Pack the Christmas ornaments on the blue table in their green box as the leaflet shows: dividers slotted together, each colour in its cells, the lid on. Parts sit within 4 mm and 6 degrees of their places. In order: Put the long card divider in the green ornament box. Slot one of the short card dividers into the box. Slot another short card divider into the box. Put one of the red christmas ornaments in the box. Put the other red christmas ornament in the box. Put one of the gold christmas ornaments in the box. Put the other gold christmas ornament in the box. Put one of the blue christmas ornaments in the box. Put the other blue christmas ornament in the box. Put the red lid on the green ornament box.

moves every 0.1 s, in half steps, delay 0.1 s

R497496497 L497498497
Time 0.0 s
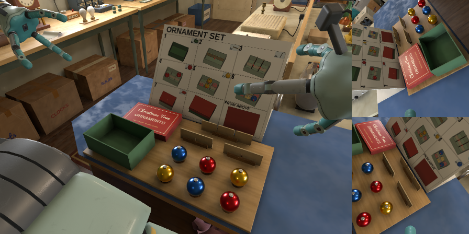C539 R544550331469554578595519524142t500418647i571541647m429541647e546576249 L416553394582545464452517414142t500582647i571459647m429459647e320561377

B495502500
B483506500
B469510500
B461513500
B465511499
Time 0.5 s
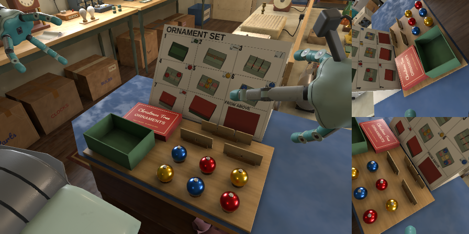C539 R540551326469554578595520524142t500418647i571541647m429541647e542576244 L412553388581545463452517414142t500582647i571459647m429459647e316561372

B480507499
hold
hold
hold
hold
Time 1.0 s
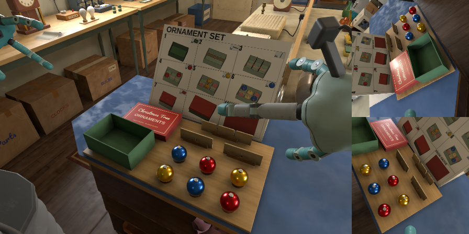C539 R536551319469554578595520524142t500418647i571541647m429541647e537576236 L408553382582545463452517414142t500582647i571459647m429459647e312561364

hold
hold
hold
hold
hold
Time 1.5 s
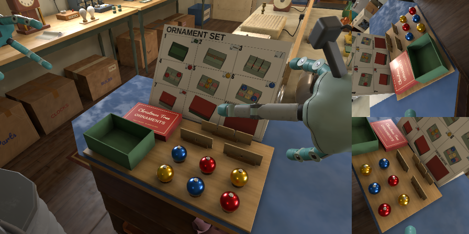C539 R535550317469554579595519524142t500418647i571541647m429541647e537576235 L407552380582545464452518414142t500582647i571459647m429459647e312561364

hold
hold
hold
hold
hold
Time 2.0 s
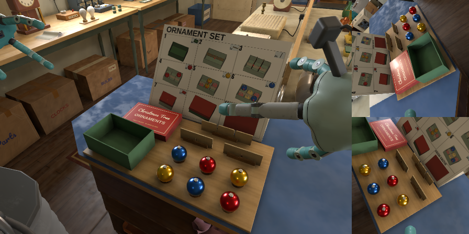C539 R535550318469554578595520524142t500418647i571541647m429541647e537576236 L408553381582545463452517414142t500582647i571459647m429459647e312561364

hold
hold
hold
hold
hold
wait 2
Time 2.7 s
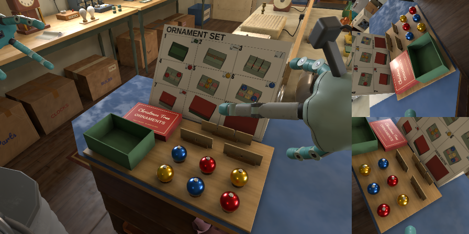C539 R535550318469554578595520524142t500418647i571541647m429541647e537576236 L408553381582545463452517414142t500582647i571459647m429459647e312561364

R498500504499506501500t500502500i498499500m502499500
R495504510496512504500t500506502i493496503m507496503
R495512518491520508500t500503500i498499500m502499500
R493518528487528512500t500508499i494496499m506496499
R494522535484536515500t500509499i493496498m507496498
R494526541482542516500t500509499i492496499m508496499
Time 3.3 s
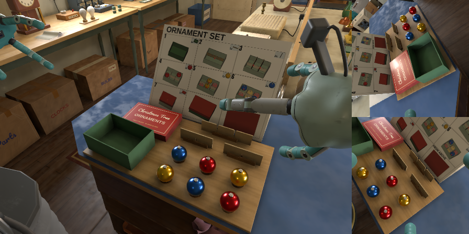C539 R535553321475557579596525512132t500426647i564537647m436537647e537577236 L408553381582545463452517414142t500582647i571459647m429459647e312561364

R493526542480544516500t500508500i491495500m509495500
R493528542480544516500t500506500
R493526542481544518500t500506500i490494500m510494500
R493528542481544518500t500506500i490494500m510494500
R493528542481544518500t500507500i490494500m510494500
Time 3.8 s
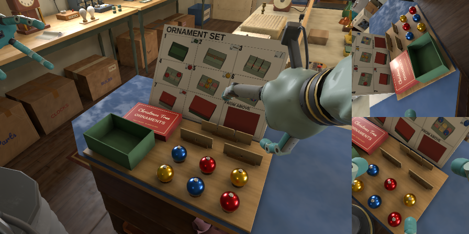C539 R535559330491565575591536480104t500438647i551529647m449529647e539573239 L408553381582545463452517414142t500582647i571459647m429459647e312561364

R494528544481544518500t500507500i490494500m510494500e520454528
R494526544481544518500t500508500i491495498m509495498e522446529
R496526542481544518500t500508500i494496499m506496499
R494524538484540515500t500508500i491495491m509495491
R496520534485536514500t500510497i495497494m505497494e519418518
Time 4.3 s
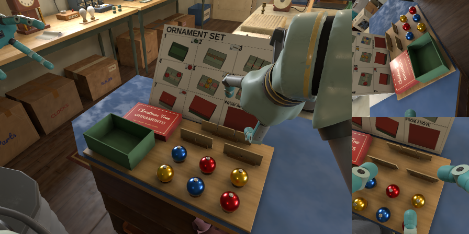C539 R534565339504575566575541449076t500450647i538522645m462522645e543564244 L408553381582545463452517414142t500582647i571459647m429459647e312561364

R496520528487532512500t500512492i493496490m507496490e515432525
R499518525487530512500t500512489e511458536
R498518524487528512500t500511489i496498494m504498494e505498561
R498518527487530512500i496498497m504498497e502518572
R496522534485534514500t500505497i496498498m504498498
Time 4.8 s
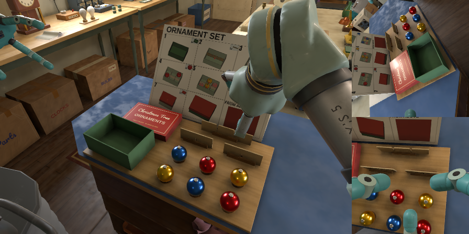C539 R535570345511582557558541430049t500468634i528516634m472516634e546553250 L408553381582545463452517414142t500582647i571459647m429459647e312561364

R494526541484538515500t500503503i494496497m506496497 L499498499
R493528548482542516500t500495504i497498500m503498500
R491530549480542516500t500502499i496498501m504498501e489508600
R494530549480544516500t500500498i497499499m503499499e490490592
R495530548480544516500t500508495i490494495m510494495e490478580
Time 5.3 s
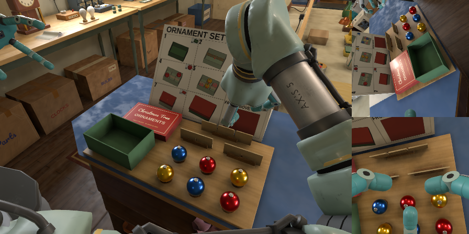C539 R534576354514589543533537413039t500470634i523513633m477513633e545557268 L408553381582545463452517414142t500582647i571459647m429459647e312561364

R497530547481544518500t500504499i498499500m502499500e486478582
R497530547481544518500t500504499i500500501m500500501e484476577
R495530548481544518500t500508497i494496497m506496497e482476577
R497530549480544516500t500504500i498499501m502499501e479472577
R497530549480544516500t500504501i499499502m501499502e476470577
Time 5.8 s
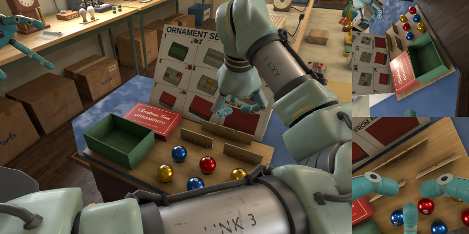C539 R534583363513596525500525403023t500479631i516509630m484509630e543553283 L408553381582545463452517414142t500582647i571459647m429459647e312561364

R497530547480544516500t500501501i499500501m501500501e473470574
R498532542481544518500t500508496i490494494m510494494e472474570
R499532540482542516500t500502500i499500500m501500500
R499538534484538515500t500504499i495497498m505497498
R499546531487532512500t500499503i504502504m496502504
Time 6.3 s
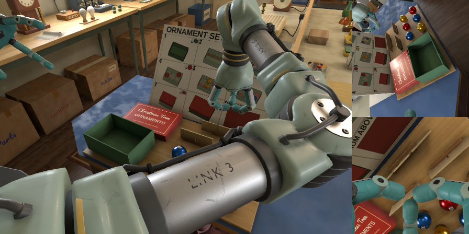C539 R533590372506599508469510405012t500484630i511507629m489507629e538547297 L408553381582545463452517414142t500582647i571459647m429459647e312561364

R498560524490526510500t500502499i497498499m503498499
R498574515493520507500t500499502i503502503m497502503
R498574507494514505500
R499562501496510504500
R499538499
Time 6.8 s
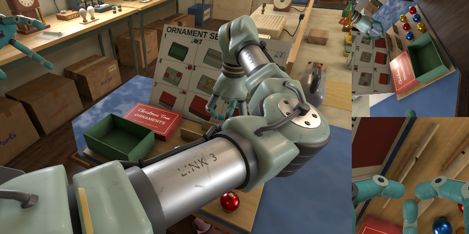C539 R533603376501600501454501411015t500484633i513508632m487508632e533552305 L408553381582545463452517414142t500582647i571459647m429459647e312561364

hold
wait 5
R497496497
R497494497
hold
hold
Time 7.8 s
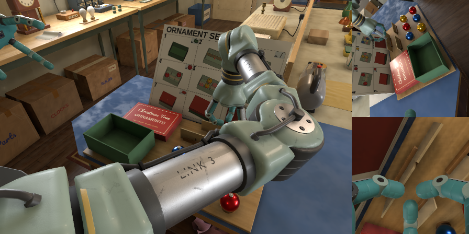C539 R533607376500600500452500412016t500484633i514508633m486508633e532555305 L408553381582545463452517414142t500582647i571459647m429459647e312561364

hold
hold
R501504501
R504514504500502500500
R504524504
R503528503
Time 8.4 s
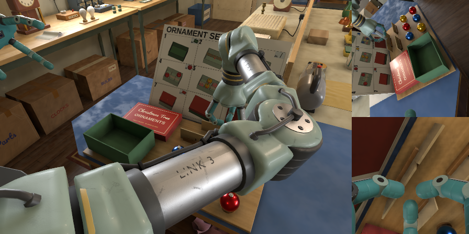C539 R534608377500600500452500412016t500484633i514508633m486508633e532555306 L408553381582545463452517414142t500582647i571459647m429459647e312561364

R501526501
R500522500
R499514499
hold
hold
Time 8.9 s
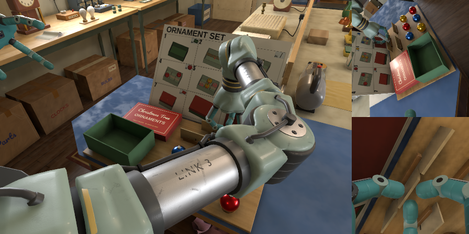C539 R534613377500600500452500413016t500484633i514508633m486508633e531558306 L408553381582545463452517414142t500582647i571459647m429459647e312561364

Rt500505500i496498500m504498500
Rt500506500i496497500m504497500
Ri496497500m504497500
Rt500505500i495497500m505497500
Rt500500499i495497500m505497500
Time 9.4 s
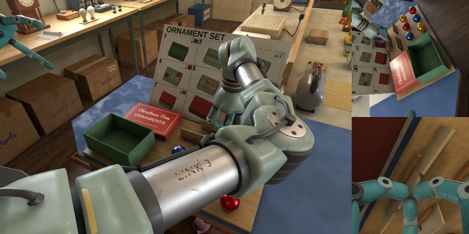C539 R534613377500600500452500413007t500489633i510506633m490506633e531558306 L408553381582545463452517414142t500582647i571459647m429459647e312561364

Ri500500499m505497499
Rt500502499i499499499m501499499
Rt500505497i496497496m503497496
Rt500508496i492495494m506496494
Rt500508495i491494493m509494492
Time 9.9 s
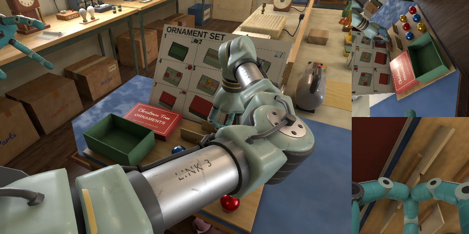C539 R534613377500600500452500413003t500489633i507505632m493505633e531558306 L408553381582545463452517414142t500582647i571459647m429459647e312561364

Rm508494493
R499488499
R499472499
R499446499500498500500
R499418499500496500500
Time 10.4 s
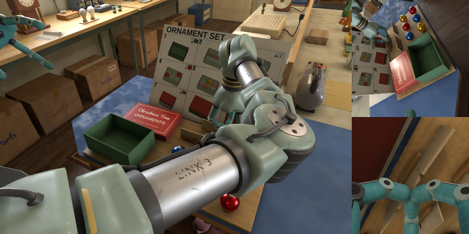C539 R534611377500600500452500413001t500490632i506505632m494505632e531557306 L408553381582545463452517414142t500582647i571459647m429459647e312561364

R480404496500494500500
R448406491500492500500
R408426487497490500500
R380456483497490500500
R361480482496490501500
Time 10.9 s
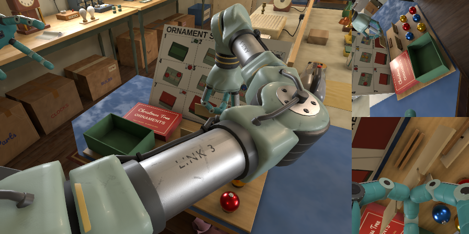C539 R526595376500600499456499410001t500490632i506505632m494505632e532548307 L408553381582545463452517414142t500582647i571459647m429459647e312561364

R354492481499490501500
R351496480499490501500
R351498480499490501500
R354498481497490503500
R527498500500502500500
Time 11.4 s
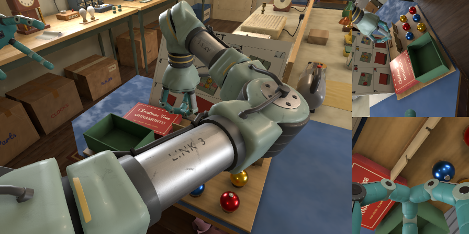C539 R497594373500600498462498407000t500492631i506503631m494503631e529549311 L408553381582545463452517414142t500582647i571459647m429459647e312561364

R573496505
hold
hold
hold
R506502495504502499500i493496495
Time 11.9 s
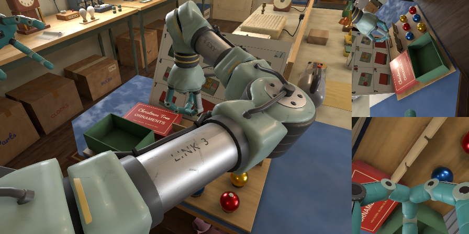C539 R504594374500600498461498408000t500492631i506503631m494503631e530548310 L408553381582545463452517414142t500582647i571459647m429459647e312561364

R515508489510506496500t500502498i497498497m504498497
R528518480516510493500t500496500i503502500m497502500
R538524476520514492500t500495501i505503502m495503501e526538451
R535530476520514492500t500493501i507505502m493505501e523542451
R528534483516512493500m494504501
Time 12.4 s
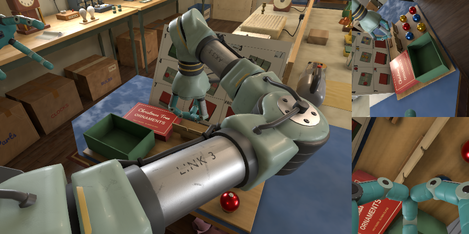C539 R508597371503600507456507411006t500488632i509505632m491505632e533551305 L408553381582545463452517414142t500582647i571459647m429459647e312561364

R517536492512508495500
R509536497i502501500
R503526500
hold
hold
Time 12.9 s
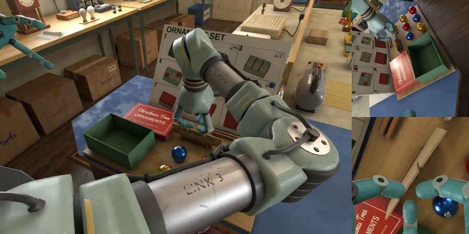C539 R511604370506599512452514413016t500484632i514508633m486508632e535558299 L408553381582545463452517414142t500582647i571459647m429459647e312561364

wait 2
R494510500
R493522501
R493534504
R497534503
R499524501
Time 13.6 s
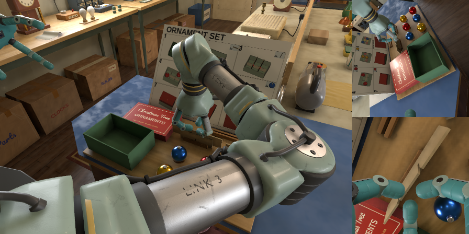C539 R510607371506599512452514413016t500484632i514508633m486508632e535560299 L408553381582545463452517414142t500582647i571459647m429459647e312561364

hold
hold
Rt500504500i496498500m503498500
Rt500505500m504498500
Rt500505500i496497500m504498500
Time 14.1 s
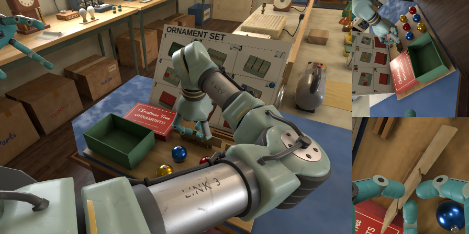C539 R510611371506599513452514413015t500485632i513508633m486508632e534562299 L408553381582545463452517414142t500582647i571459647m429459647e312561364

Rt500504500i496497500m504498500
Rt500504500i496497500m504497500
Rt500499500i500500499m504497500
Ri501500499m505497499
Rm505497499
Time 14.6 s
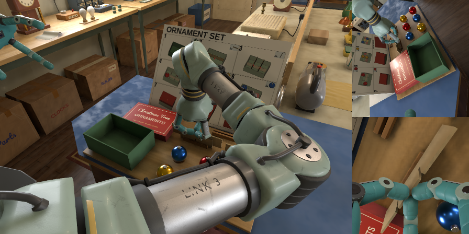C539 R510611371506599513452514413005t500489633i509506633m491505633e534562299 L408553381582545463452517414142t500582647i571459647m429459647e312561364

Rt500505498i496497498m503498497
Rt500508496i492495495m504496495
Rt500509495i490494494m506495493
hold
hold
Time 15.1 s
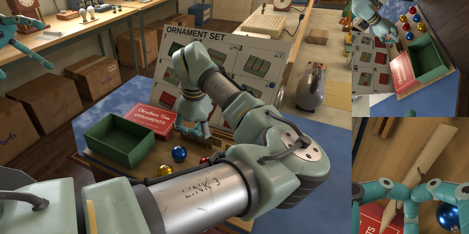C539 R510611371506599513452514413001t500490633i507505632m494505632e534562299 L408553381582545463452517414142t500582647i571459647m429459647e312561364

R499488499m507495493
R499480499
R499474499
R500474497
hold
R500488497
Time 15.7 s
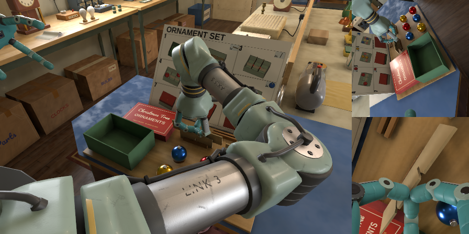C539 R510608371506599513452514413001t500490633i506505632m494505632e534560300 L408553381582545463452517414142t500582647i571459647m429459647e312561364

hold
hold
hold
R499482499
R497464497
R493440498499496501500
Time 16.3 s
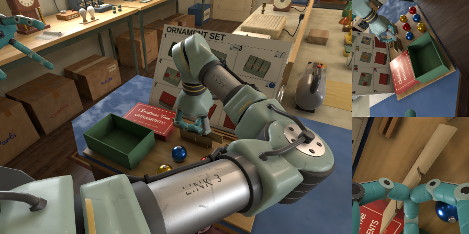C539 R510606371506599513452514413001t500490633i506505632m494505632e535559300 L408553381582545463452517414142t500582647i571459647m429459647e312561364

R480426496496494501500
R445436497491490503500
R407454494489486502500e473460556
R376478493486484502500e461478567
R364488492486484502500
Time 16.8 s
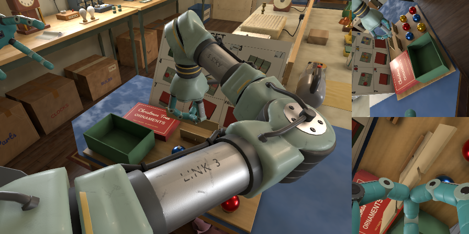C539 R504595371505599510456511411001t500490633i506505632m494505632e533552304 L408553381582545463452517414142t500582647i571459647m429459647e312561364

R362494492487486504500
R362496489487486504500
R362498489487486504500e432496577
R365498489487486504500e426494577
R372498491487486504500e427494571
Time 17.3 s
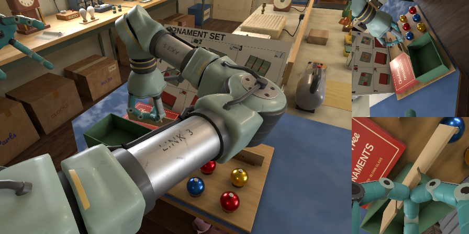C539 R477594369502600501466502406001t500490633i506505632m494505632e523550319 L408553381582545463452517414142t500582647i571459647m429459647e312561364

R387500493490488504500
R415506494491490503500
R446510495493492504500
R473508495494494503500
hold
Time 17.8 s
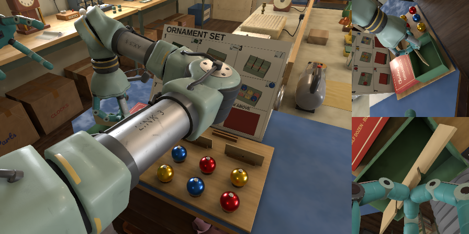C539 R456595368501600494473494404001t500490633i506505632m494505632e510550330 L407553381582545463452517414142t500582647i571459647m429459647e312561364

hold
R500500497
hold
hold
hold
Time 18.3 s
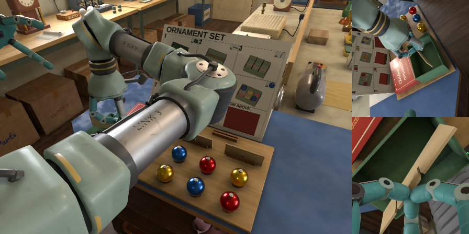C539 R454596368500600492475492403001t500490633i506505632m494505632e509550331 L407553381582545463452517414142t500582647i571459647m429459647e312561364

hold
hold
R503498497
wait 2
R502506496t500506496i494495495m506495495
R502514496t500505497i495496496m505496496
R502522496501504499500m504496496
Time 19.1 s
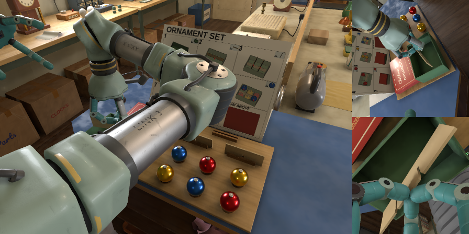C539 R455597368500600492475492403001t500490633i506505632m494505632e510551331 L407553381582545463452517414142t500582647i571459647m429459647e312561364

R500524497501510499500i496496497
R500528497500522500500t500504497
R499534499500530500500i497497497m503497496
R499540499501536501500m503497497
R500542497501536501500t500504498
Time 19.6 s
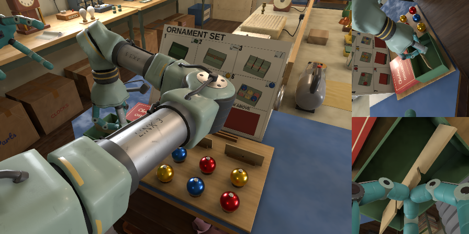C539 R455603368499600492464492407001t500490632i506505632m494505632e510555330 L407553381582545463452517414142t500582647i571459647m429459647e312561364

R500540497501530501500i497497498e499532493
R500538497500520500500e499520496
R500532497
R500526497
R500516497
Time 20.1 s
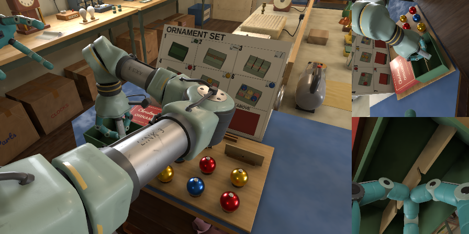C539 R454611368498600492449492414002t500490633i506505632m494505632e510561328 L407553381582545463452517414142t500582647i571459647m429459647e312561364

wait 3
Rt500503498i498498498m502498498
Rt500501499i499499499m501499499
Rt500499500i501500500m499500500
Rt500498500i502501500m498501500
Rt500496500i503502500m497502500
R501498499t500497500
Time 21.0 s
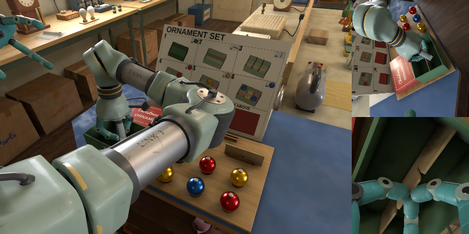C539 R454612368498600493449493414004t500489633i507506632m493506632e510562328 L407553381582545463452517414142t500582647i571459647m429459647e312561364

hold
Rt500499500
R500494497
R500480497
R503462497
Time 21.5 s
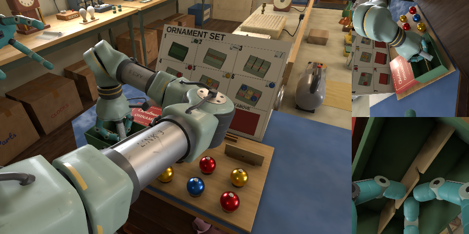C539 R454612368498600493449493414010t500485633i510507632m490507632e510562328 L407553381582545463452517414142t500582647i571459647m429459647e312561364

R516436499501500499500t500501500i501500500m498500500
R538422500504500499500i501500501
R575434501504498499500i502500501
R609458503504498499500m499500500
R636482505504498499500
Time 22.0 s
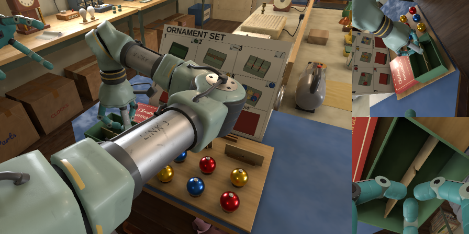C539 R461601368499600494450495414011t500486633i511507632m489507632e513555327 L407553381582545463452517414142t500582647i571459647m429459647e312561364

R647492505504498499500m499500500
R650496505504498499500
R648498504504498499500t500499500i501500500e555490435
R647498505506498497500e546496441
R641502505506498497500e540496443
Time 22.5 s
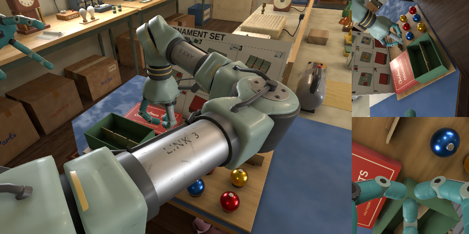C539 R490600370499600497451497413012t500486633i512507633m488507632e527550314 L408553381582545463452517414142t500582647i571459647m429459647e312561364

R620518506506498497500
R592538502504498499500
R555548501
R526548498
R507532499
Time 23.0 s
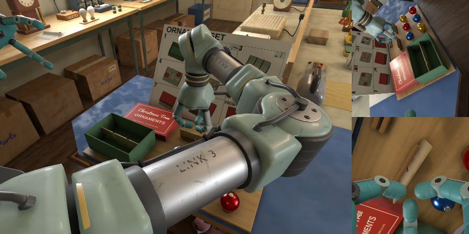C539 R510606371500600500452500412013t500485633i513507633m488507632e533551304 L408553381582545463452517414142t500582647i571459647m429459647e312561364

hold
hold
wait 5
R496496498
hold
hold
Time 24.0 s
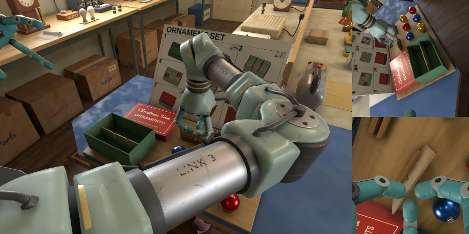C539 R511609371500600500452500412013t500485633i513507633m488507632e533553304 L408553381582545463452517414142t500582647i571459647m429459647e312561364

hold
hold
R500506497
R499516499500498500500
R499524499
R499524499
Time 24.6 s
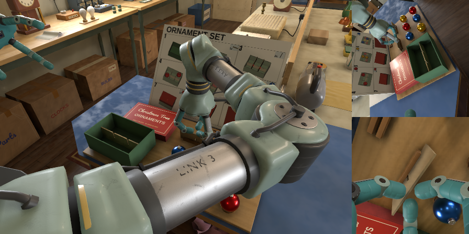C539 R511611371500600500452500412013t500485633i513507633m488507632e533554304 L408553381582545463452517414142t500582647i571459647m429459647e312561364

R499516499
hold
Ri501501502m499501502
Rt500504500i498500502m502500502
Rt500505500i498499502m502499502
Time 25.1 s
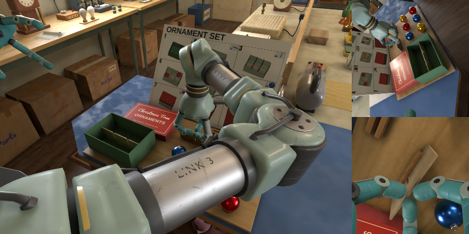C539 R510612371500600501453501412011t500485633i511506631m489506631e533555304 L407553381582545463452517414142t500582647i571459647m429459647e312561364

Rt500505500i498499502m503499502
Rt500505500i498499502m502499502
Rt500500499i498500502m502499502
Rt500499500i497499502m502499502
Rm503499502
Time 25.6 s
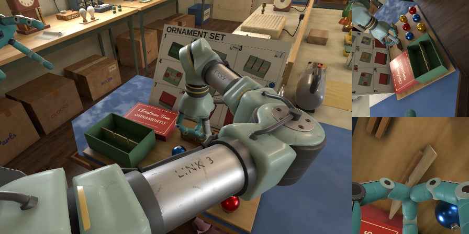C539 R510612372500600501453501412001t500490633i507503631m493503631e533555304 L407553381582545463452517414142t500582647i571459647m429459647e312561364

Ri497500502
Rt500501499i498501501m501501501
Rt500504498i497500499m503500499
R502510496t500507496i493498496m506498496
Rt500506496
Rt500504498i496499498m504499498
R500504494t500503498m504500499
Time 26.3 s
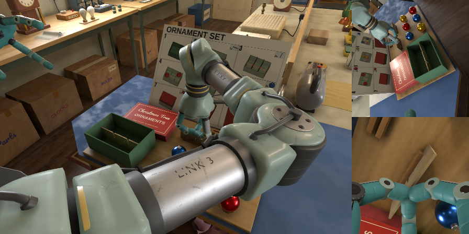C539 R510612372500600501453501412000t500490633i507503631m493502631e533555304 L407553381582545463452517414142t500582647i571459647m429459647e312561364

R500496497t500501499i499501500m501502500
R500490497t500494500i506505501m494506501
R499488499t500492500i508506501m492507501
R499486499
hold
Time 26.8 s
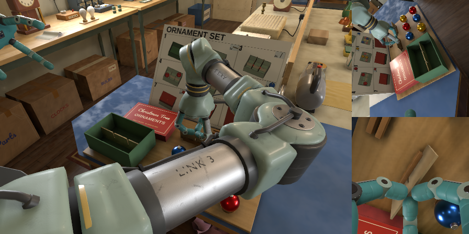C539 R510612371500600500453500412010t500486632i511506632m489506632e533555304 L408553381582545463452517414142t500582647i571459647m429459647e312561364

Ri502501501m498501501
hold
hold
R499500496
R499504493500502500500
R499510493
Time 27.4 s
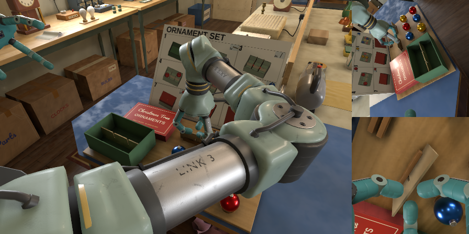C539 R510611371500600500453500412019t500482632i515509633m485509633e533554304 L408553381582545463452517414142t500582647i571459647m429459647e312561364

R499512493
R499512496
R499508499
R499504499
hold
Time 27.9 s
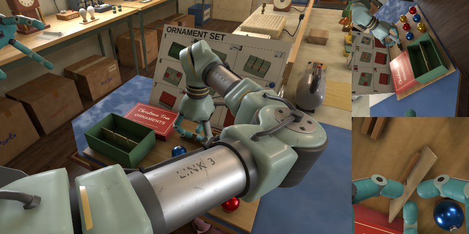C539 R510613371500600500452500412019t500482632i515509633m485509633e533555304 L408553381582545463452517414142t500582647i571459647m429459647e312561364

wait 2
Rt500504500i496498500m504498500
Rt500505500m504497500
Rt500505500i495497500m504497500
Rt500504500i495497500m505497500
Rt500504500i495497500m505497500
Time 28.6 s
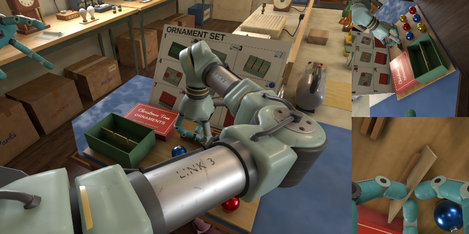C539 R510614371500600500452500412010t500487632i512507633m489506633e533556304 L408553381582545463452517414142t500582647i571459647m429459647e312561364

Rt500499500i495497500m505497500
Rt500499500i495497499m500500499
Rt500502499i498498498m502498498
Rt500506497i496497495m505497495
Rt500508495i493496493m509495493
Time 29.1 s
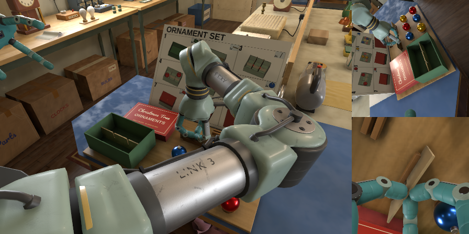C539 R510614371500600500452500412004t500488633i506504633m492505633e533556304 L408553381582545463452517414142t500582647i571459647m429459647e312561364

Ri492495493m509495493
hold
hold
R499480499
R499460499500502500500
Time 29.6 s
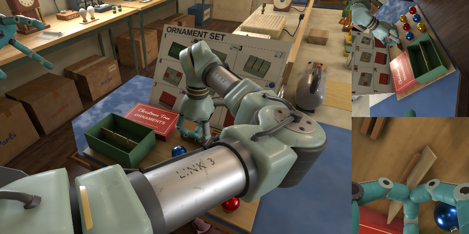C539 R510614371500600500452500412001t500490632i506504632m494505632e533556304 L408553381582545463452517414142t500582647i571459647m429459647e312561364

R499430499500510500500
R494408497500522500500
R476406498501534501500
R452416498500544503500
R424446500500548503500
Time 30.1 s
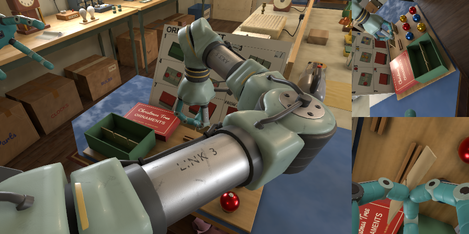C539 R509600371500600500442500419001t500490632i506504632m494505632e534549304 L408553381582545463452517414142t500582647i571459647m429459647e312561364

R405470501499550501500
R394488500499550501500
R391496500497552503500
R391498500497552503500
R390498502498552504500
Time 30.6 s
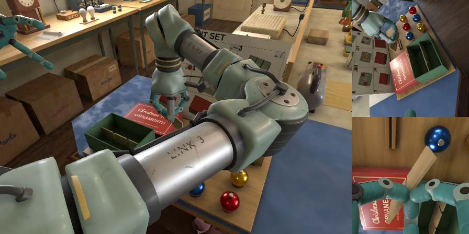C539 R490595371498600500418498444001t500490632i506504632m494505632e529549312 L408553381582545463452517414142t500582647i571459647m429459647e312561364

R388498500500552503500
R388496500500552503500e447514555
R390496499500552503500e444508555
R391498500500552503500e441504554
R392498499500550503500e442502552
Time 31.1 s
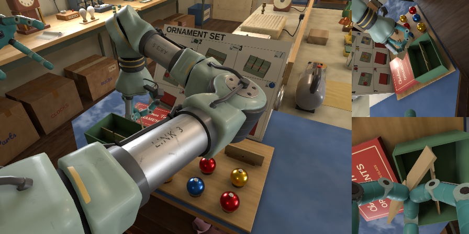C539 R468595372497600500403497476001t500490632i506504632m494505632e519553322 L408553381582545463452517414142t500582647i571459647m429459647e312561364

R398498499500550503500e436506551
R412500500500544503500e446502542
R431502499500540503500e458502531
R458508498500530503500
R479508498499524501500
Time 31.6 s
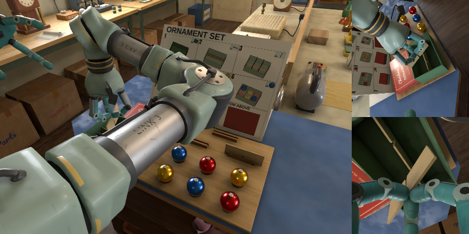C539 R450595372495600501400495508001t500490632i506504632m494505632e509553331 L407553381582545463452517414142t500582647i571459647m429459647e312561364

R493508498
hold
hold
hold
hold
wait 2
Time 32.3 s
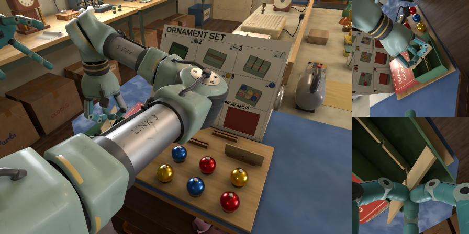C539 R448597372495600501401495516001t500490632i506504632m494505632e507554332 L407553381582545463452517414142t500582647i571459647m429459647e312561364

R503498497
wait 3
R501504499501504501500
R503512500501506501500
R503516500501512501500
R503516500500518500500
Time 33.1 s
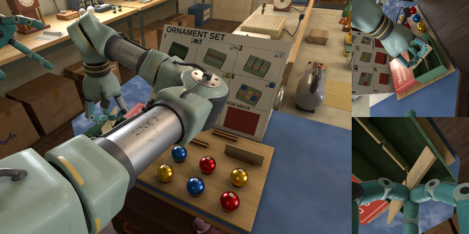C539 R448598373495600501402494517001t500490632i506504632m494505632e507555332 L407553381582545463452517414142t500582647i571459647m429459647e312561364

R501512499500528500500
R501512499500536500500e497510500
R500512497500542500500e499510499
R501512499500542500500e499510499
R501512499500536500500e500512497
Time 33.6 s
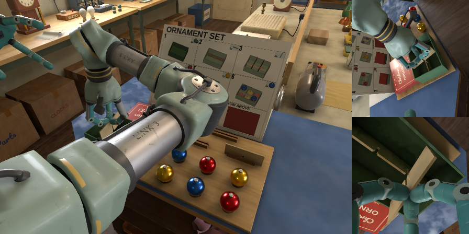C539 R448601373495600502408495538001t500490632i506504632m494505632e507558331 L407553381582545463452517414142t500582647i571459647m429459647e312561364

R501512499503528500500e496518498
R501516499e497518497
R500524497
R500530497500502500500
R500532497
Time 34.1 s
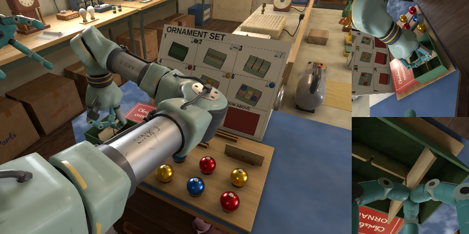C539 R449605373495600504414494551001t500490632i506504632m494505632e507561331 L407553381582545463452517414142t500582647i571459647m429459647e312561364

R500528497
R500524497
hold
hold
R500502497
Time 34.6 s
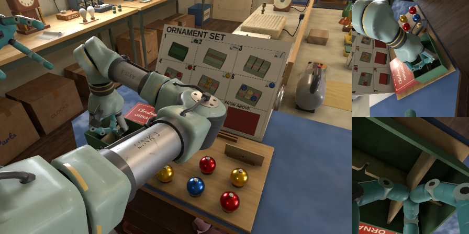C539 R449610373496600503414494551001t500490632i506504632m494505632e507565330 L407553381582545463452517414142t500582647i571459647m429459647e312561364

R500500497
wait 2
R501496499t500503498i496497497m504497497
R501494499t500500501i499500500m501500500
Rt500498500i501501500m499501500
R500490497t500497500i502501500m498501500
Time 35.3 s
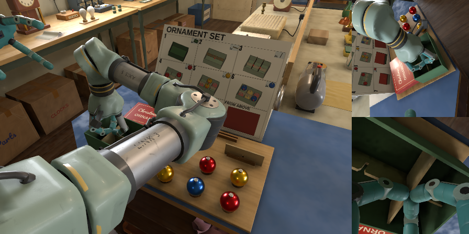C539 R449611373496600503414494551002t500489632i506505632m494505632e507565330 L407553381582545463452517414142t500582647i571459647m429459647e312561364

R500478497t500497499i503501499m497501499
R500462497500498500500
R504450496500488500500t500500499i503502500m497501500
R512444495500474500500t500501501
R534454490500462500500i502501501m498501501
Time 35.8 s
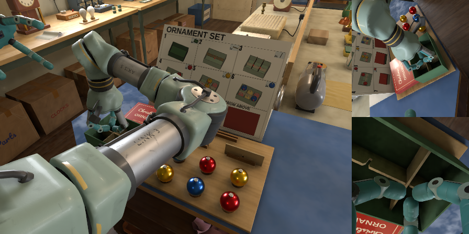C539 R449606373495600503414494550009t500486632i510506632m490506631e507562330 L407553381582545463452517414142t500582647i571459647m429459647e312561364

R559466487501454499500t500500501i502500501m498501501
R587482482500452497500t500499500
R603490478500450497500i501500500
R613494474500450497500
R616498474500450500500m499500500
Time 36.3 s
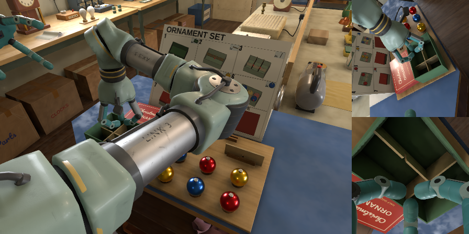C539 R460600371496600502403495523012t500486633i512507633m488507632e516554325 L407553381582545463452517414142t500582647i571459647m429459647e312561364

R616498474500450500500i501500500
R616498474501450499500
R616496474500450497500
R616498474500450497500t500499500i501501500
R616498474500450497500
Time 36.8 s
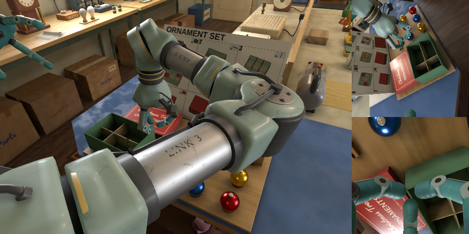C539 R483600366496600501401496488013t500486633i513507633m487507633e529549311 L408553381582545463452517414142t500582647i571459647m429459647e312561364

R616498474500450497500
R616498474500450497500
R616496474500450497500m499501500
R616496474500448497500
R614496476501448499500
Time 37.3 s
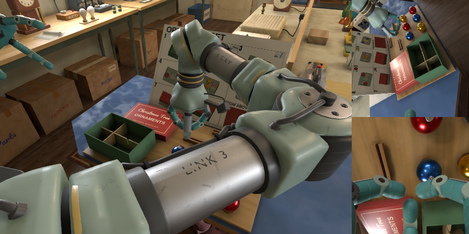C539 R506600362497600500410497456015t500485633i514508633m487508633e538545297 L408553381582545463452517414142t500582647i571459647m429459647e312561364

R613496474501448499500
R613498474501450499500t500499500i501500500m499500500
R608500476500450497500
R601506477500452497500
R581520482500458497500
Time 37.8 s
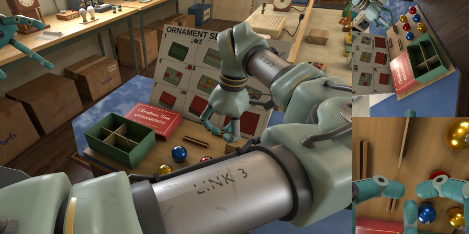C539 R529600357498600500431498428016t500484633i514508633m486508633e542542287 L408553381582545463452517414142t500582647i571459647m429459647e312561364

R561534487500464497500
R534544490500474497500
R516544493501482499500
R504532496501490499500
hold
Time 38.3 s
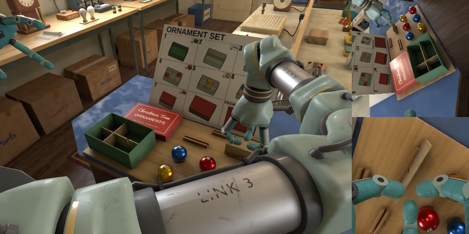C539 R542607355499600499450499413017t500484633i514508633m486508633e543543284 L408553381582545463452517414142t500582647i571459647m429459647e312561364

hold
hold
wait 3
R494496500
hold
hold
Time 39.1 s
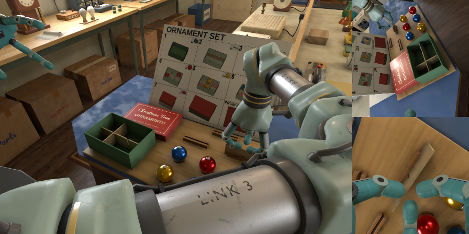C539 R542609355499600500452499412017t500484633i514508633m486508633e543544284 L408553381582545463452517414142t500582647i571459647m429459647e312561364

hold
hold
R500504497
R503512494
R503518494501498499500
R502520496
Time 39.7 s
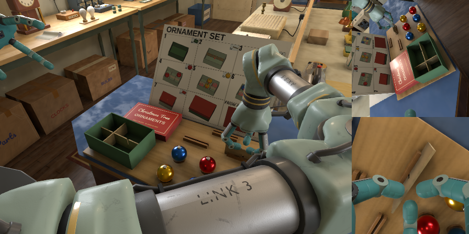C539 R542610354499600500452499412017t500484633i514508633m486508633e543545284 L408553381582545463452517414142t500582647i571459647m429459647e312561364

R500514497
R497510497500500500500
hold
hold
hold
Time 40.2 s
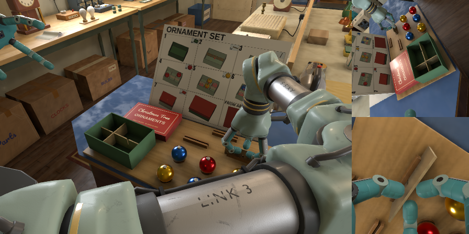C539 R542613354500600500453500412017t500484633i514508633m486508633e543546283 L408553381582545463452517414142t500582647i571459647m429459647e312561364

Rt500504500i496498500m504498500
Rt500505500i495498500
Rt500505500i495498500m504498500
Rt500505500i495497500m505497500
Rt500504500i495497500
Rt500499500i500499500m505497500
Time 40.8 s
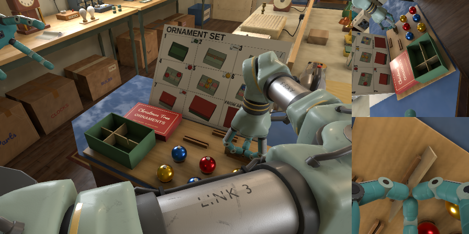C539 R542613354500600500453500412006t500489633i509506634m491506633e543546283 L408553381582545463452517414142t500582647i571459647m429459647e312561364

R499498499i501500499m505497499
Rt500503498i497498497m502498498
Rt500507497i493496495m504497495
Rt500509495i490494493m507495493
Ri490493493m508494492
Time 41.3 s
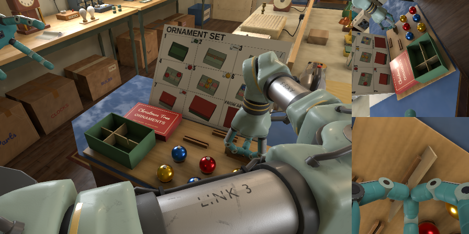C539 R542613354500600500453500412002t500490633i507505632m493505633e543546283 L408553381582545463452517414142t500582647i571459647m429459647e312561364

Rm508494493
hold
R499486499
R499470499
R499444499500506500500
R496416498500516500500
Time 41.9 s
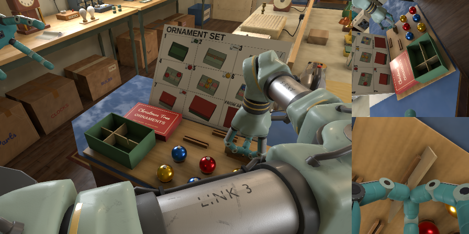C539 R542612354500600500453500412001t500490633i505505632m494505632e543546283 L408553381582545463452517414142t500582647i571459647m429459647e312561364

R482404501500528500500
R453408505500538500500
R419430510499546501500
R386458516499550501500
R366480518499552501500
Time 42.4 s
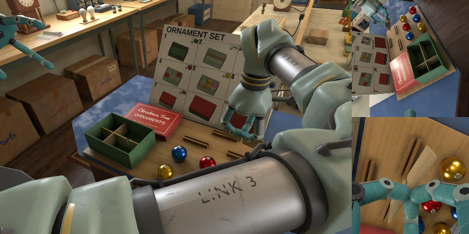C539 R537597355500600500437500422001t500490633i505505632m494505632e543540284 L408553381582545463452517414142t500582647i571459647m429459647e312561364

R358492518499552501500
R355496517499552501500
R354496519500552503500
R354498519500552503500
R354498519500552503500
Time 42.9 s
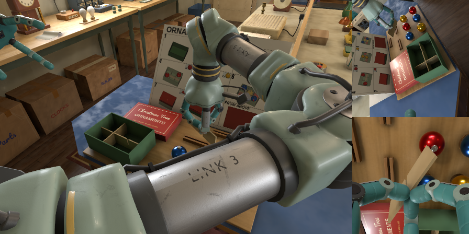C539 R510594359499600500414499449001t500490633i505505632m494505632e539542295 L408553381582545463452517414142t500582647i571459647m429459647e312561364

R354498519499552501500
R355498517499552501500
R356498519499552501500
R358496518500552503500
R371498517501548501500
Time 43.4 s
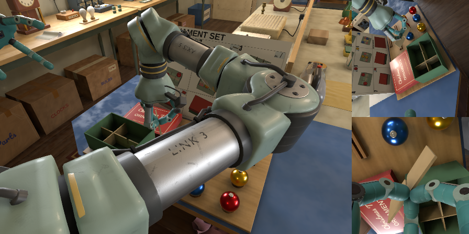C539 R481594363498600500402498482001t500490633i505505632m494505632e529546312 L408553381582545463452517414142t500582647i571459647m429459647e312561364

R393500512501542501500
R426504509501536501500
R459510503500528503500
R483510499500520503500
hold
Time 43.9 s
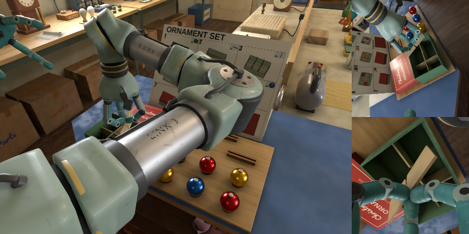C539 R461595366497600501401497511001t500490633i505505632m494505632e518550324 L407553381582545463452517414142t500582647i571459647m429459647e312561364

hold
hold
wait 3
R503498497
hold
hold
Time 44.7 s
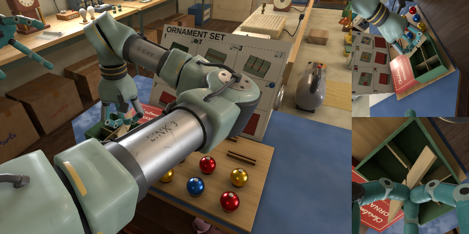C539 R460596366496600501401496515001t500490633i505505632m494505632e517552324 L407553381582545463452517414142t500582647i571459647m429459647e312561364

hold
hold
R499502496498500504500
R499506496498500507500
R499512496498504507500
R500514497498510504500
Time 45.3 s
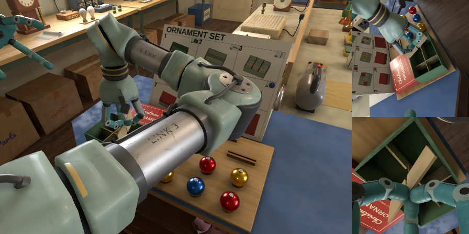C539 R460597366494600500401494516001t500490633i505505632m494505632e518553324 L407553381582545463452517414142t500582647i571459647m429459647e312561364

R499514499500520503500
R499514499499528501500
R499512499500536500500
R500512497500542500500
R500512497500540500500
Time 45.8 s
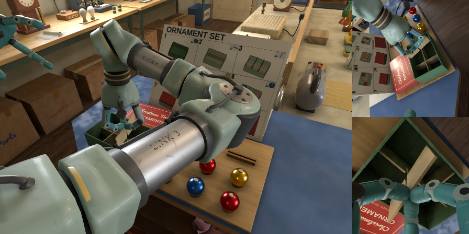C539 R460600366493600500405493531001t500490633i505505632m494505632e518556323 L407553381582545463452517414142t500582647i571459647m429459647e312561364

R500510497500536500500
R500514497500526500500
R499516499501516499500
R499522499
R499526499
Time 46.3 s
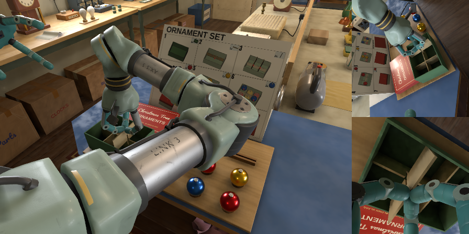C539 R460603366493600502414493550001t500490633i505505632m494505632e518560322 L407553381582545463452517414142t500582647i571459647m429459647e312561364

R500530497500502500500
R501528499
R501526499
R501522499
R500514497
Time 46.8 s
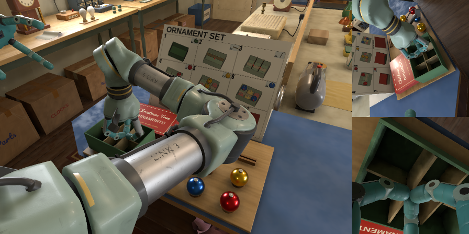C539 R460609366493600502414493551001t500490633i505505632m494505632e517564321 L407553381582545463452517414142t500582647i571459647m429459647e312561364

hold
hold
hold
Rt500504498i496497497m504497497
R500498497t500500501i499500500m501500500
R500496497t500498500i501501500m499501500
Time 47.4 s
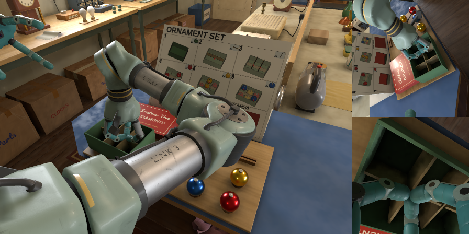C539 R460611366494600502414493551001t500490633i505505632m494505632e517565321 L407553381582545463452517414142t500582647i571459647m429459647e312561364

R500492497t500497500i502501500m498501500
R500478497t500495499i503501499m497501499
R503462497501496501500t500496500i504502500m496502500
R516446493501484499500t500498500i504502500
R536442486501472499500i504501500m497501500
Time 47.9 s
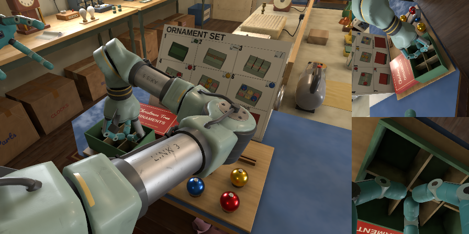C539 R460608366493600502414493551009t500486632i508507632m490507632e517564321 L407553381582545463452517414142t500582647i571459647m429459647e312561364

R570454473500460497500i503500500
R603472461499456496500
R628486452500454494500
R639494447500454494500t500501500i500499500m500499500
R642496447502454496500
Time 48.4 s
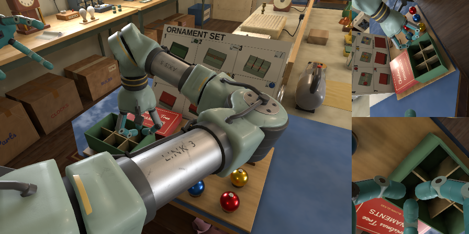C539 R474601361495600501404495528014t500485633i512508632m487508632e527555313 L407553381582545463452517414142t500582647i571459647m429459647e312561364

R641498446499454496500
R642498447499456496500
R638498448500456494500
R625506452500458494500
R603516458502460496500
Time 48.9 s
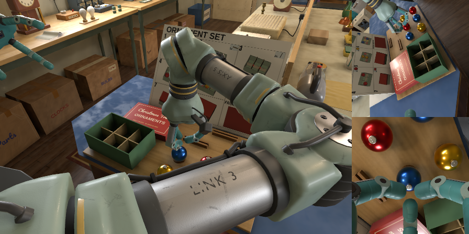C539 R503601351498600500400498498012t500486633i512507632m488507632e540549291 L408553381582545463452517414142t500582647i571459647m429459647e312561364

R567528473500468497500
R536534486500476497500
R512528495
R503516497
hold
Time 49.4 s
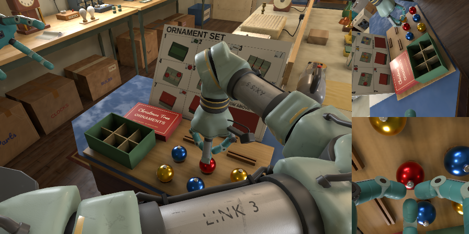C539 R517606346500600500403500476012t500486633i512507632m488507632e544549280 L408553381582545463452517414142t500582647i571459647m429459647e312561364

hold
hold
hold
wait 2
R494496500
hold
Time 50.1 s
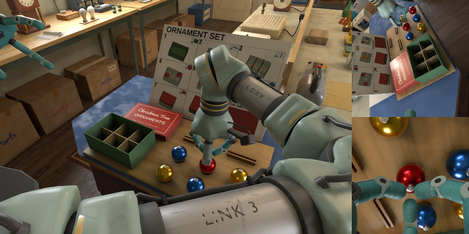C539 R517607346500600500403500476012t500486633i512507632m488507632e544549280 L408553381582545463452517414142t500582647i571459647m429459647e312561364

hold
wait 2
R499506499
R499516499
R499524499
R499524499
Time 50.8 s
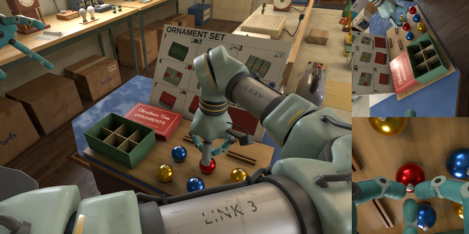C539 R517608346500600500403500476012t500486633i512507632m488507632e544549280 L408553381582545463452517414142t500582647i571459647m429459647e312561364

hold
hold
R499500499
Rt500504500i497498500m504498500
Rt500505500i496498500
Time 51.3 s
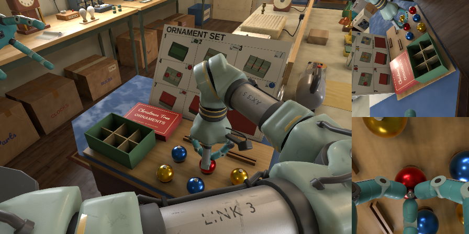C539 R517611346500600500403500476012t500486633i512507632m488507632e544551281 L408553381582545463452517414142t500582647i571459647m429459647e312561364

Rt500505500m504498500
Rt500505500i500500501m504497500
Rt500501499i499499499m502499499
Rt500502498i495497497m504497497
Rt500502497i494496495m504497496
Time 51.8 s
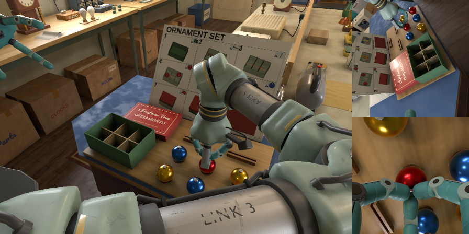C539 R517611346500600500403500476005t500491633i511506633m491506633e544551281 L408553381582545463452517414142t500582647i571459647m429459647e312561364

Rt500503498m505497497
Ri495497497
hold
Rm505498497
R499490499
R499476499
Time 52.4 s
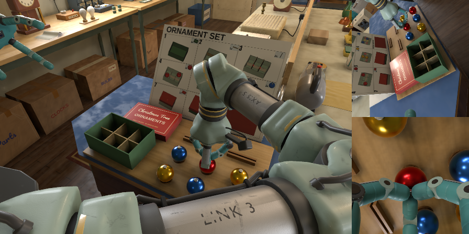C539 R517611346500600500403500476004t500490632i510505632m491505632e543551281 L408553381582545463452517414142t500582647i571459647m429459647e312561364

R499452499
R499422499t500504498i494497496
R481406506500500497500t500504497i493497495m505497496
R454406518500500494500t500505497i493496495m506497496
R420426534502500493500i492496494m507496495
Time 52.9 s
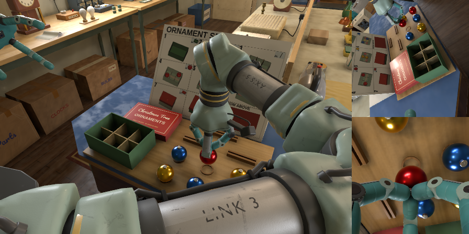C539 R516599347501600500403501476004t500491632i509505632m492505632e544547281 L408553381582545463452517414142t500582647i571459647m429459647e312561364

R394456547502500490500
R379480552502500490500
R372492556502500490500
R371496555503500492500
R371496555502500493500
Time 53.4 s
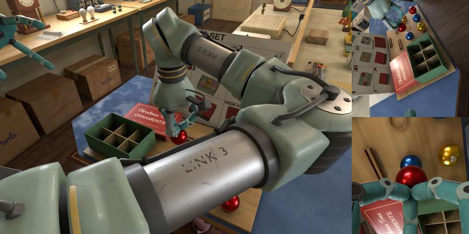C539 R495592356507600501403507476004t500491633i509505632m492505632e537543299 L408553381582545463452517414142t500582647i571459647m429459647e312561364

R376498552502500493500
R385498550502500493500
R405504539504500493500
R433510527
R461512514503500497500
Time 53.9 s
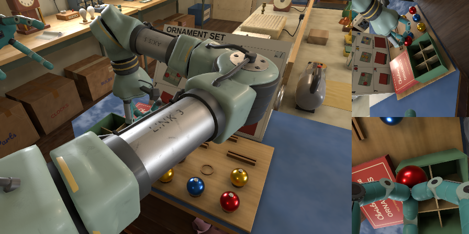C539 R472593367512599503404513476004t500491633i509505632m492505632e522543321 L407553381582545463452517414142t500582647i571459647m429459647e312561364

R483508505
hold
hold
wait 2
R500498497
hold
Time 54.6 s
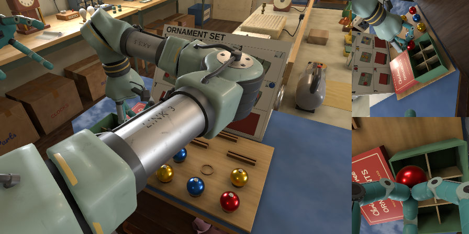C539 R469594368513599503404513476004t500491633i509505632m492505632e518544325 L407553381582545463452517414142t500582647i571459647m429459647e312561364

R503500497
hold
R503498497
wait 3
R500510497506500500500
R500524497510500502500
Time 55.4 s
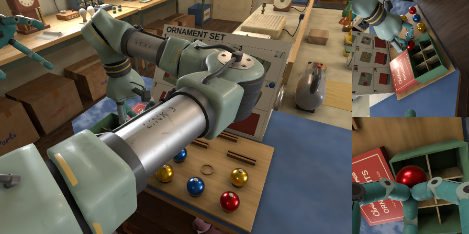C539 R469595368513599503404513476004t500491633i509505632m492505632e518544324 L407553381582545463452517414142t500582647i571459647m429459647e312561364

R499544496
R500556494
R500558497
R500554497
R501540499
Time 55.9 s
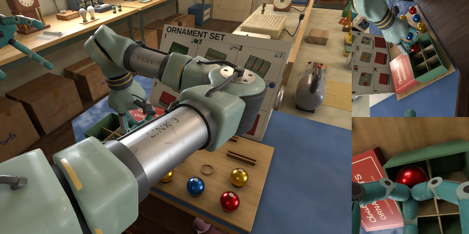C539 R469603368512599507404514477004t500491633i509505632m492505632e519550323 L407553381582545463452517414142t500582647i571459647m429459647e312561364

R500528497t500504497i494496496m505497496
R500516497t500501499i498499499m502499499
Rt500499500i501500500m499500500
Rt500498500i502501500m498501500
Rt500497500
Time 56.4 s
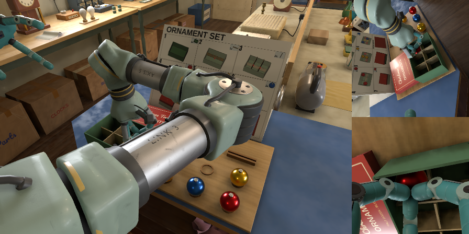C539 R469609368512599508404514477004t500490633i509505632m492505633e519554322 L407553381582545463452517414142t500582647i571459647m429459647e312561364

Rm498501500
hold
Rm499501500
hold
hold
R500482497
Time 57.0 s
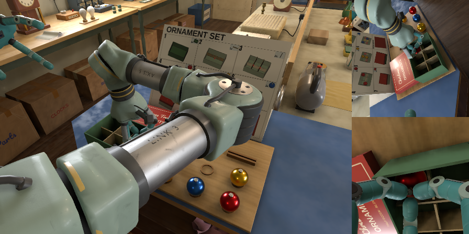C539 R469609368512599508404514477009t500488633i511506633m489506632e519554322 L407553381582545463452517414142t500582647i571459647m429459647e312561364

R500466497500496500500
R506452495499486501500
R515448486497474503500
R538460467494462503500
R563472444494456503500t500499500
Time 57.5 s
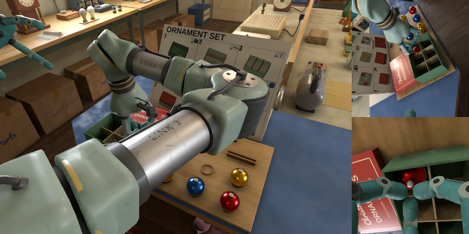C539 R470603367511599508406513469009t500488633i511506633m489507633e520550322 L407553381582545463452517414142t500582647i571459647m429459647e312561364

R588486424494452503500
R602492410494452503500
R608496405494452503500
R610498403494454503500
R610498403493454504500
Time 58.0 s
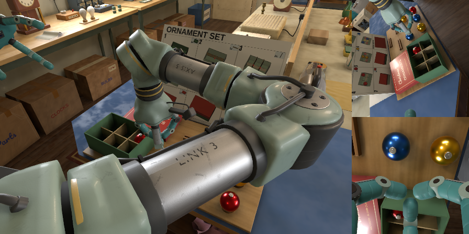C539 R488600352507600507421510440010t500487633i511506633m489507633e534546304 L408553381582545463452517414142t500582647i571459647m429459647e312561364

R610498403493454504500i501501500m499500500
R610498403493452504500
R610498403494452503500
R608498405494452503500
R605498408494454503500
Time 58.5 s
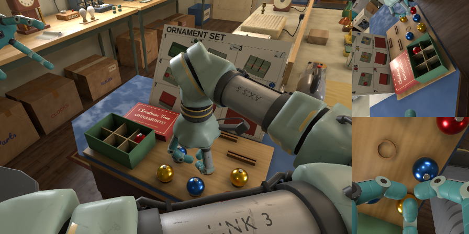C539 R510600333502600504444505417011t500487633i512507633m488507633e545543274 L408553381582545463452517414142t500582647i571459647m429459647e312561364

R592506420494456503500
R573516435496460501500
R545528458496468501500
R523534478497476500500
R507528490
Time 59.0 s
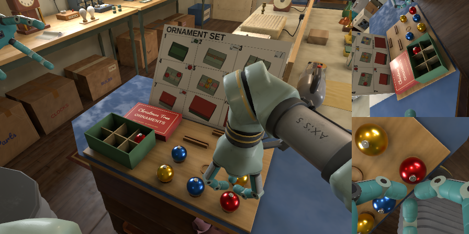C539 R526603320500600501468501405011t500487633i512507633m488507633e547542252 L408553381582545463452517414142t500582647i571459647m429459647e312561364

hold
hold
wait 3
R497496500
R496496501
hold
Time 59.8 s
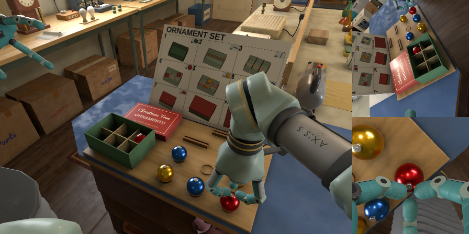C539 R527607319500600501472501404011t500487633i512507633m488507633e547543251 L408553381582545463452517414142t500582647i571459647m429459647e312561364

R494496500
R496496498
hold
hold
R499506499
R499516501
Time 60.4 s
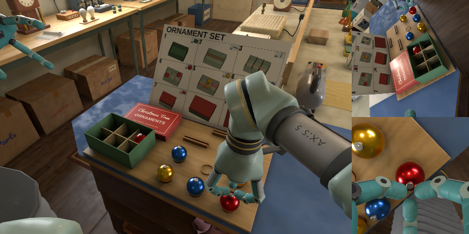C539 R526606319500600501472501404011t500487633i512507633m488507633e547543251 L408553381582545463452517414142t500582647i571459647m429459647e312561364

R499524501497500500500
R499524501
R499516499
hold
hold
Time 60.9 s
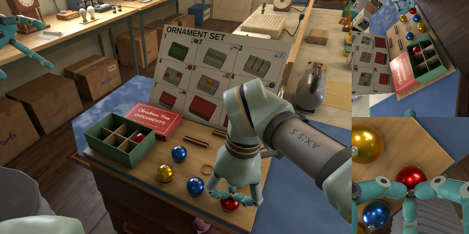C539 R526610320500600500472500404011t500487633i512507633m488507633e547544253 L408553381582545463452517414142t500582647i571459647m429459647e312561364

Rt500504500i496498500m504498500
Rt500505500
Rt500505500i496497500m504498500
Rt500500499i499499499m501500499
Rt500502498i497498497m504498497
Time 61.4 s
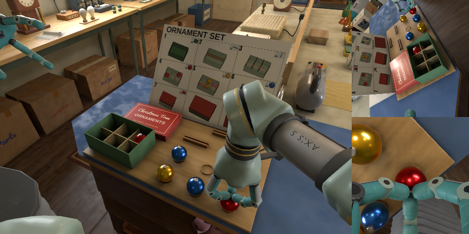C539 R526611319500600500472500404006t500490633i510506633m490506633e547544252 L408553381582545463452517414142t500582647i571459647m429459647e312561364

Rt500503497i495497496m505497496
hold
hold
R499482499
R497462500
R497430500501500501500
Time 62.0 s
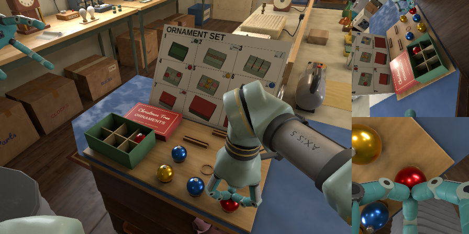C539 R526611319500600499472499404005t500490632i509505632m491505632e547544252 L408553381582545463452517414142t500582647i571459647m429459647e312561364

R491410503500500503500
R467404517
R438416536498500504500t500504497i494497496m506496496
R407444556498500504500t500505497
R390470567497500506500m507496495
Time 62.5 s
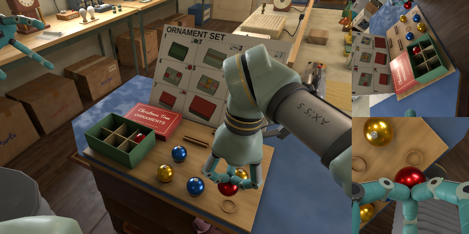C539 R523596322499600500472499404004t500490632i509505632m491505632e547541255 L408553381582545463452517414142t500582647i571459647m429459647e312561364

R380488571
R377496571500500506500e480502634
R377496571500500506500
R377496571500500506500
R377498571500500506500
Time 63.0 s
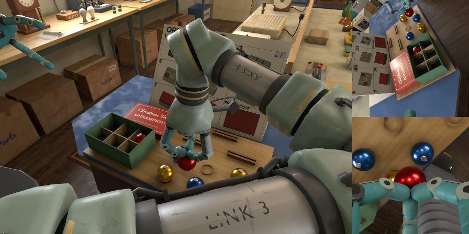C539 R500592336495600498472497404004t500490632i509505632m491505632e544541280 L408553381582545463452517414142t500582647i571459647m429459647e312561364

R377498571500500506500
R377498571500500506500
R379496572500500506500
R379498572
R379498572500500506500
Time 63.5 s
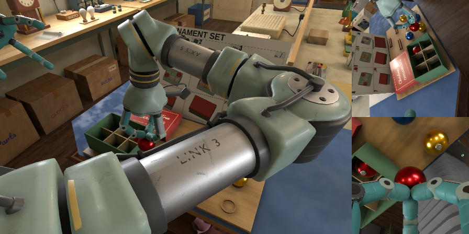C539 R476592350492600497472495404004t500490632i509505632m491505632e533543306 L408553381582545463452517414142t500582647i571459647m429459647e312561364

R377498571
R379498569500500506500
R386498565500500506500
R399500559500500506500
R423506544500500506500
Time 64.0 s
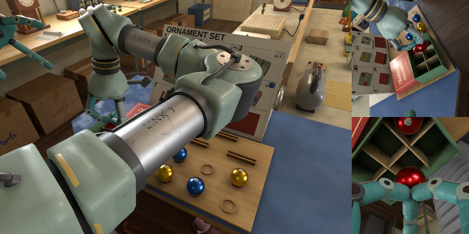C539 R452592365489599496473494404004t500490632i509505632m491505632e515544327 L407553381582545463452517414142t500582647i571459647m429459647e312561364

R449512528
R474512513
hold
R499500499501500501500
hold
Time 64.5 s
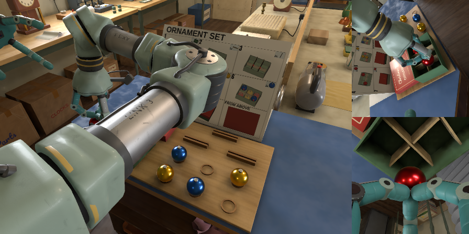C539 R441594371486599496473492404004t500490632i509505632m491505632e506546334 L407553381582545463452517414142t500582647i571459647m429459647e312561364

hold
hold
Rm506495495
R503498497
hold
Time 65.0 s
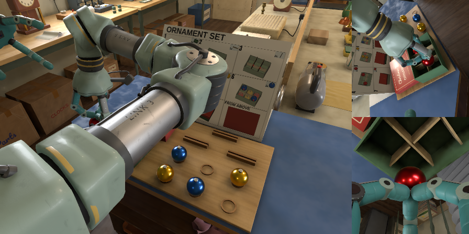C539 R441594371486599496473493404004t500490632i509505632m491505632e506546333 L407553381582545463452517414142t500582647i571459647m429459647e312561364

hold
R503512494
R502526493
R502546493
R502558496
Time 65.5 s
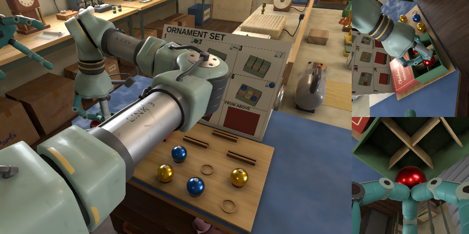C539 R441597371486599496473493404004t500490632i509505632m491505632e507547333 L407553381582545463452517414142t500582647i571459647m429459647e312561364

R500560497
R500552497
R500540497
R500528497t500504497i496497497m505496496
R500516497t500501499i498499499m502499499
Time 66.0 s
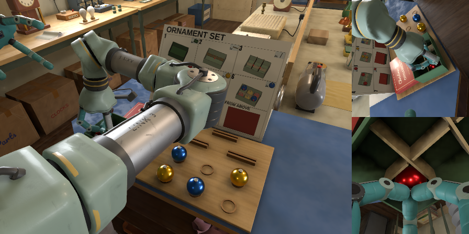C539 R441608371486599496473493404004t500490632i509505632m491505632e507554332 L407553381582545463452517414142t500582647i571459647m429459647e312561364

Rt500499500i501500500m499500500
Rt500498500i502501500m498501500
Rt500498500
Rt500498500
Rm499501500
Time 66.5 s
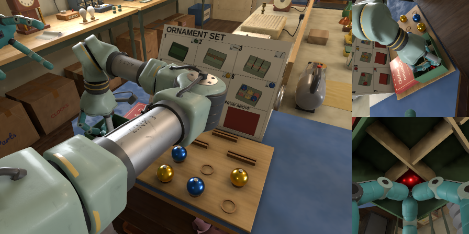C539 R441609371486599496473493404007t500488632i510506632m490505632e507556332 L407553381582545463452517414142t500582647i571459647m429459647e312561364

hold
hold
hold
R501482499
R504466496500500497500
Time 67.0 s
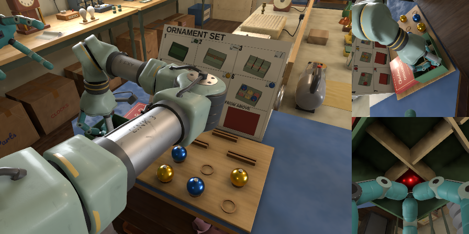C539 R441609371486599496473493404009t500487632i510506632m489506632e507556332 L407553381582545463452517414142t500582647i571459647m429459647e312561364

R519450485502506496500
R539444472500510494500
R570456452502516493500
R594472437500516492500t500499500i501501500
R610488425500516492500
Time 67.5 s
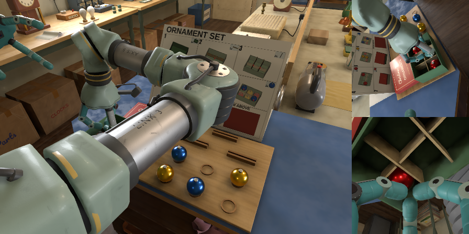C539 R448601367489599498467494406009t500487632i510506632m489506632e511550330 L407553381582545463452517414142t500582647i571459647m429459647e312561364

R616496422500514492500
R617498421500514492500
R616498422500514492500m499501500
R616498422500514492500
R612500423499514493500
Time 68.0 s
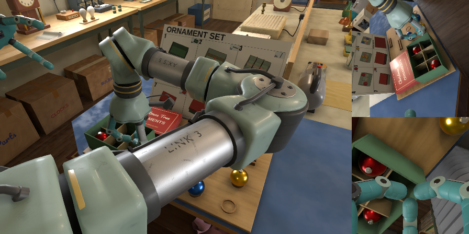C539 R471600352495600499458497409011t500486632i511507632m489506632e529548312 L408553381582545463452517414142t500582647i571459647m429459647e312561364

R602508430499514493500
R586518439499514493500
R557530458500510494500
R529534478502508496500
R509526492
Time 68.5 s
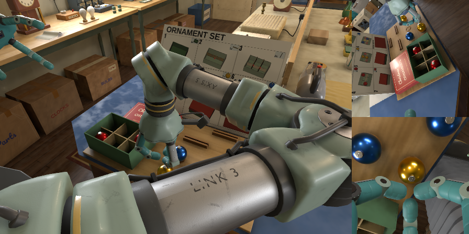C539 R489604340499600500450499414011t500486632i511507632m488507632e540547292 L408553381582545463452517414142t500582647i571459647m429459647e312561364

hold
hold
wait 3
R499498499
R497498500
hold
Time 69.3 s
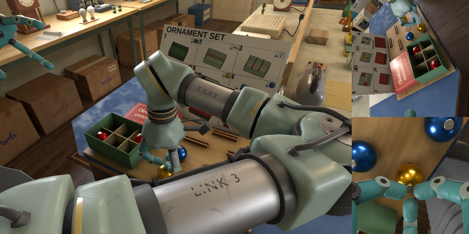C539 R490606339499600500448500414011t500486632i511507632m488507632e541549290 L408553381582545463452517414142t500582647i571459647m429459647e312561364

hold
hold
R496506498499500499500
R496516498
R496524498
R496524498
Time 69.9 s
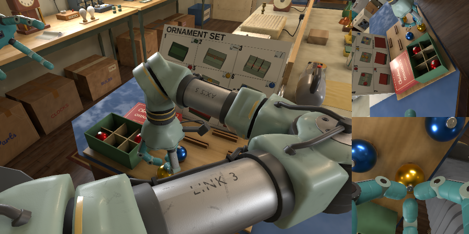C539 R489608340500600500448500414011t500486632i511507632m488507632e540549291 L408553381582545463452517414142t500582647i571459647m429459647e312561364

R499516499
hold
hold
Rt500504500i497498500m503498500
Rt500505500i496498500m504498500
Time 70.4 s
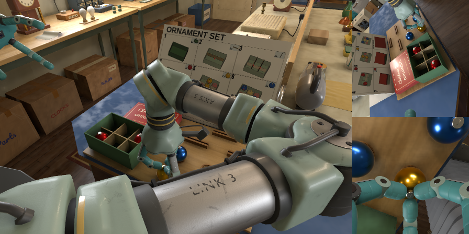C539 R489611340500600499448500414011t500487632i511507632m488507632e540551291 L408553381582545463452517414142t500582647i571459647m429459647e312561364

Rt500505500i496498500m504498500
Rt500499500i500499500m501500500
Rt500501498i497498497m503498497
Rt500503497i496497496m505497496
Ri496498497m504497497
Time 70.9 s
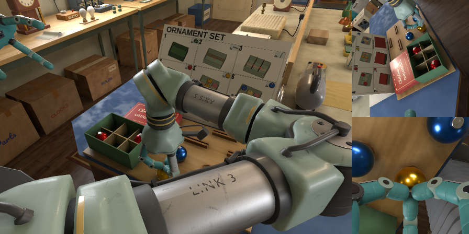C539 R489611340500600499448500414005t500490632i509505632m491505632e540551291 L408553381582545463452517414142t500582647i571459647m429459647e312561364

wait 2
R499482499
R499462499
R497430500
R491408503t500503498i495497497m505497497
R465406519t500504498i494497496m506497496
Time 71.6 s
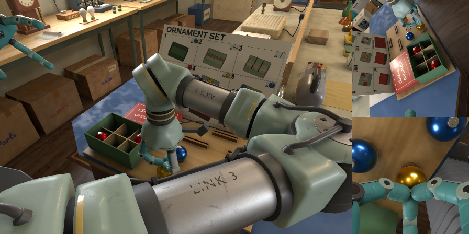C539 R489607340500600500448500414004t500490632i509505632m491505632e540549291 L408553381582545463452517414142t500582647i571459647m429459647e312561364

R435418539
R404446559497500500500t500505497i493497495
R388472571m507496495
R378488575496500501500
R378496575
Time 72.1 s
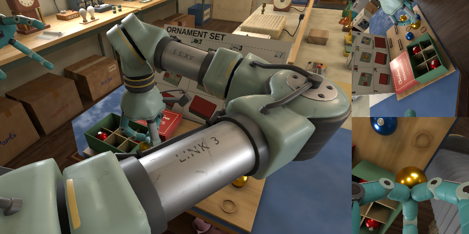C539 R477592348500600499448499414004t500491632i509505632m491505632e533542307 L408553381582545463452517414142t500582647i571459647m429459647e312561364

R384498569
R397500563500500503500
R420508547
R448512532
R473512515
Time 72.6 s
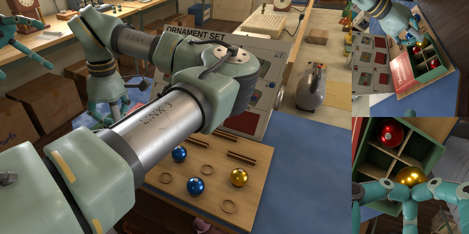C539 R455592362499600497448497414004t500490632i509505632m491505632e515542327 L407553381582545463452517414142t500582647i571459647m429459647e312561364

hold
hold
hold
hold
hold
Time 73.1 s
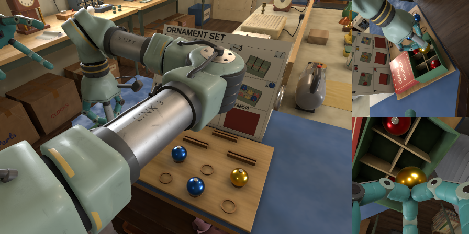C539 R451594364499600497448497414004t500490632i509505632m491505632e512544329 L407553381582545463452517414142t500582647i571459647m429459647e312561364

hold
R503498497
hold
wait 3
R501512499503500503500
R503528497503500506500
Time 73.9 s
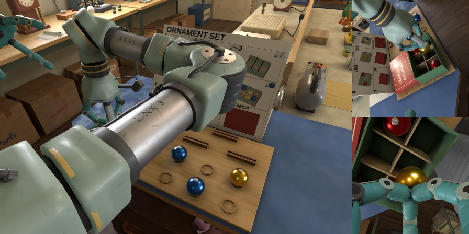C539 R452594364499600497448497414004t500490632i509505632m491505632e512544329 L407553381582545463452517414142t500582647i571459647m429459647e312561364

R503548497504500507500e510550488
R502558496e505554490
R500558497e502548493
R500552497e499538496
R500540497e497530497
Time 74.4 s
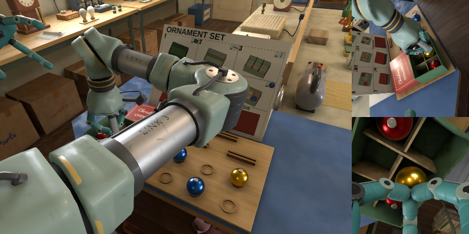C539 R452604364495600499449497414004t500491632i509505632m491505632e514552327 L408553381582545463452517414142t500582647i571459647m429459647e312561364

R500530497t500503498i495497497m505497496e496524498
R500516497t500501499i498499499m502499499e493516501
Rt500499500i501500500m499500500
Rt500498500i502501500m498501500
Rt500498500
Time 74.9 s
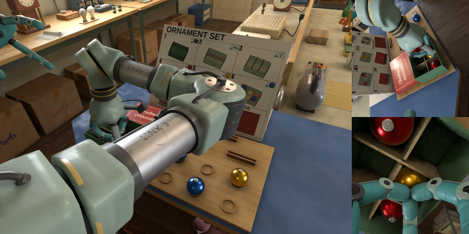C539 R452609364495600499449497414005t500490632i509505632m491505632e514556327 L407553381582545463452517414142t500582647i571459647m429459647e312561364

Rt500498500
hold
hold
R500482497
R501466499500496500500
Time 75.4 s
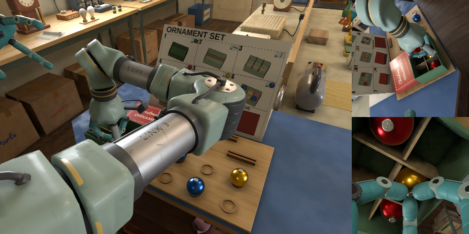C539 R452609364495600499449497414009t500488632i510506632m489506632e514556327 L407553381582545463452517414142t500582647i571459647m429459647e312561364

R507450496501486499500
R517448492501474499500
R550458481501464499500
R585472468501458499500
R615486459501458499500
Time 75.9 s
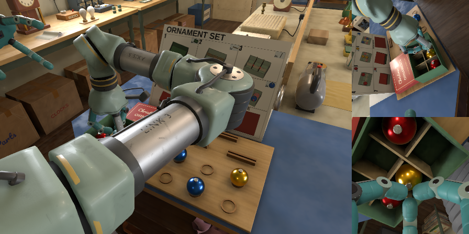C539 R456601363496600499461498408009t500488632i510506632m489506632e516550326 L407553381582545463452517414142t500582647i571459647m429459647e312561364

R630492455501458499500t500499500i501501500m500501500
R636496453500460500500
R638498451500460497500
R635496451500460497500
R635498451500460497500
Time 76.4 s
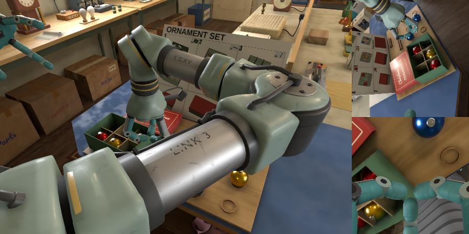C539 R482600354497600499488499401010t500487632i511507632m489507632e532544307 L408553381582545463452517414142t500582647i571459647m429459647e312561364

R635496451501460499500
R636498453501460499500m499500500
R636498453501460499500
R635498451500460497500
R635498451500460497500
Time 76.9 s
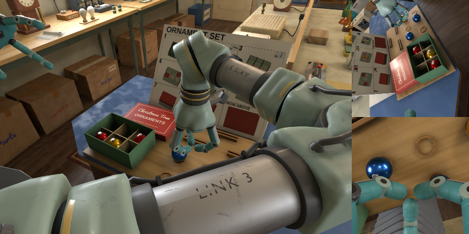C539 R509600345498600499516500401011t500487632i511507632m488507632e543541285 L408553381582545463452517414142t500582647i571459647m429459647e312561364

R630498452500460497500
R619506458501460499500
R598516464501462499500
R563528477501470499500
R532534487500478497500
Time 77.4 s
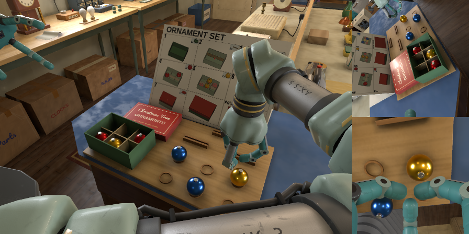C539 R533602337499600500542500409011t500487632i511507632m488507632e546540268 L408553381582545463452517414142t500582647i571459647m429459647e312561364

R510528496500486497500
hold
hold
hold
hold
hold
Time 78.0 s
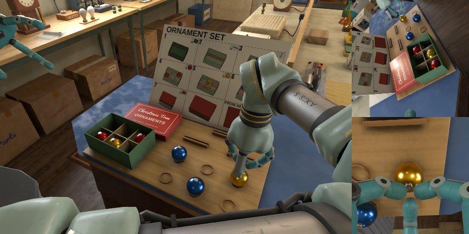C539 R536607336500600500549500413011t500487632i511507632m488507632e547541266 L408553381582545463452517414142t500582647i571459647m429459647e312561364

hold
R496496498
hold
hold
R496496498
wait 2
R497506500501500501500
R497516500501502501500
R497522500
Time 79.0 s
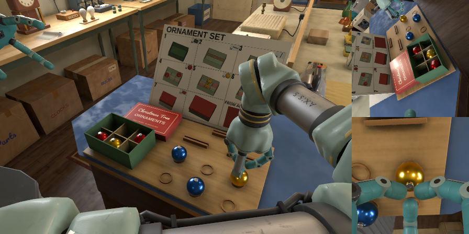C539 R535607336500600500549500413011t500487632i511507632m488507632e547541266 L408553381582545463452517414142t500582647i571459647m429459647e312561364

R499522499
R499514499
hold
hold
Rt500504500i497498500m504498500
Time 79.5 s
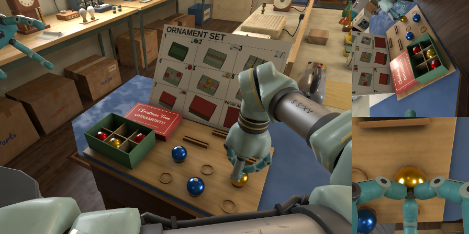C539 R536611336500600500548500412011t500487632i511507632m488507632e547543266 L408553381582545463452517414142t500582647i571459647m429459647e312561364

Ri496498500
Rt500504500i496498500m504498500
Rt500499500i500499500m501500500
Rt500501498i497498497m503498497
Rt500503497i496497496m505497496
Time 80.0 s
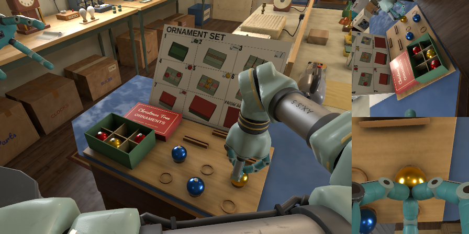C539 R535611336500600500548500412006t500489633i509506633m491506633e547543266 L408553381582545463452517414142t500582647i571459647m429459647e312561364

Ri496498497
Rt500503499m504498498
hold
hold
R497482500
R497464500
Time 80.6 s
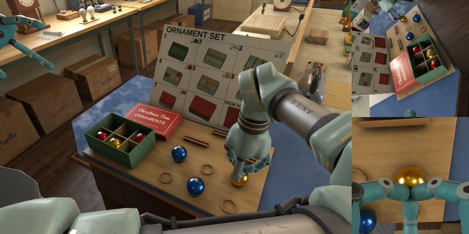C539 R535611336500600500548500412005t500490632i509505632m491505632e547543266 L408553381582545463452517414142t500582647i571459647m429459647e312561364

R497434500
R492412500t500503498i495497497m504497497
R468404513t500504497m505497496
R437414529501500499500i494497496
R406442546i494496495m506496495
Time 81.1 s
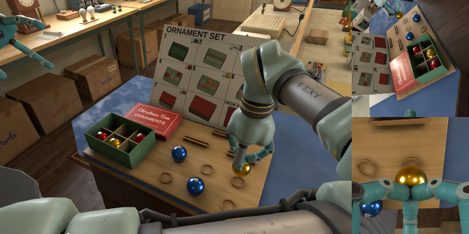C539 R535599336500600501548501412004t500490632i509505632m492505632e547540266 L408553381582545463452517414142t500582647i571459647m429459647e312561364

R388468555t500505497
R378488559
R373496561
R373498561501500499500
R373498561
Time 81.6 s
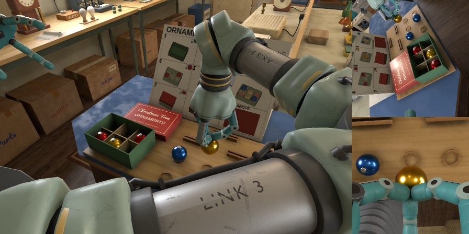C539 R514592347500600501548501412004t500490632i509505632m492505632e543537283 L408553381582545463452517414142t500582647i571459647m429459647e312561364

R373496561e449498616
R373496561e442494614
R373496561503500500500e435496612
R373498561
R373496561
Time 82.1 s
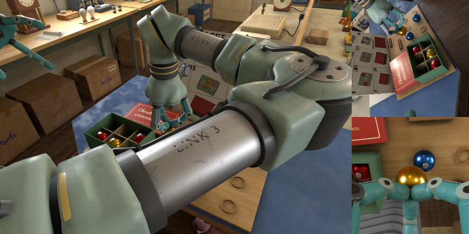C539 R489592360501600502548501412004t500490632i509505632m492505632e534536305 L408553381582545463452517414142t500582647i571459647m429459647e312561364

R375498559
R383498557
R396502550
R422506537503500500500
R447512522
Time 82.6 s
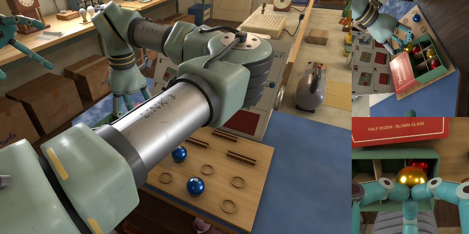C539 R465592372501600502548501412004t500490632i509505632m492505632e518536325 L407553381582545463452517414142t500582647i571459647m429459647e312561364

R473510509
hold
hold
hold
hold
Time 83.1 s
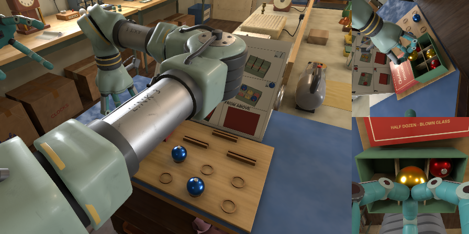C539 R458594375501600503548502412004t500490632i509505632m492505632e512538329 L407553381582545463452517414142t500582647i571459647m429459647e312561364

hold
hold
R503498497
hold
hold
R503498497
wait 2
R502512496501500504500
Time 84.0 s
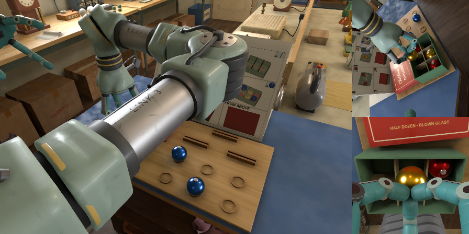C539 R459594375501600503548502412004t500490632i509505632m492505632e513538329 L407553381582545463452517414142t500582647i571459647m429459647e312561364

R502526496503498509500
R502546496
R500556497t500506496i495496496m506497496
R500558497
R500552497
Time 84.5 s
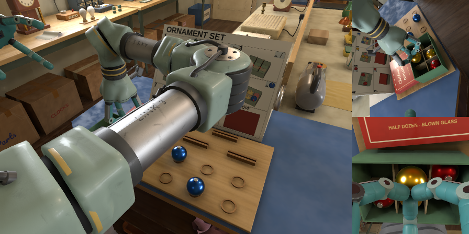C539 R459602375498600504549505413004t500490632i509505632m492505632e514543328 L408553381582545463452517414142t500582647i571459647m429459647e312561364

R500540497
R500530497t500504497i496496497m504497497
Rt500501499i499499499m501499499
Rt500499500i501500500m499500500
Rt500498500i502501500m498501500
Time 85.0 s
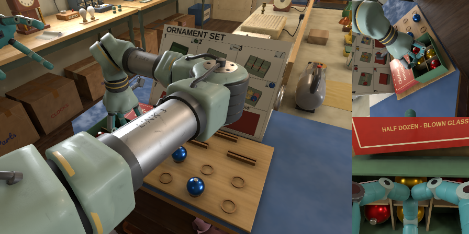C539 R459609375498600504549505413004t500490632i509505632m492505632e514548327 L407553381582545463452517414142t500582647i571459647m429459647e312561364

Rt500498500
Rt500498500m498501500
R500498497
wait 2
R500484497
R503468497500502500500
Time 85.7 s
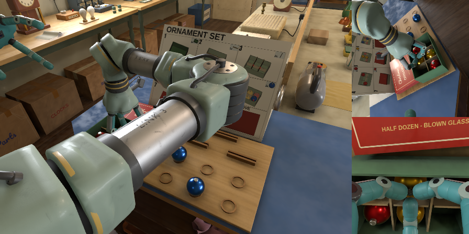C539 R459609375498600504549505413009t500487632i511506632m489506632e514548327 L407553381582545463452517414142t500582647i571459647m429459647e312561364

R517450489500506500500
R539444480499512499500
R571454464497516500500
R595472452497518500500
R614488443497520500500
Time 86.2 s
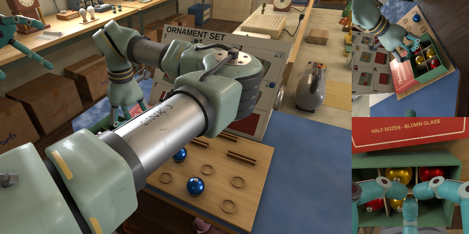C539 R465601372498600503543504410009t500487632i511506632m489506632e518543324 L407553381582545463452517414142t500582647i571459647m429459647e312561364

R621496439496520498500t500499500i501501500m499501500
R624498439496520498500e568500409
R620500441496518498500e560502412
R607508447497516497500e551508417
R588518456497514497500
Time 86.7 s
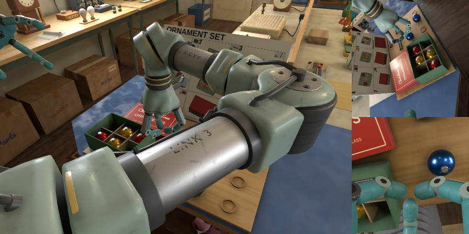C539 R489600361499600502531502405011t500487632i512507632m488507632e533542307 L408553381582545463452517414142t500582647i571459647m429459647e312561364

R558530471497512497500
R529534484499508499500
R509526495
R500514497
hold
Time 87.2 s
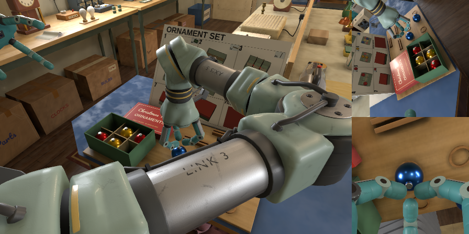C539 R499606356500600500525500403011t500486632i512507632m488507632e538545297 L408553381582545463452517414142t500582647i571459647m429459647e312561364

hold
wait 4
R497496500
hold
hold
hold
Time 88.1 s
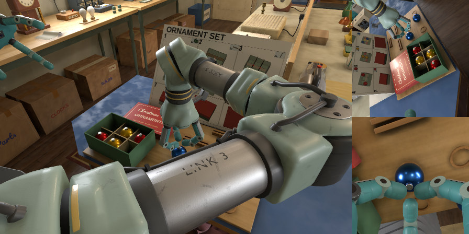C539 R498606356500600500525500403011t500486632i512507632m488507632e538546297 L408553381582545463452517414142t500582647i571459647m429459647e312561364

hold
R497506497500502500500
R496516496
R496524496
R497524497
R499516499
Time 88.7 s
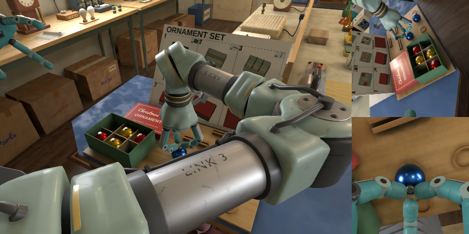C539 R498609356500600500524500403011t500486632i512507632m488507632e538547297 L408553381582545463452517414142t500582647i571459647m429459647e312561364

R499508499500500500500
hold
Rt500504500i497498500m503498500
Rt500505500i496498500m504498500
Rt500505500i496498500m504498500
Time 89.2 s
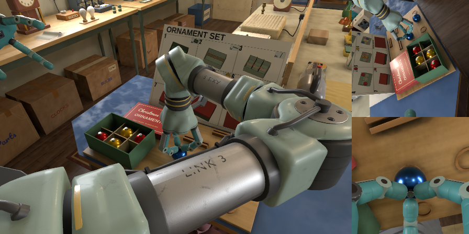C539 R498611356500600500524500403008t500488632i511506633m490506632e538548297 L408553381582545463452517414142t500582647i571459647m429459647e312561364

Rt500501500i500499500m500499500
Rt500501498i497498497m503498497
Rt500502497i495497496m504497496
hold
Rt500503499m504498498
hold
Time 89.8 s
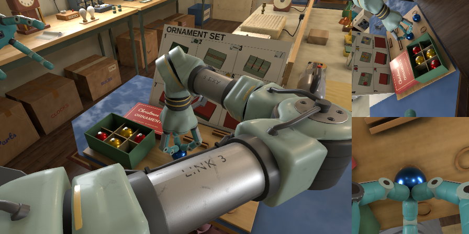C539 R498611356500600500524500403005t500490632i509505632m491505632e538548297 L408553381582545463452517414142t500582647i571459647m429459647e312561364

Rt500504498i495497497m505498497
Rm505497497
hold
Rt500504497i494496496m506497496
R499490499t500505497i493496495m507496495
R499474499
R499446499
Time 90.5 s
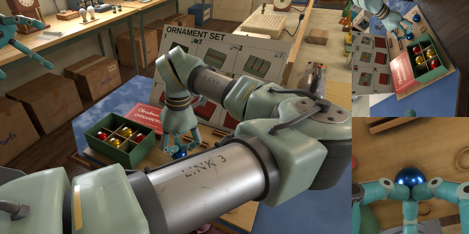C539 R498611356500600500524500403004t500490632i509505632m491505632e538548297 L408553381582545463452517414142t500582647i571459647m429459647e312561364

R497416500503500500500
R478402509
R445408524506500500500
R412432541507500502500
R386460551507500502500
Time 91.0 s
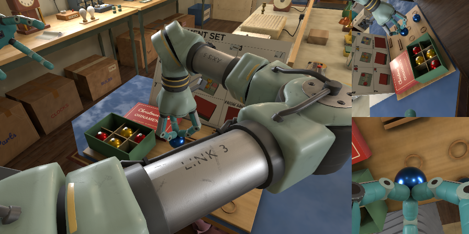C539 R496597357500600502524502403004t500490632i509505632m491505632e537541299 L408553381582545463452517414142t500582647i571459647m429459647e312561364

R375482559507500502500
R369492562508500503500
R368498560508500503500
R369498559508500503500
R372498556508500503500
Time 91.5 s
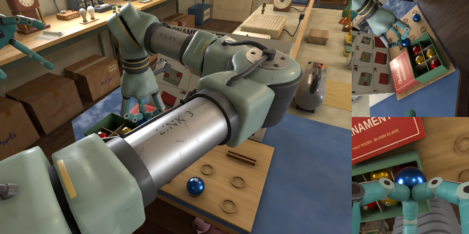C539 R472592369498600507524507403004t500490632i509505632m491505632e524540318 L408553381582545463452517414142t500582647i571459647m429459647e312561364

R381498554510500502500
R401504546510500502500
R428510531
R458512517506500503500
R481508506
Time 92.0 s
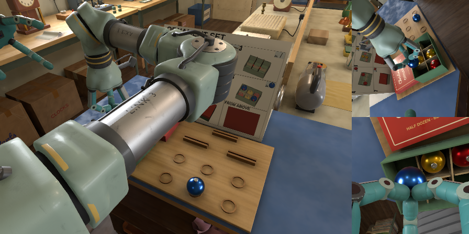C539 R449593380497599512524512404004t500490632i509505632m491505632e508541332 L407553381582545463452517414142t500582647i571459647m429459647e312561364

hold
hold
hold
hold
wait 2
R503498497
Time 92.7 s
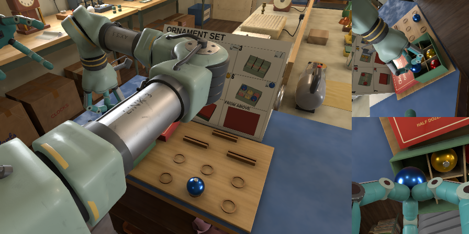C539 R447594381496599513523514404004t500490632i509505632m491505632e507542333 L407553381582545463452517414142t500582647i571459647m429459647e312561364

R504498496
hold
hold
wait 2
R500512497503500503500
R501528499503500506500
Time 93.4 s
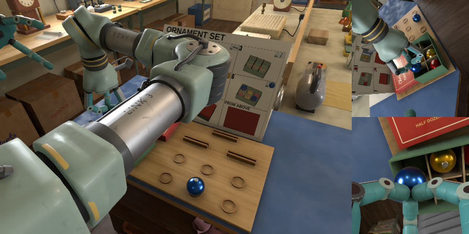C539 R447594381496599513523514404004t500490632i509505632m491505632e507542333 L407553381582545463452517414142t500582647i571459647m429459647e312561364

R501548499
R503558497501500504500
R503560497
R502554496
R500542497
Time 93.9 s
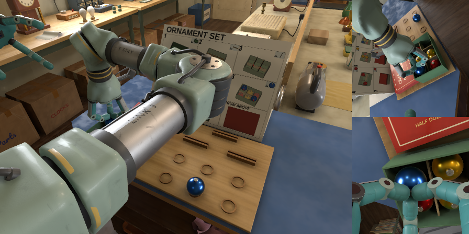C539 R447603381494599514523515404004t500490632i509505632m491505632e508549332 L407553381582545463452517414142t500582647i571459647m429459647e312561364

R500530497t500504498i495496497m505498497
Rt500501499i498499499m502499499
R500506497t500499500i501500500m499500500
Rt500498500i502501500m498501500
Rt500498500
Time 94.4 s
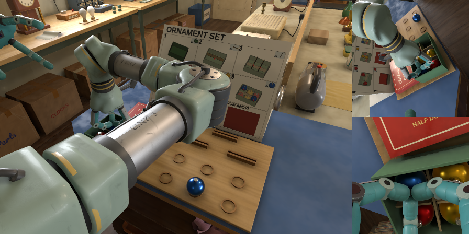C539 R447609381493599514523516404004t500490632i509505632m491505632e508553331 L407553381582545463452517414142t500582647i571459647m429459647e312561364

hold
Rt500499500
Rt500499500
hold
hold
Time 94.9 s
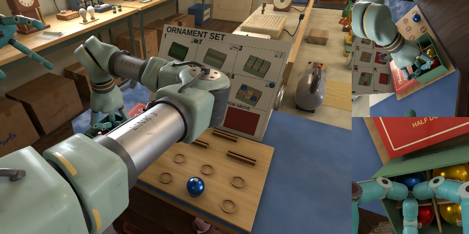C539 R447610381493599514523516404009t500488632i511506633m490506632e508553331 L407553381582545463452517414142t500582647i571459647m429459647e312561364

R500482497
R502464496500502500500
R507448493499514501500e500480503
R518444484496528501500
R542456463493538501500
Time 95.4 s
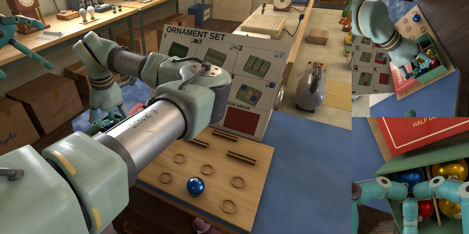C539 R447606381494599514522515404009t500487632i511506633m490506632e509551331 L407553381582545463452517414142t500582647i571459647m429459647e312561364

R569472439493544501500m499501500
R594486418493546501500
R607492406493548501500
R614496402492546500500
R614498402492546500500
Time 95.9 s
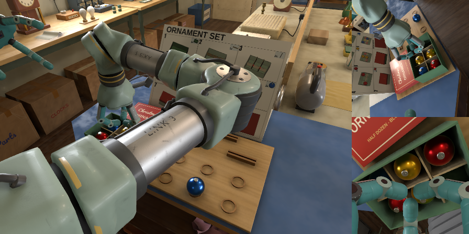C539 R460600370496599512493511401010t500487632i511506633m489507632e520549322 L407553381582545463452517414142t500582647i571459647m429459647e312561364

R613498401492546500500
R613498401492546500500t500499500i501501500
R613496401492546500500
R614498402492546500500
R612498404492546500500
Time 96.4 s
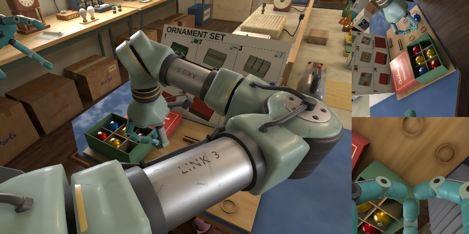C539 R483600350499600507462506408011t500487632i512507633m489507632e536549300 L408553381582545463452517414142t500582647i571459647m429459647e312561364

R610500403492544500500
R598506414492542500500
R580516428492538500500
R553528454494532500500
R526534475496524501500
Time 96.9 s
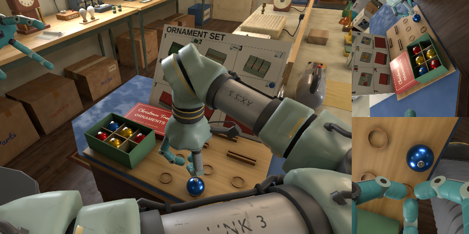C539 R504601332500600502436502423011t500486632i512507633m489507632e545548274 L408553381582545463452517414142t500582647i571459647m429459647e312561364

R507528490497514500500
hold
hold
hold
hold
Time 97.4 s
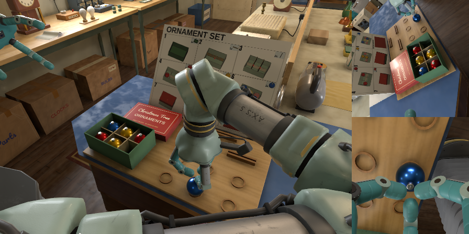C539 R508606329500600500428500430011t500486632i512507633m489507632e546549270 L408553381582545463452517414142t500582647i571459647m429459647e312561364

hold
hold
R497496500
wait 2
R497506500
R497516500503502500500
R497524500
R497524500
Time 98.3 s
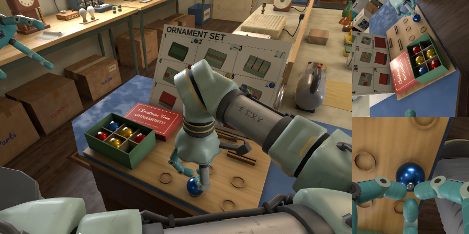C539 R508607330500600500428500430011t500486632i512507633m489507632e546550270 L408553381582545463452517414142t500582647i571459647m429459647e312561364

R499516499
hold
hold
Rt500504500i496498500m503498500
Rt500505500i496497500m504498500
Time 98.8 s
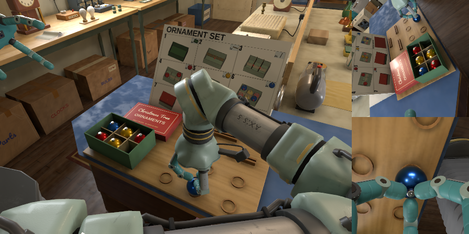C539 R508611330500600501428500431011t500486632i512507633m489507632e546551270 L408553381582545463452517414142t500582647i571459647m429459647e312561364

Ri496497500m504498500
Rt500500499i499500499m500499500
Rt500501498i497498497m502498498
Rt500503498i495497496m504497497
Rm504498497
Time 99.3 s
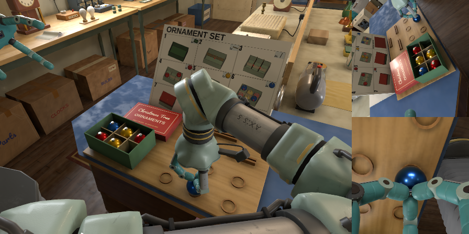C539 R508611330500600501428500431005t500490632i509505633m491505633e546551270 L408553381582545463452517414142t500582647i571459647m429459647e312561364

hold
Rm504498497
Rt500503498m505498497
Ri495497496m505497496
Rt500504498i494496496m506497496
hold
R499490499
R499476499
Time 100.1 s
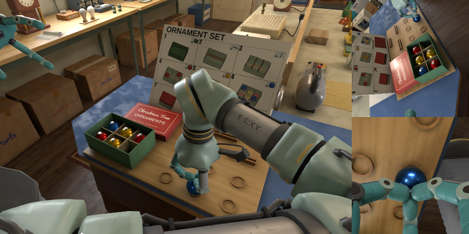C539 R508611330500600501428500431004t500490632i509505632m491505632e546551270 L408553381582545463452517414142t500582647i571459647m429459647e312561364

R497452500499500499500
R497422500t500505496i493497495m507497495
R481408509496500498500
R455408525493500498500
R425428545492500500500
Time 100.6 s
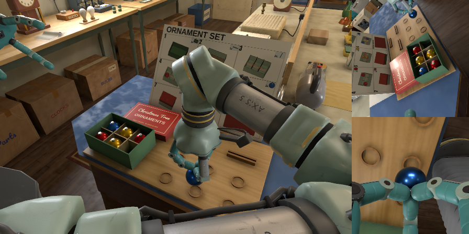C539 R507599330501600500428500431004t500490632i509505632m491505632e546548271 L408553381582545463452517414142t500582647i571459647m429459647e312561364

R402456562490500498500
R387478570492500497500
R381492572492500497500
R380496573492500497500
R381498572492500497500
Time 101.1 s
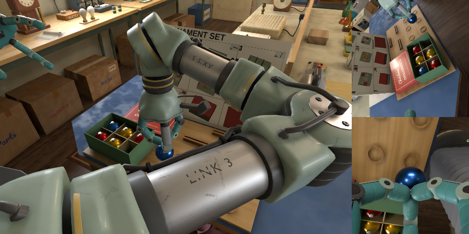C539 R487592343502600493428497431004t500491632i509505632m491505632e538546297 L408553381582545463452517414142t500582647i571459647m429459647e312561364

R384498569493500498500
R393500564493498498500
R410502553493500498500
R436510537494500500500
R464512520
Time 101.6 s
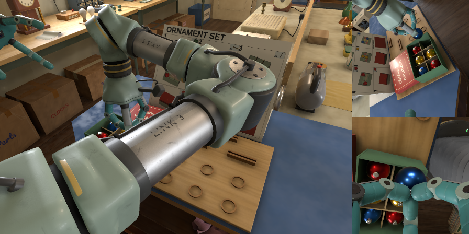C539 R466592356504599487428494431004t500491632i509505632m491505632e521545321 L407553381582545463452517414142t500582647i571459647m429459647e312561364

R486510508499500501500
R496502501
hold
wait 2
R500498497
hold
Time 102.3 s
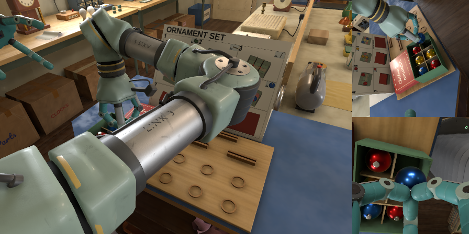C539 R463594358503599486428493431004t500491632i509505632m491505632e517546325 L407553381582545463452517414142t500582647i571459647m429459647e312561364

R503500497
hold
R503498497
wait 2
R502510493
R503526492500498503500
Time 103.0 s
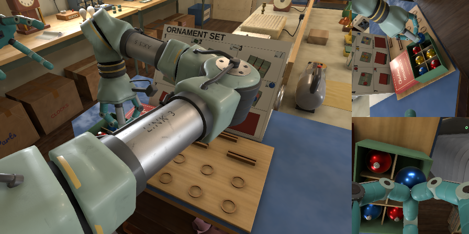C539 R463594358503599486428493431004t500491632i509505632m491505632e517546325 L407553381582545463452517414142t500582647i571459647m429459647e312561364

R503546492
R502558496
R500558497500500503500
R500552497
R500540497
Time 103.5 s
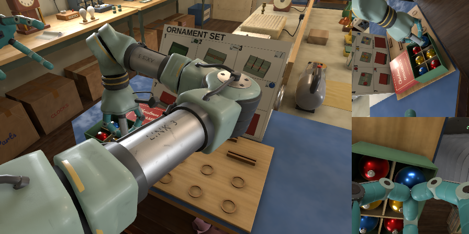C539 R463603358502599486428492431004t500491632i509505632m491505632e518552324 L408553381582545463452517414142t500582647i571459647m429459647e312561364

R500528497t500503498i495498497m505497496
R500516497t500501499i498499499m502499499
Rt500499500i501500500m499500500
Rt500498500i502501500m498501500
Rt500498500
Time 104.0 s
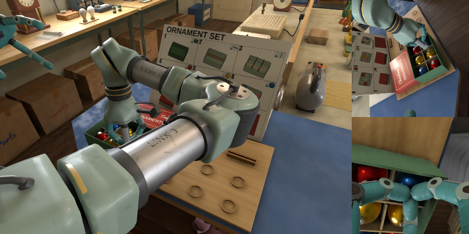C539 R463609358501599486428491431004t500490632i509505633m491505632e518557323 L407553381582545463452517414142t500582647i571459647m429459647e312561364

Rt500498500
Ri501501500
hold
hold
hold
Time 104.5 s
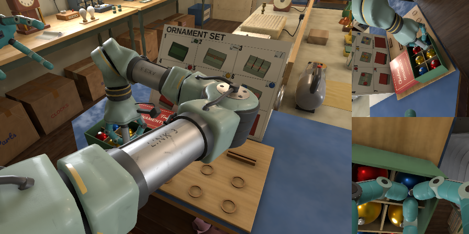C539 R463609358501599486428491431009t500488632i511506633m489506632e518557323 L407553381582545463452517414142t500582647i571459647m429459647e312561364

R500484497
R500468497t500495500i504502500m496502500
R500450497503496500500t500492500i506504500m493504500
R500442500503492500500t500496500i503502500m496502500
R501442510506486500500t500491500i508505500m491505500
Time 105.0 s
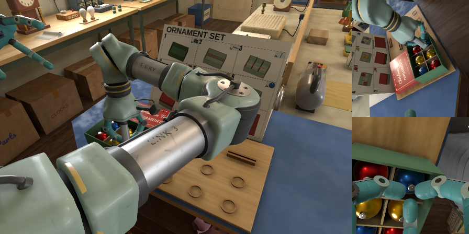C539 R463605358501599486429491431016t500483632i514508632m487508632e518554323 L407553381582545463452517414142t500582647i571459647m429459647e312561364

R502446523507484502500t500497500i504502500m496502500
R502458531507482502500t500489500i510506500m490506500
R502468537507482502500t500498500i503501500m498501500
R501478540507482502500t500491502i509505502m492505502
R503482541507482502500m494504503
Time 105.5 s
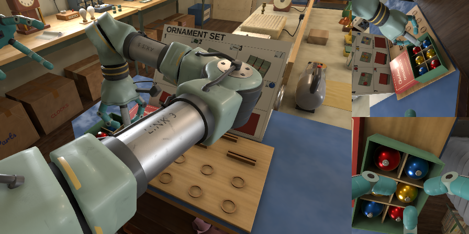C539 R464596362502600490436494423037t500473632i523513633m477513632e517547325 L407553381582545463452517414142t500582647i571459647m429459647e312561364

R504482545507482502500t500490507i513508512m487508512
R504482548508480503500t500492509i503502502m496502502
R504482551508480503500t500492509i507504509m492504509e481490518
R502484550508482503500t500496503i501501501m498501501e481492515
R503486547507482502500t500492504i509505506m491505506e480496516
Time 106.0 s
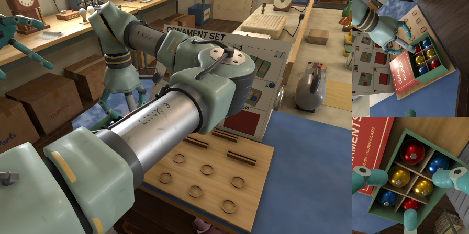C539 R464593372501600495447496415061t500461642i533519640m467519640e515543327 L407553381582545463452517414142t500582647i571459647m429459647e312561364

R501484543507484502500t500500499i501500500m500500501
R502486534506488500500t500493502i507504503m493504503
R502492523506492500500t500485502i512507502m488507502
Rt500477502i520511502m481511501
R501496504t500475500i522513500m478513500
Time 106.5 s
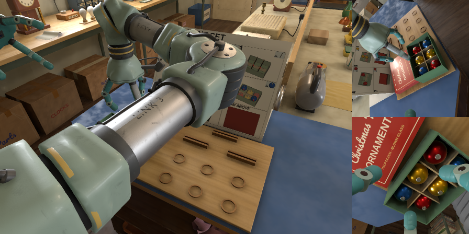C539 R465591380501600499456499410083t500451646i543525646m457525646e512541330 L407553381582545463452517414142t500582647i571459647m429459647e312561364

Rt500475500i522513500m478512500
Rt500484500m485509500
hold
Rt500498500m499501500
hold
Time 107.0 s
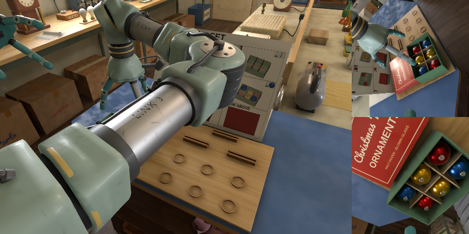C539 R465590381501600500457500410142t500419647i571541647m429541647e512541330 L407553381582545463452517414142t500582647i571459647m429459647e312561364

hold
Rt500496498i504502498m496502498
Rt500487492i512507492m487507492
Rt500478485i520511486m480511486
Rt500479483i520512484m480512484
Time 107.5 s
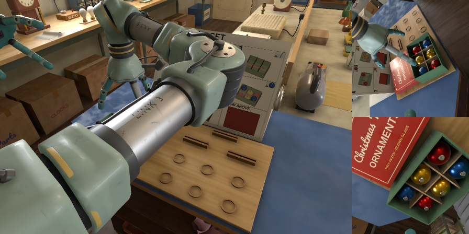C539 R465590381501600500457500410142t500409642i578545643m422545643e512541330 L407553381582545463452517414142t500582647i571459647m429459647e312561364

Rt500486488i514508488m486508488
hold
hold
hold
R504506510500502500500t500504502i497498502m503498502
R510516526500508500500t500502501i497498503m503498503
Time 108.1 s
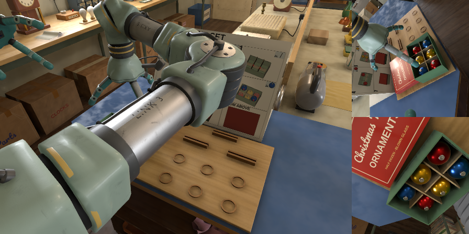C539 R465590381501600500457500410142t500391627i595555629m405555629e512541330 L407553381582545463452517414142t500582647i571459647m429459647e312561364

R519532550499516501500t500503502i497498502m503499502
R526544566499522501500t500509508i492495506m509495506
R529556572500524500500t500512511i489494508m511494508
R525562565500522500500t500512510i490494508m510494508
R517564542t500503502i498499501m502499501
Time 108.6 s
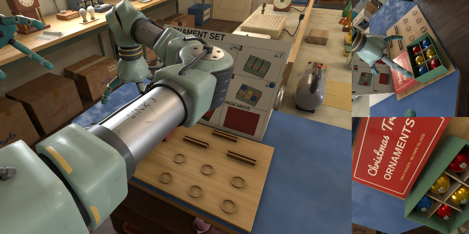C539 R468597391500600499448499415142t500401635i586550636m414550636e507545333 L407553381582545463452517414142t500582647i571459647m429459647e312561364

R508564517t500506503i494497503m506496504
R500556500t500503502i496498503m503498503
R495546491503502500500t500503502i496498503m504498503
R495528491t500504502i493496504m507496504
Rt500501500i499499500m502499501
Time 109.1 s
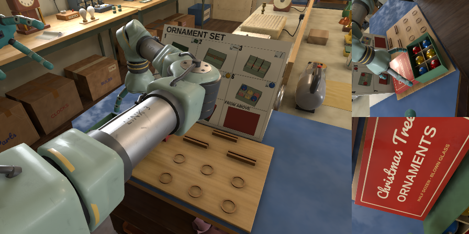C539 R470609396500600499442499418142t500409641i579546641m421546641e504552334 L407553381582545463452517414142t500582647i571459647m429459647e312561364

Ri501501499m499501499
Rt500498499
Rt500499500
hold
R502500496i501500500
R500504494
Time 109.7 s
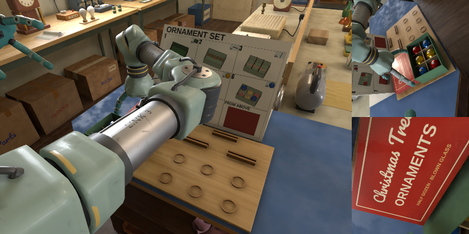C539 R469611396500600500442500419142t500409642i578545641m422545641e504553334 L407553381582545463452517414142t500582647i571459647m429459647e312561364

R500510494
R500512494
R502514496
R500512497
R500512497
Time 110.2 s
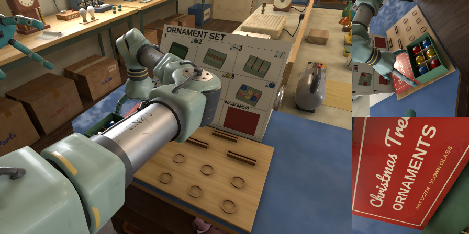C539 R469614395500600500442500419142t500409642i579545641m422545641e505555334 L407553381582545463452517414142t500582647i571459647m429459647e312561364

R500512497
R500512497
R500510497
hold
hold
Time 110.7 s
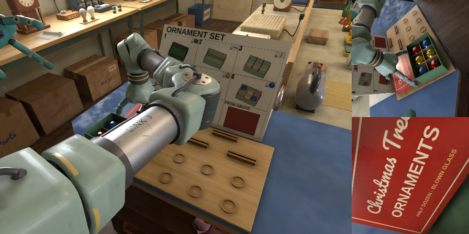C539 R469617395500600500442500419142t500409642i579545641m422545641e504557333 L407553381582545463452517414142t500582647i571459647m429459647e312561364

hold
hold
Rt500508505i494497504m505497504
Rt500512505i490494505m509494505
Rt500512504i490494505m510494505
Rt500506501i491495503m509494503
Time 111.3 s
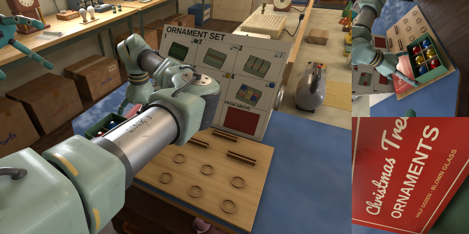C539 R469617395500600500442500419142t500418646i573542644m427542645e504557333 L407553381582545463452517414142t500582647i571459647m429459647e312561364

Rt500497499i499499501m501499501
Rt500502501i494495503m505497502
Rt500507503i490493504m511494504
Ri491493504
Rt500516505i485490505m515491504
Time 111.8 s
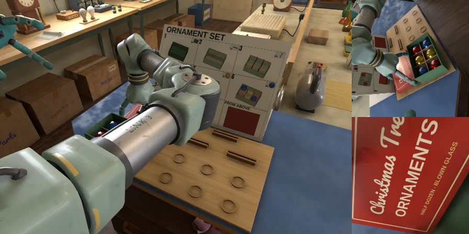C539 R469617395500600500442500419141t500419646i568540647m435538648e504557333 L407553381582545463452517414142t500582647i571459647m429459647e312561364

Rt500516504i486490504
Ri487489504m512492503
Rt500514503m511491503
Ri488488504
hold
R500496497
R501488499500504500500i489487504m511490503
R503474500500508500500
R503454500500510500500
R501438499500512500500
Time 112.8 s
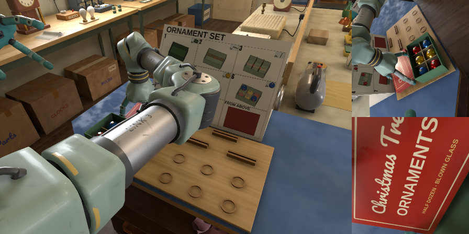C539 R469615395500600499440499420139t500420646i568539647m436537648e504556333 L407553381582545463452517414142t500582647i571459647m429459647e312561364

R501422499501514499500
R499414496500516500500t500515504i490488504m509490502
R487420480500516500500
R469438461500514500500
R449464436500510500500i488486504m505497501e510498493
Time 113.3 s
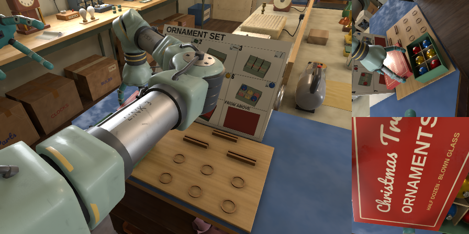C539 R469600394500600500432500426134t500422647i568539647m439532649e505548334 L407553381582545463452517414142t500582647i571459647m429459647e312561364

R436484420500506500500e509518492
R430498413500504500500
R430502413499504501500i489485504m504497501
R442502426
R455502443
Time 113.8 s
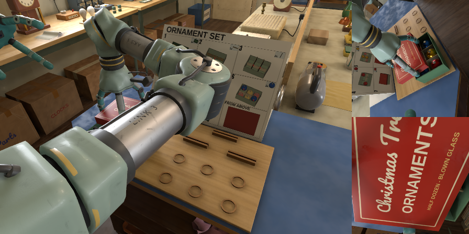C539 R456598379500600500429500430134t500422647i569539647m440533649e508549332 L407553381582545463452517414142t500582647i571459647m429459647e312561364

R473500465500502500500
hold
hold
R499498496499500501500t501513503m504498501
Rt501514503
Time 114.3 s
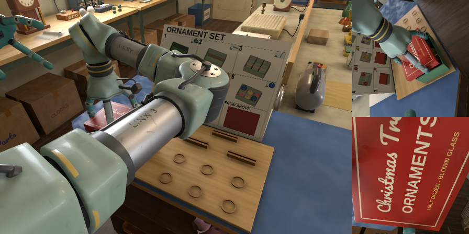C539 R451598374500600500428500430134t500422647i569539647m440533649e507551332 L407553381582545463452517414142t500582647i571459647m429459647e312561364

Rt501514503
R497498494t501513503i488486504m503498501
R492500488501504501500t502513503
R486502483503508503500t502513503
R482504481503510503500t502513503
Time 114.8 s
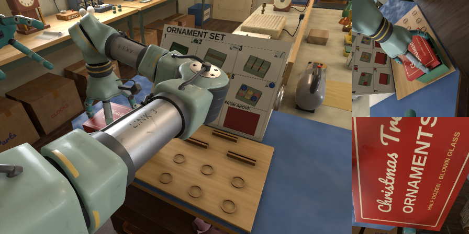C539 R450599373499600500428499431134t500423647i569539647m440534649e507552332 L407553381582545463452517414142t500582647i571459647m429459647e312561364

R484504482501510504500t502513503
Rt502513503
Rt502513503m503498500
R499498496500500500500t502513503
Rt502513503
Rt502513503m503499501
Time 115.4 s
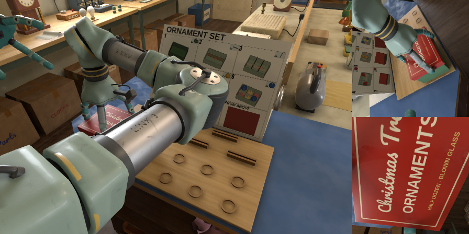C539 R448600371497600500424498435134t500423647i569539647m440534649e507554332 L407553381582545463452517414142t500582647i571459647m429459647e312561364

Rt502513503
R501500499t502513503
R501504499t502513503
R501510499t502513503i487486504
R500512497t502513503
R500514497t502513503
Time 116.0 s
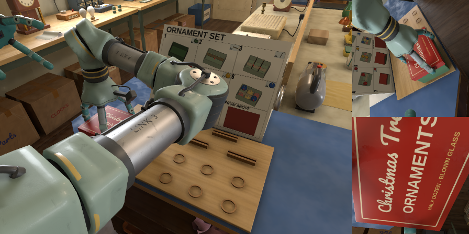C539 R448601371497600500425498434135t500423647i569539646m440534649e507555332 L407553381582545463452517414142t500582647i571459647m429459647e312561364

R500512497501502499500t502513503m502498500
R500512497t502513503
R500512497t502513503
R500514497500500500500t502513503m502499501
R501514499t502512503
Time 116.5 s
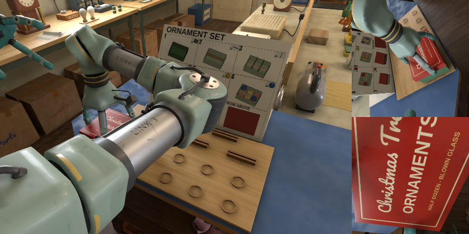C539 R448604371498600501424499435135t500423647i569539646m440534649e507557332 L407553381582545463452517414142t500582647i571459647m429459647e312561364

R503514497t502512503
R503512497t502512503
R502508496t502512503
Rt502512503
Rt502513503
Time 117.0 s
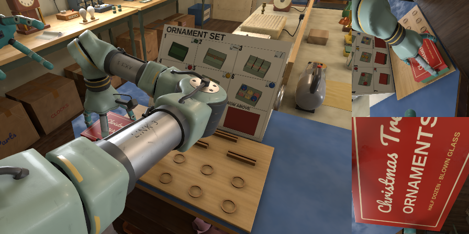C539 R448606371498600501424499435135t500423647i569539646m440534649e507559331 L407553381582545463452517414142t500582647i571459647m429459647e312561364

Rt502513503i487485504
Rt502513503
Rt502512503
Rt501507502i493492503m501499500
Rt500501500i499499500m501500500
R500496497t500499500i501501500m499501500
Rt500498500i502501500m497502500
R501486499t500497501i503501500m496502501
R501474499t500493498i505502498m492504498
R501458499503500500500t500484491i512507492m484509492
R500446497508500500500t500479486i516510488m478513486
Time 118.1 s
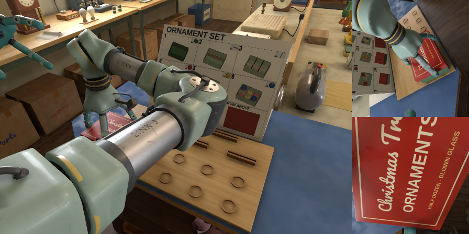C539 R448605371498600501424499435142t500417647i574542645m435537649e507558331 L407553381582545463452517414142t500582647i571459647m429459647e312561364

R500434494517500501500i512508490m482511487
R500422494530500502500m489507491
R502420493538500503500t500498498
R502426493544500503500t500501500
R502436493544500503500m499501499
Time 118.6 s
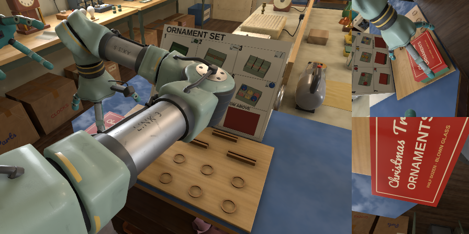C539 R448593371497599514424507435142t500396633i588551634m413550635e510551330 L407553381582545463452517414142t500582647i571459647m429459647e312561364

R502442493545500504500
R500444494545500504500e529474478
R500444494547500503500e531462477
R499446493545500502500e528460480
R500448492541500503500e521470481
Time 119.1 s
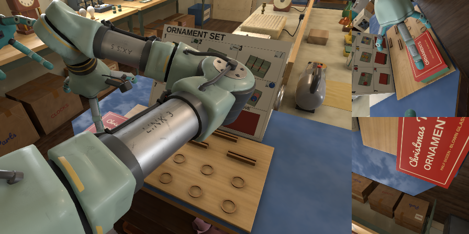C539 R448581371495590544424525440142t500398633i589551633m412551634e516546326 L407553381582545463452517414142t500582647i571459647m429459647e312561364

R499456493535500503500e516482485
R502464496527500502500e515484486
R500476497518500502500e510486490
Re507490493
hold
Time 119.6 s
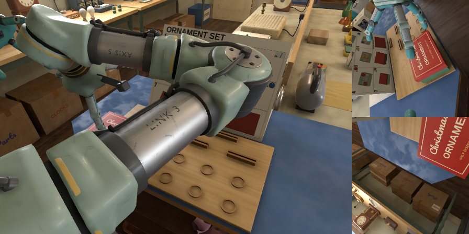C539 R448572371494577563423537448142t500398633i589551633m412551634e519541323 L407553381582545463452517414142t500582647i571459647m429459647e312561364

R500496497
hold
hold
hold
hold
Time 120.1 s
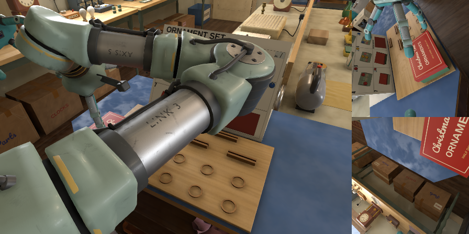C539 R448572371494576565423538448142t500398633i589551633m412551634e520540323 L407553381582545463452517414142t500582647i571459647m429459647e312561364

hold
hold
hold
hold
hold
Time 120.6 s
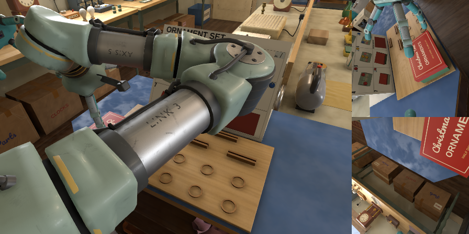C539 R448572371494576565423538448142t500398633i589551633m412551634e520540323 L407553381582545463452517414142t500582647i571459647m429459647e312561364

done
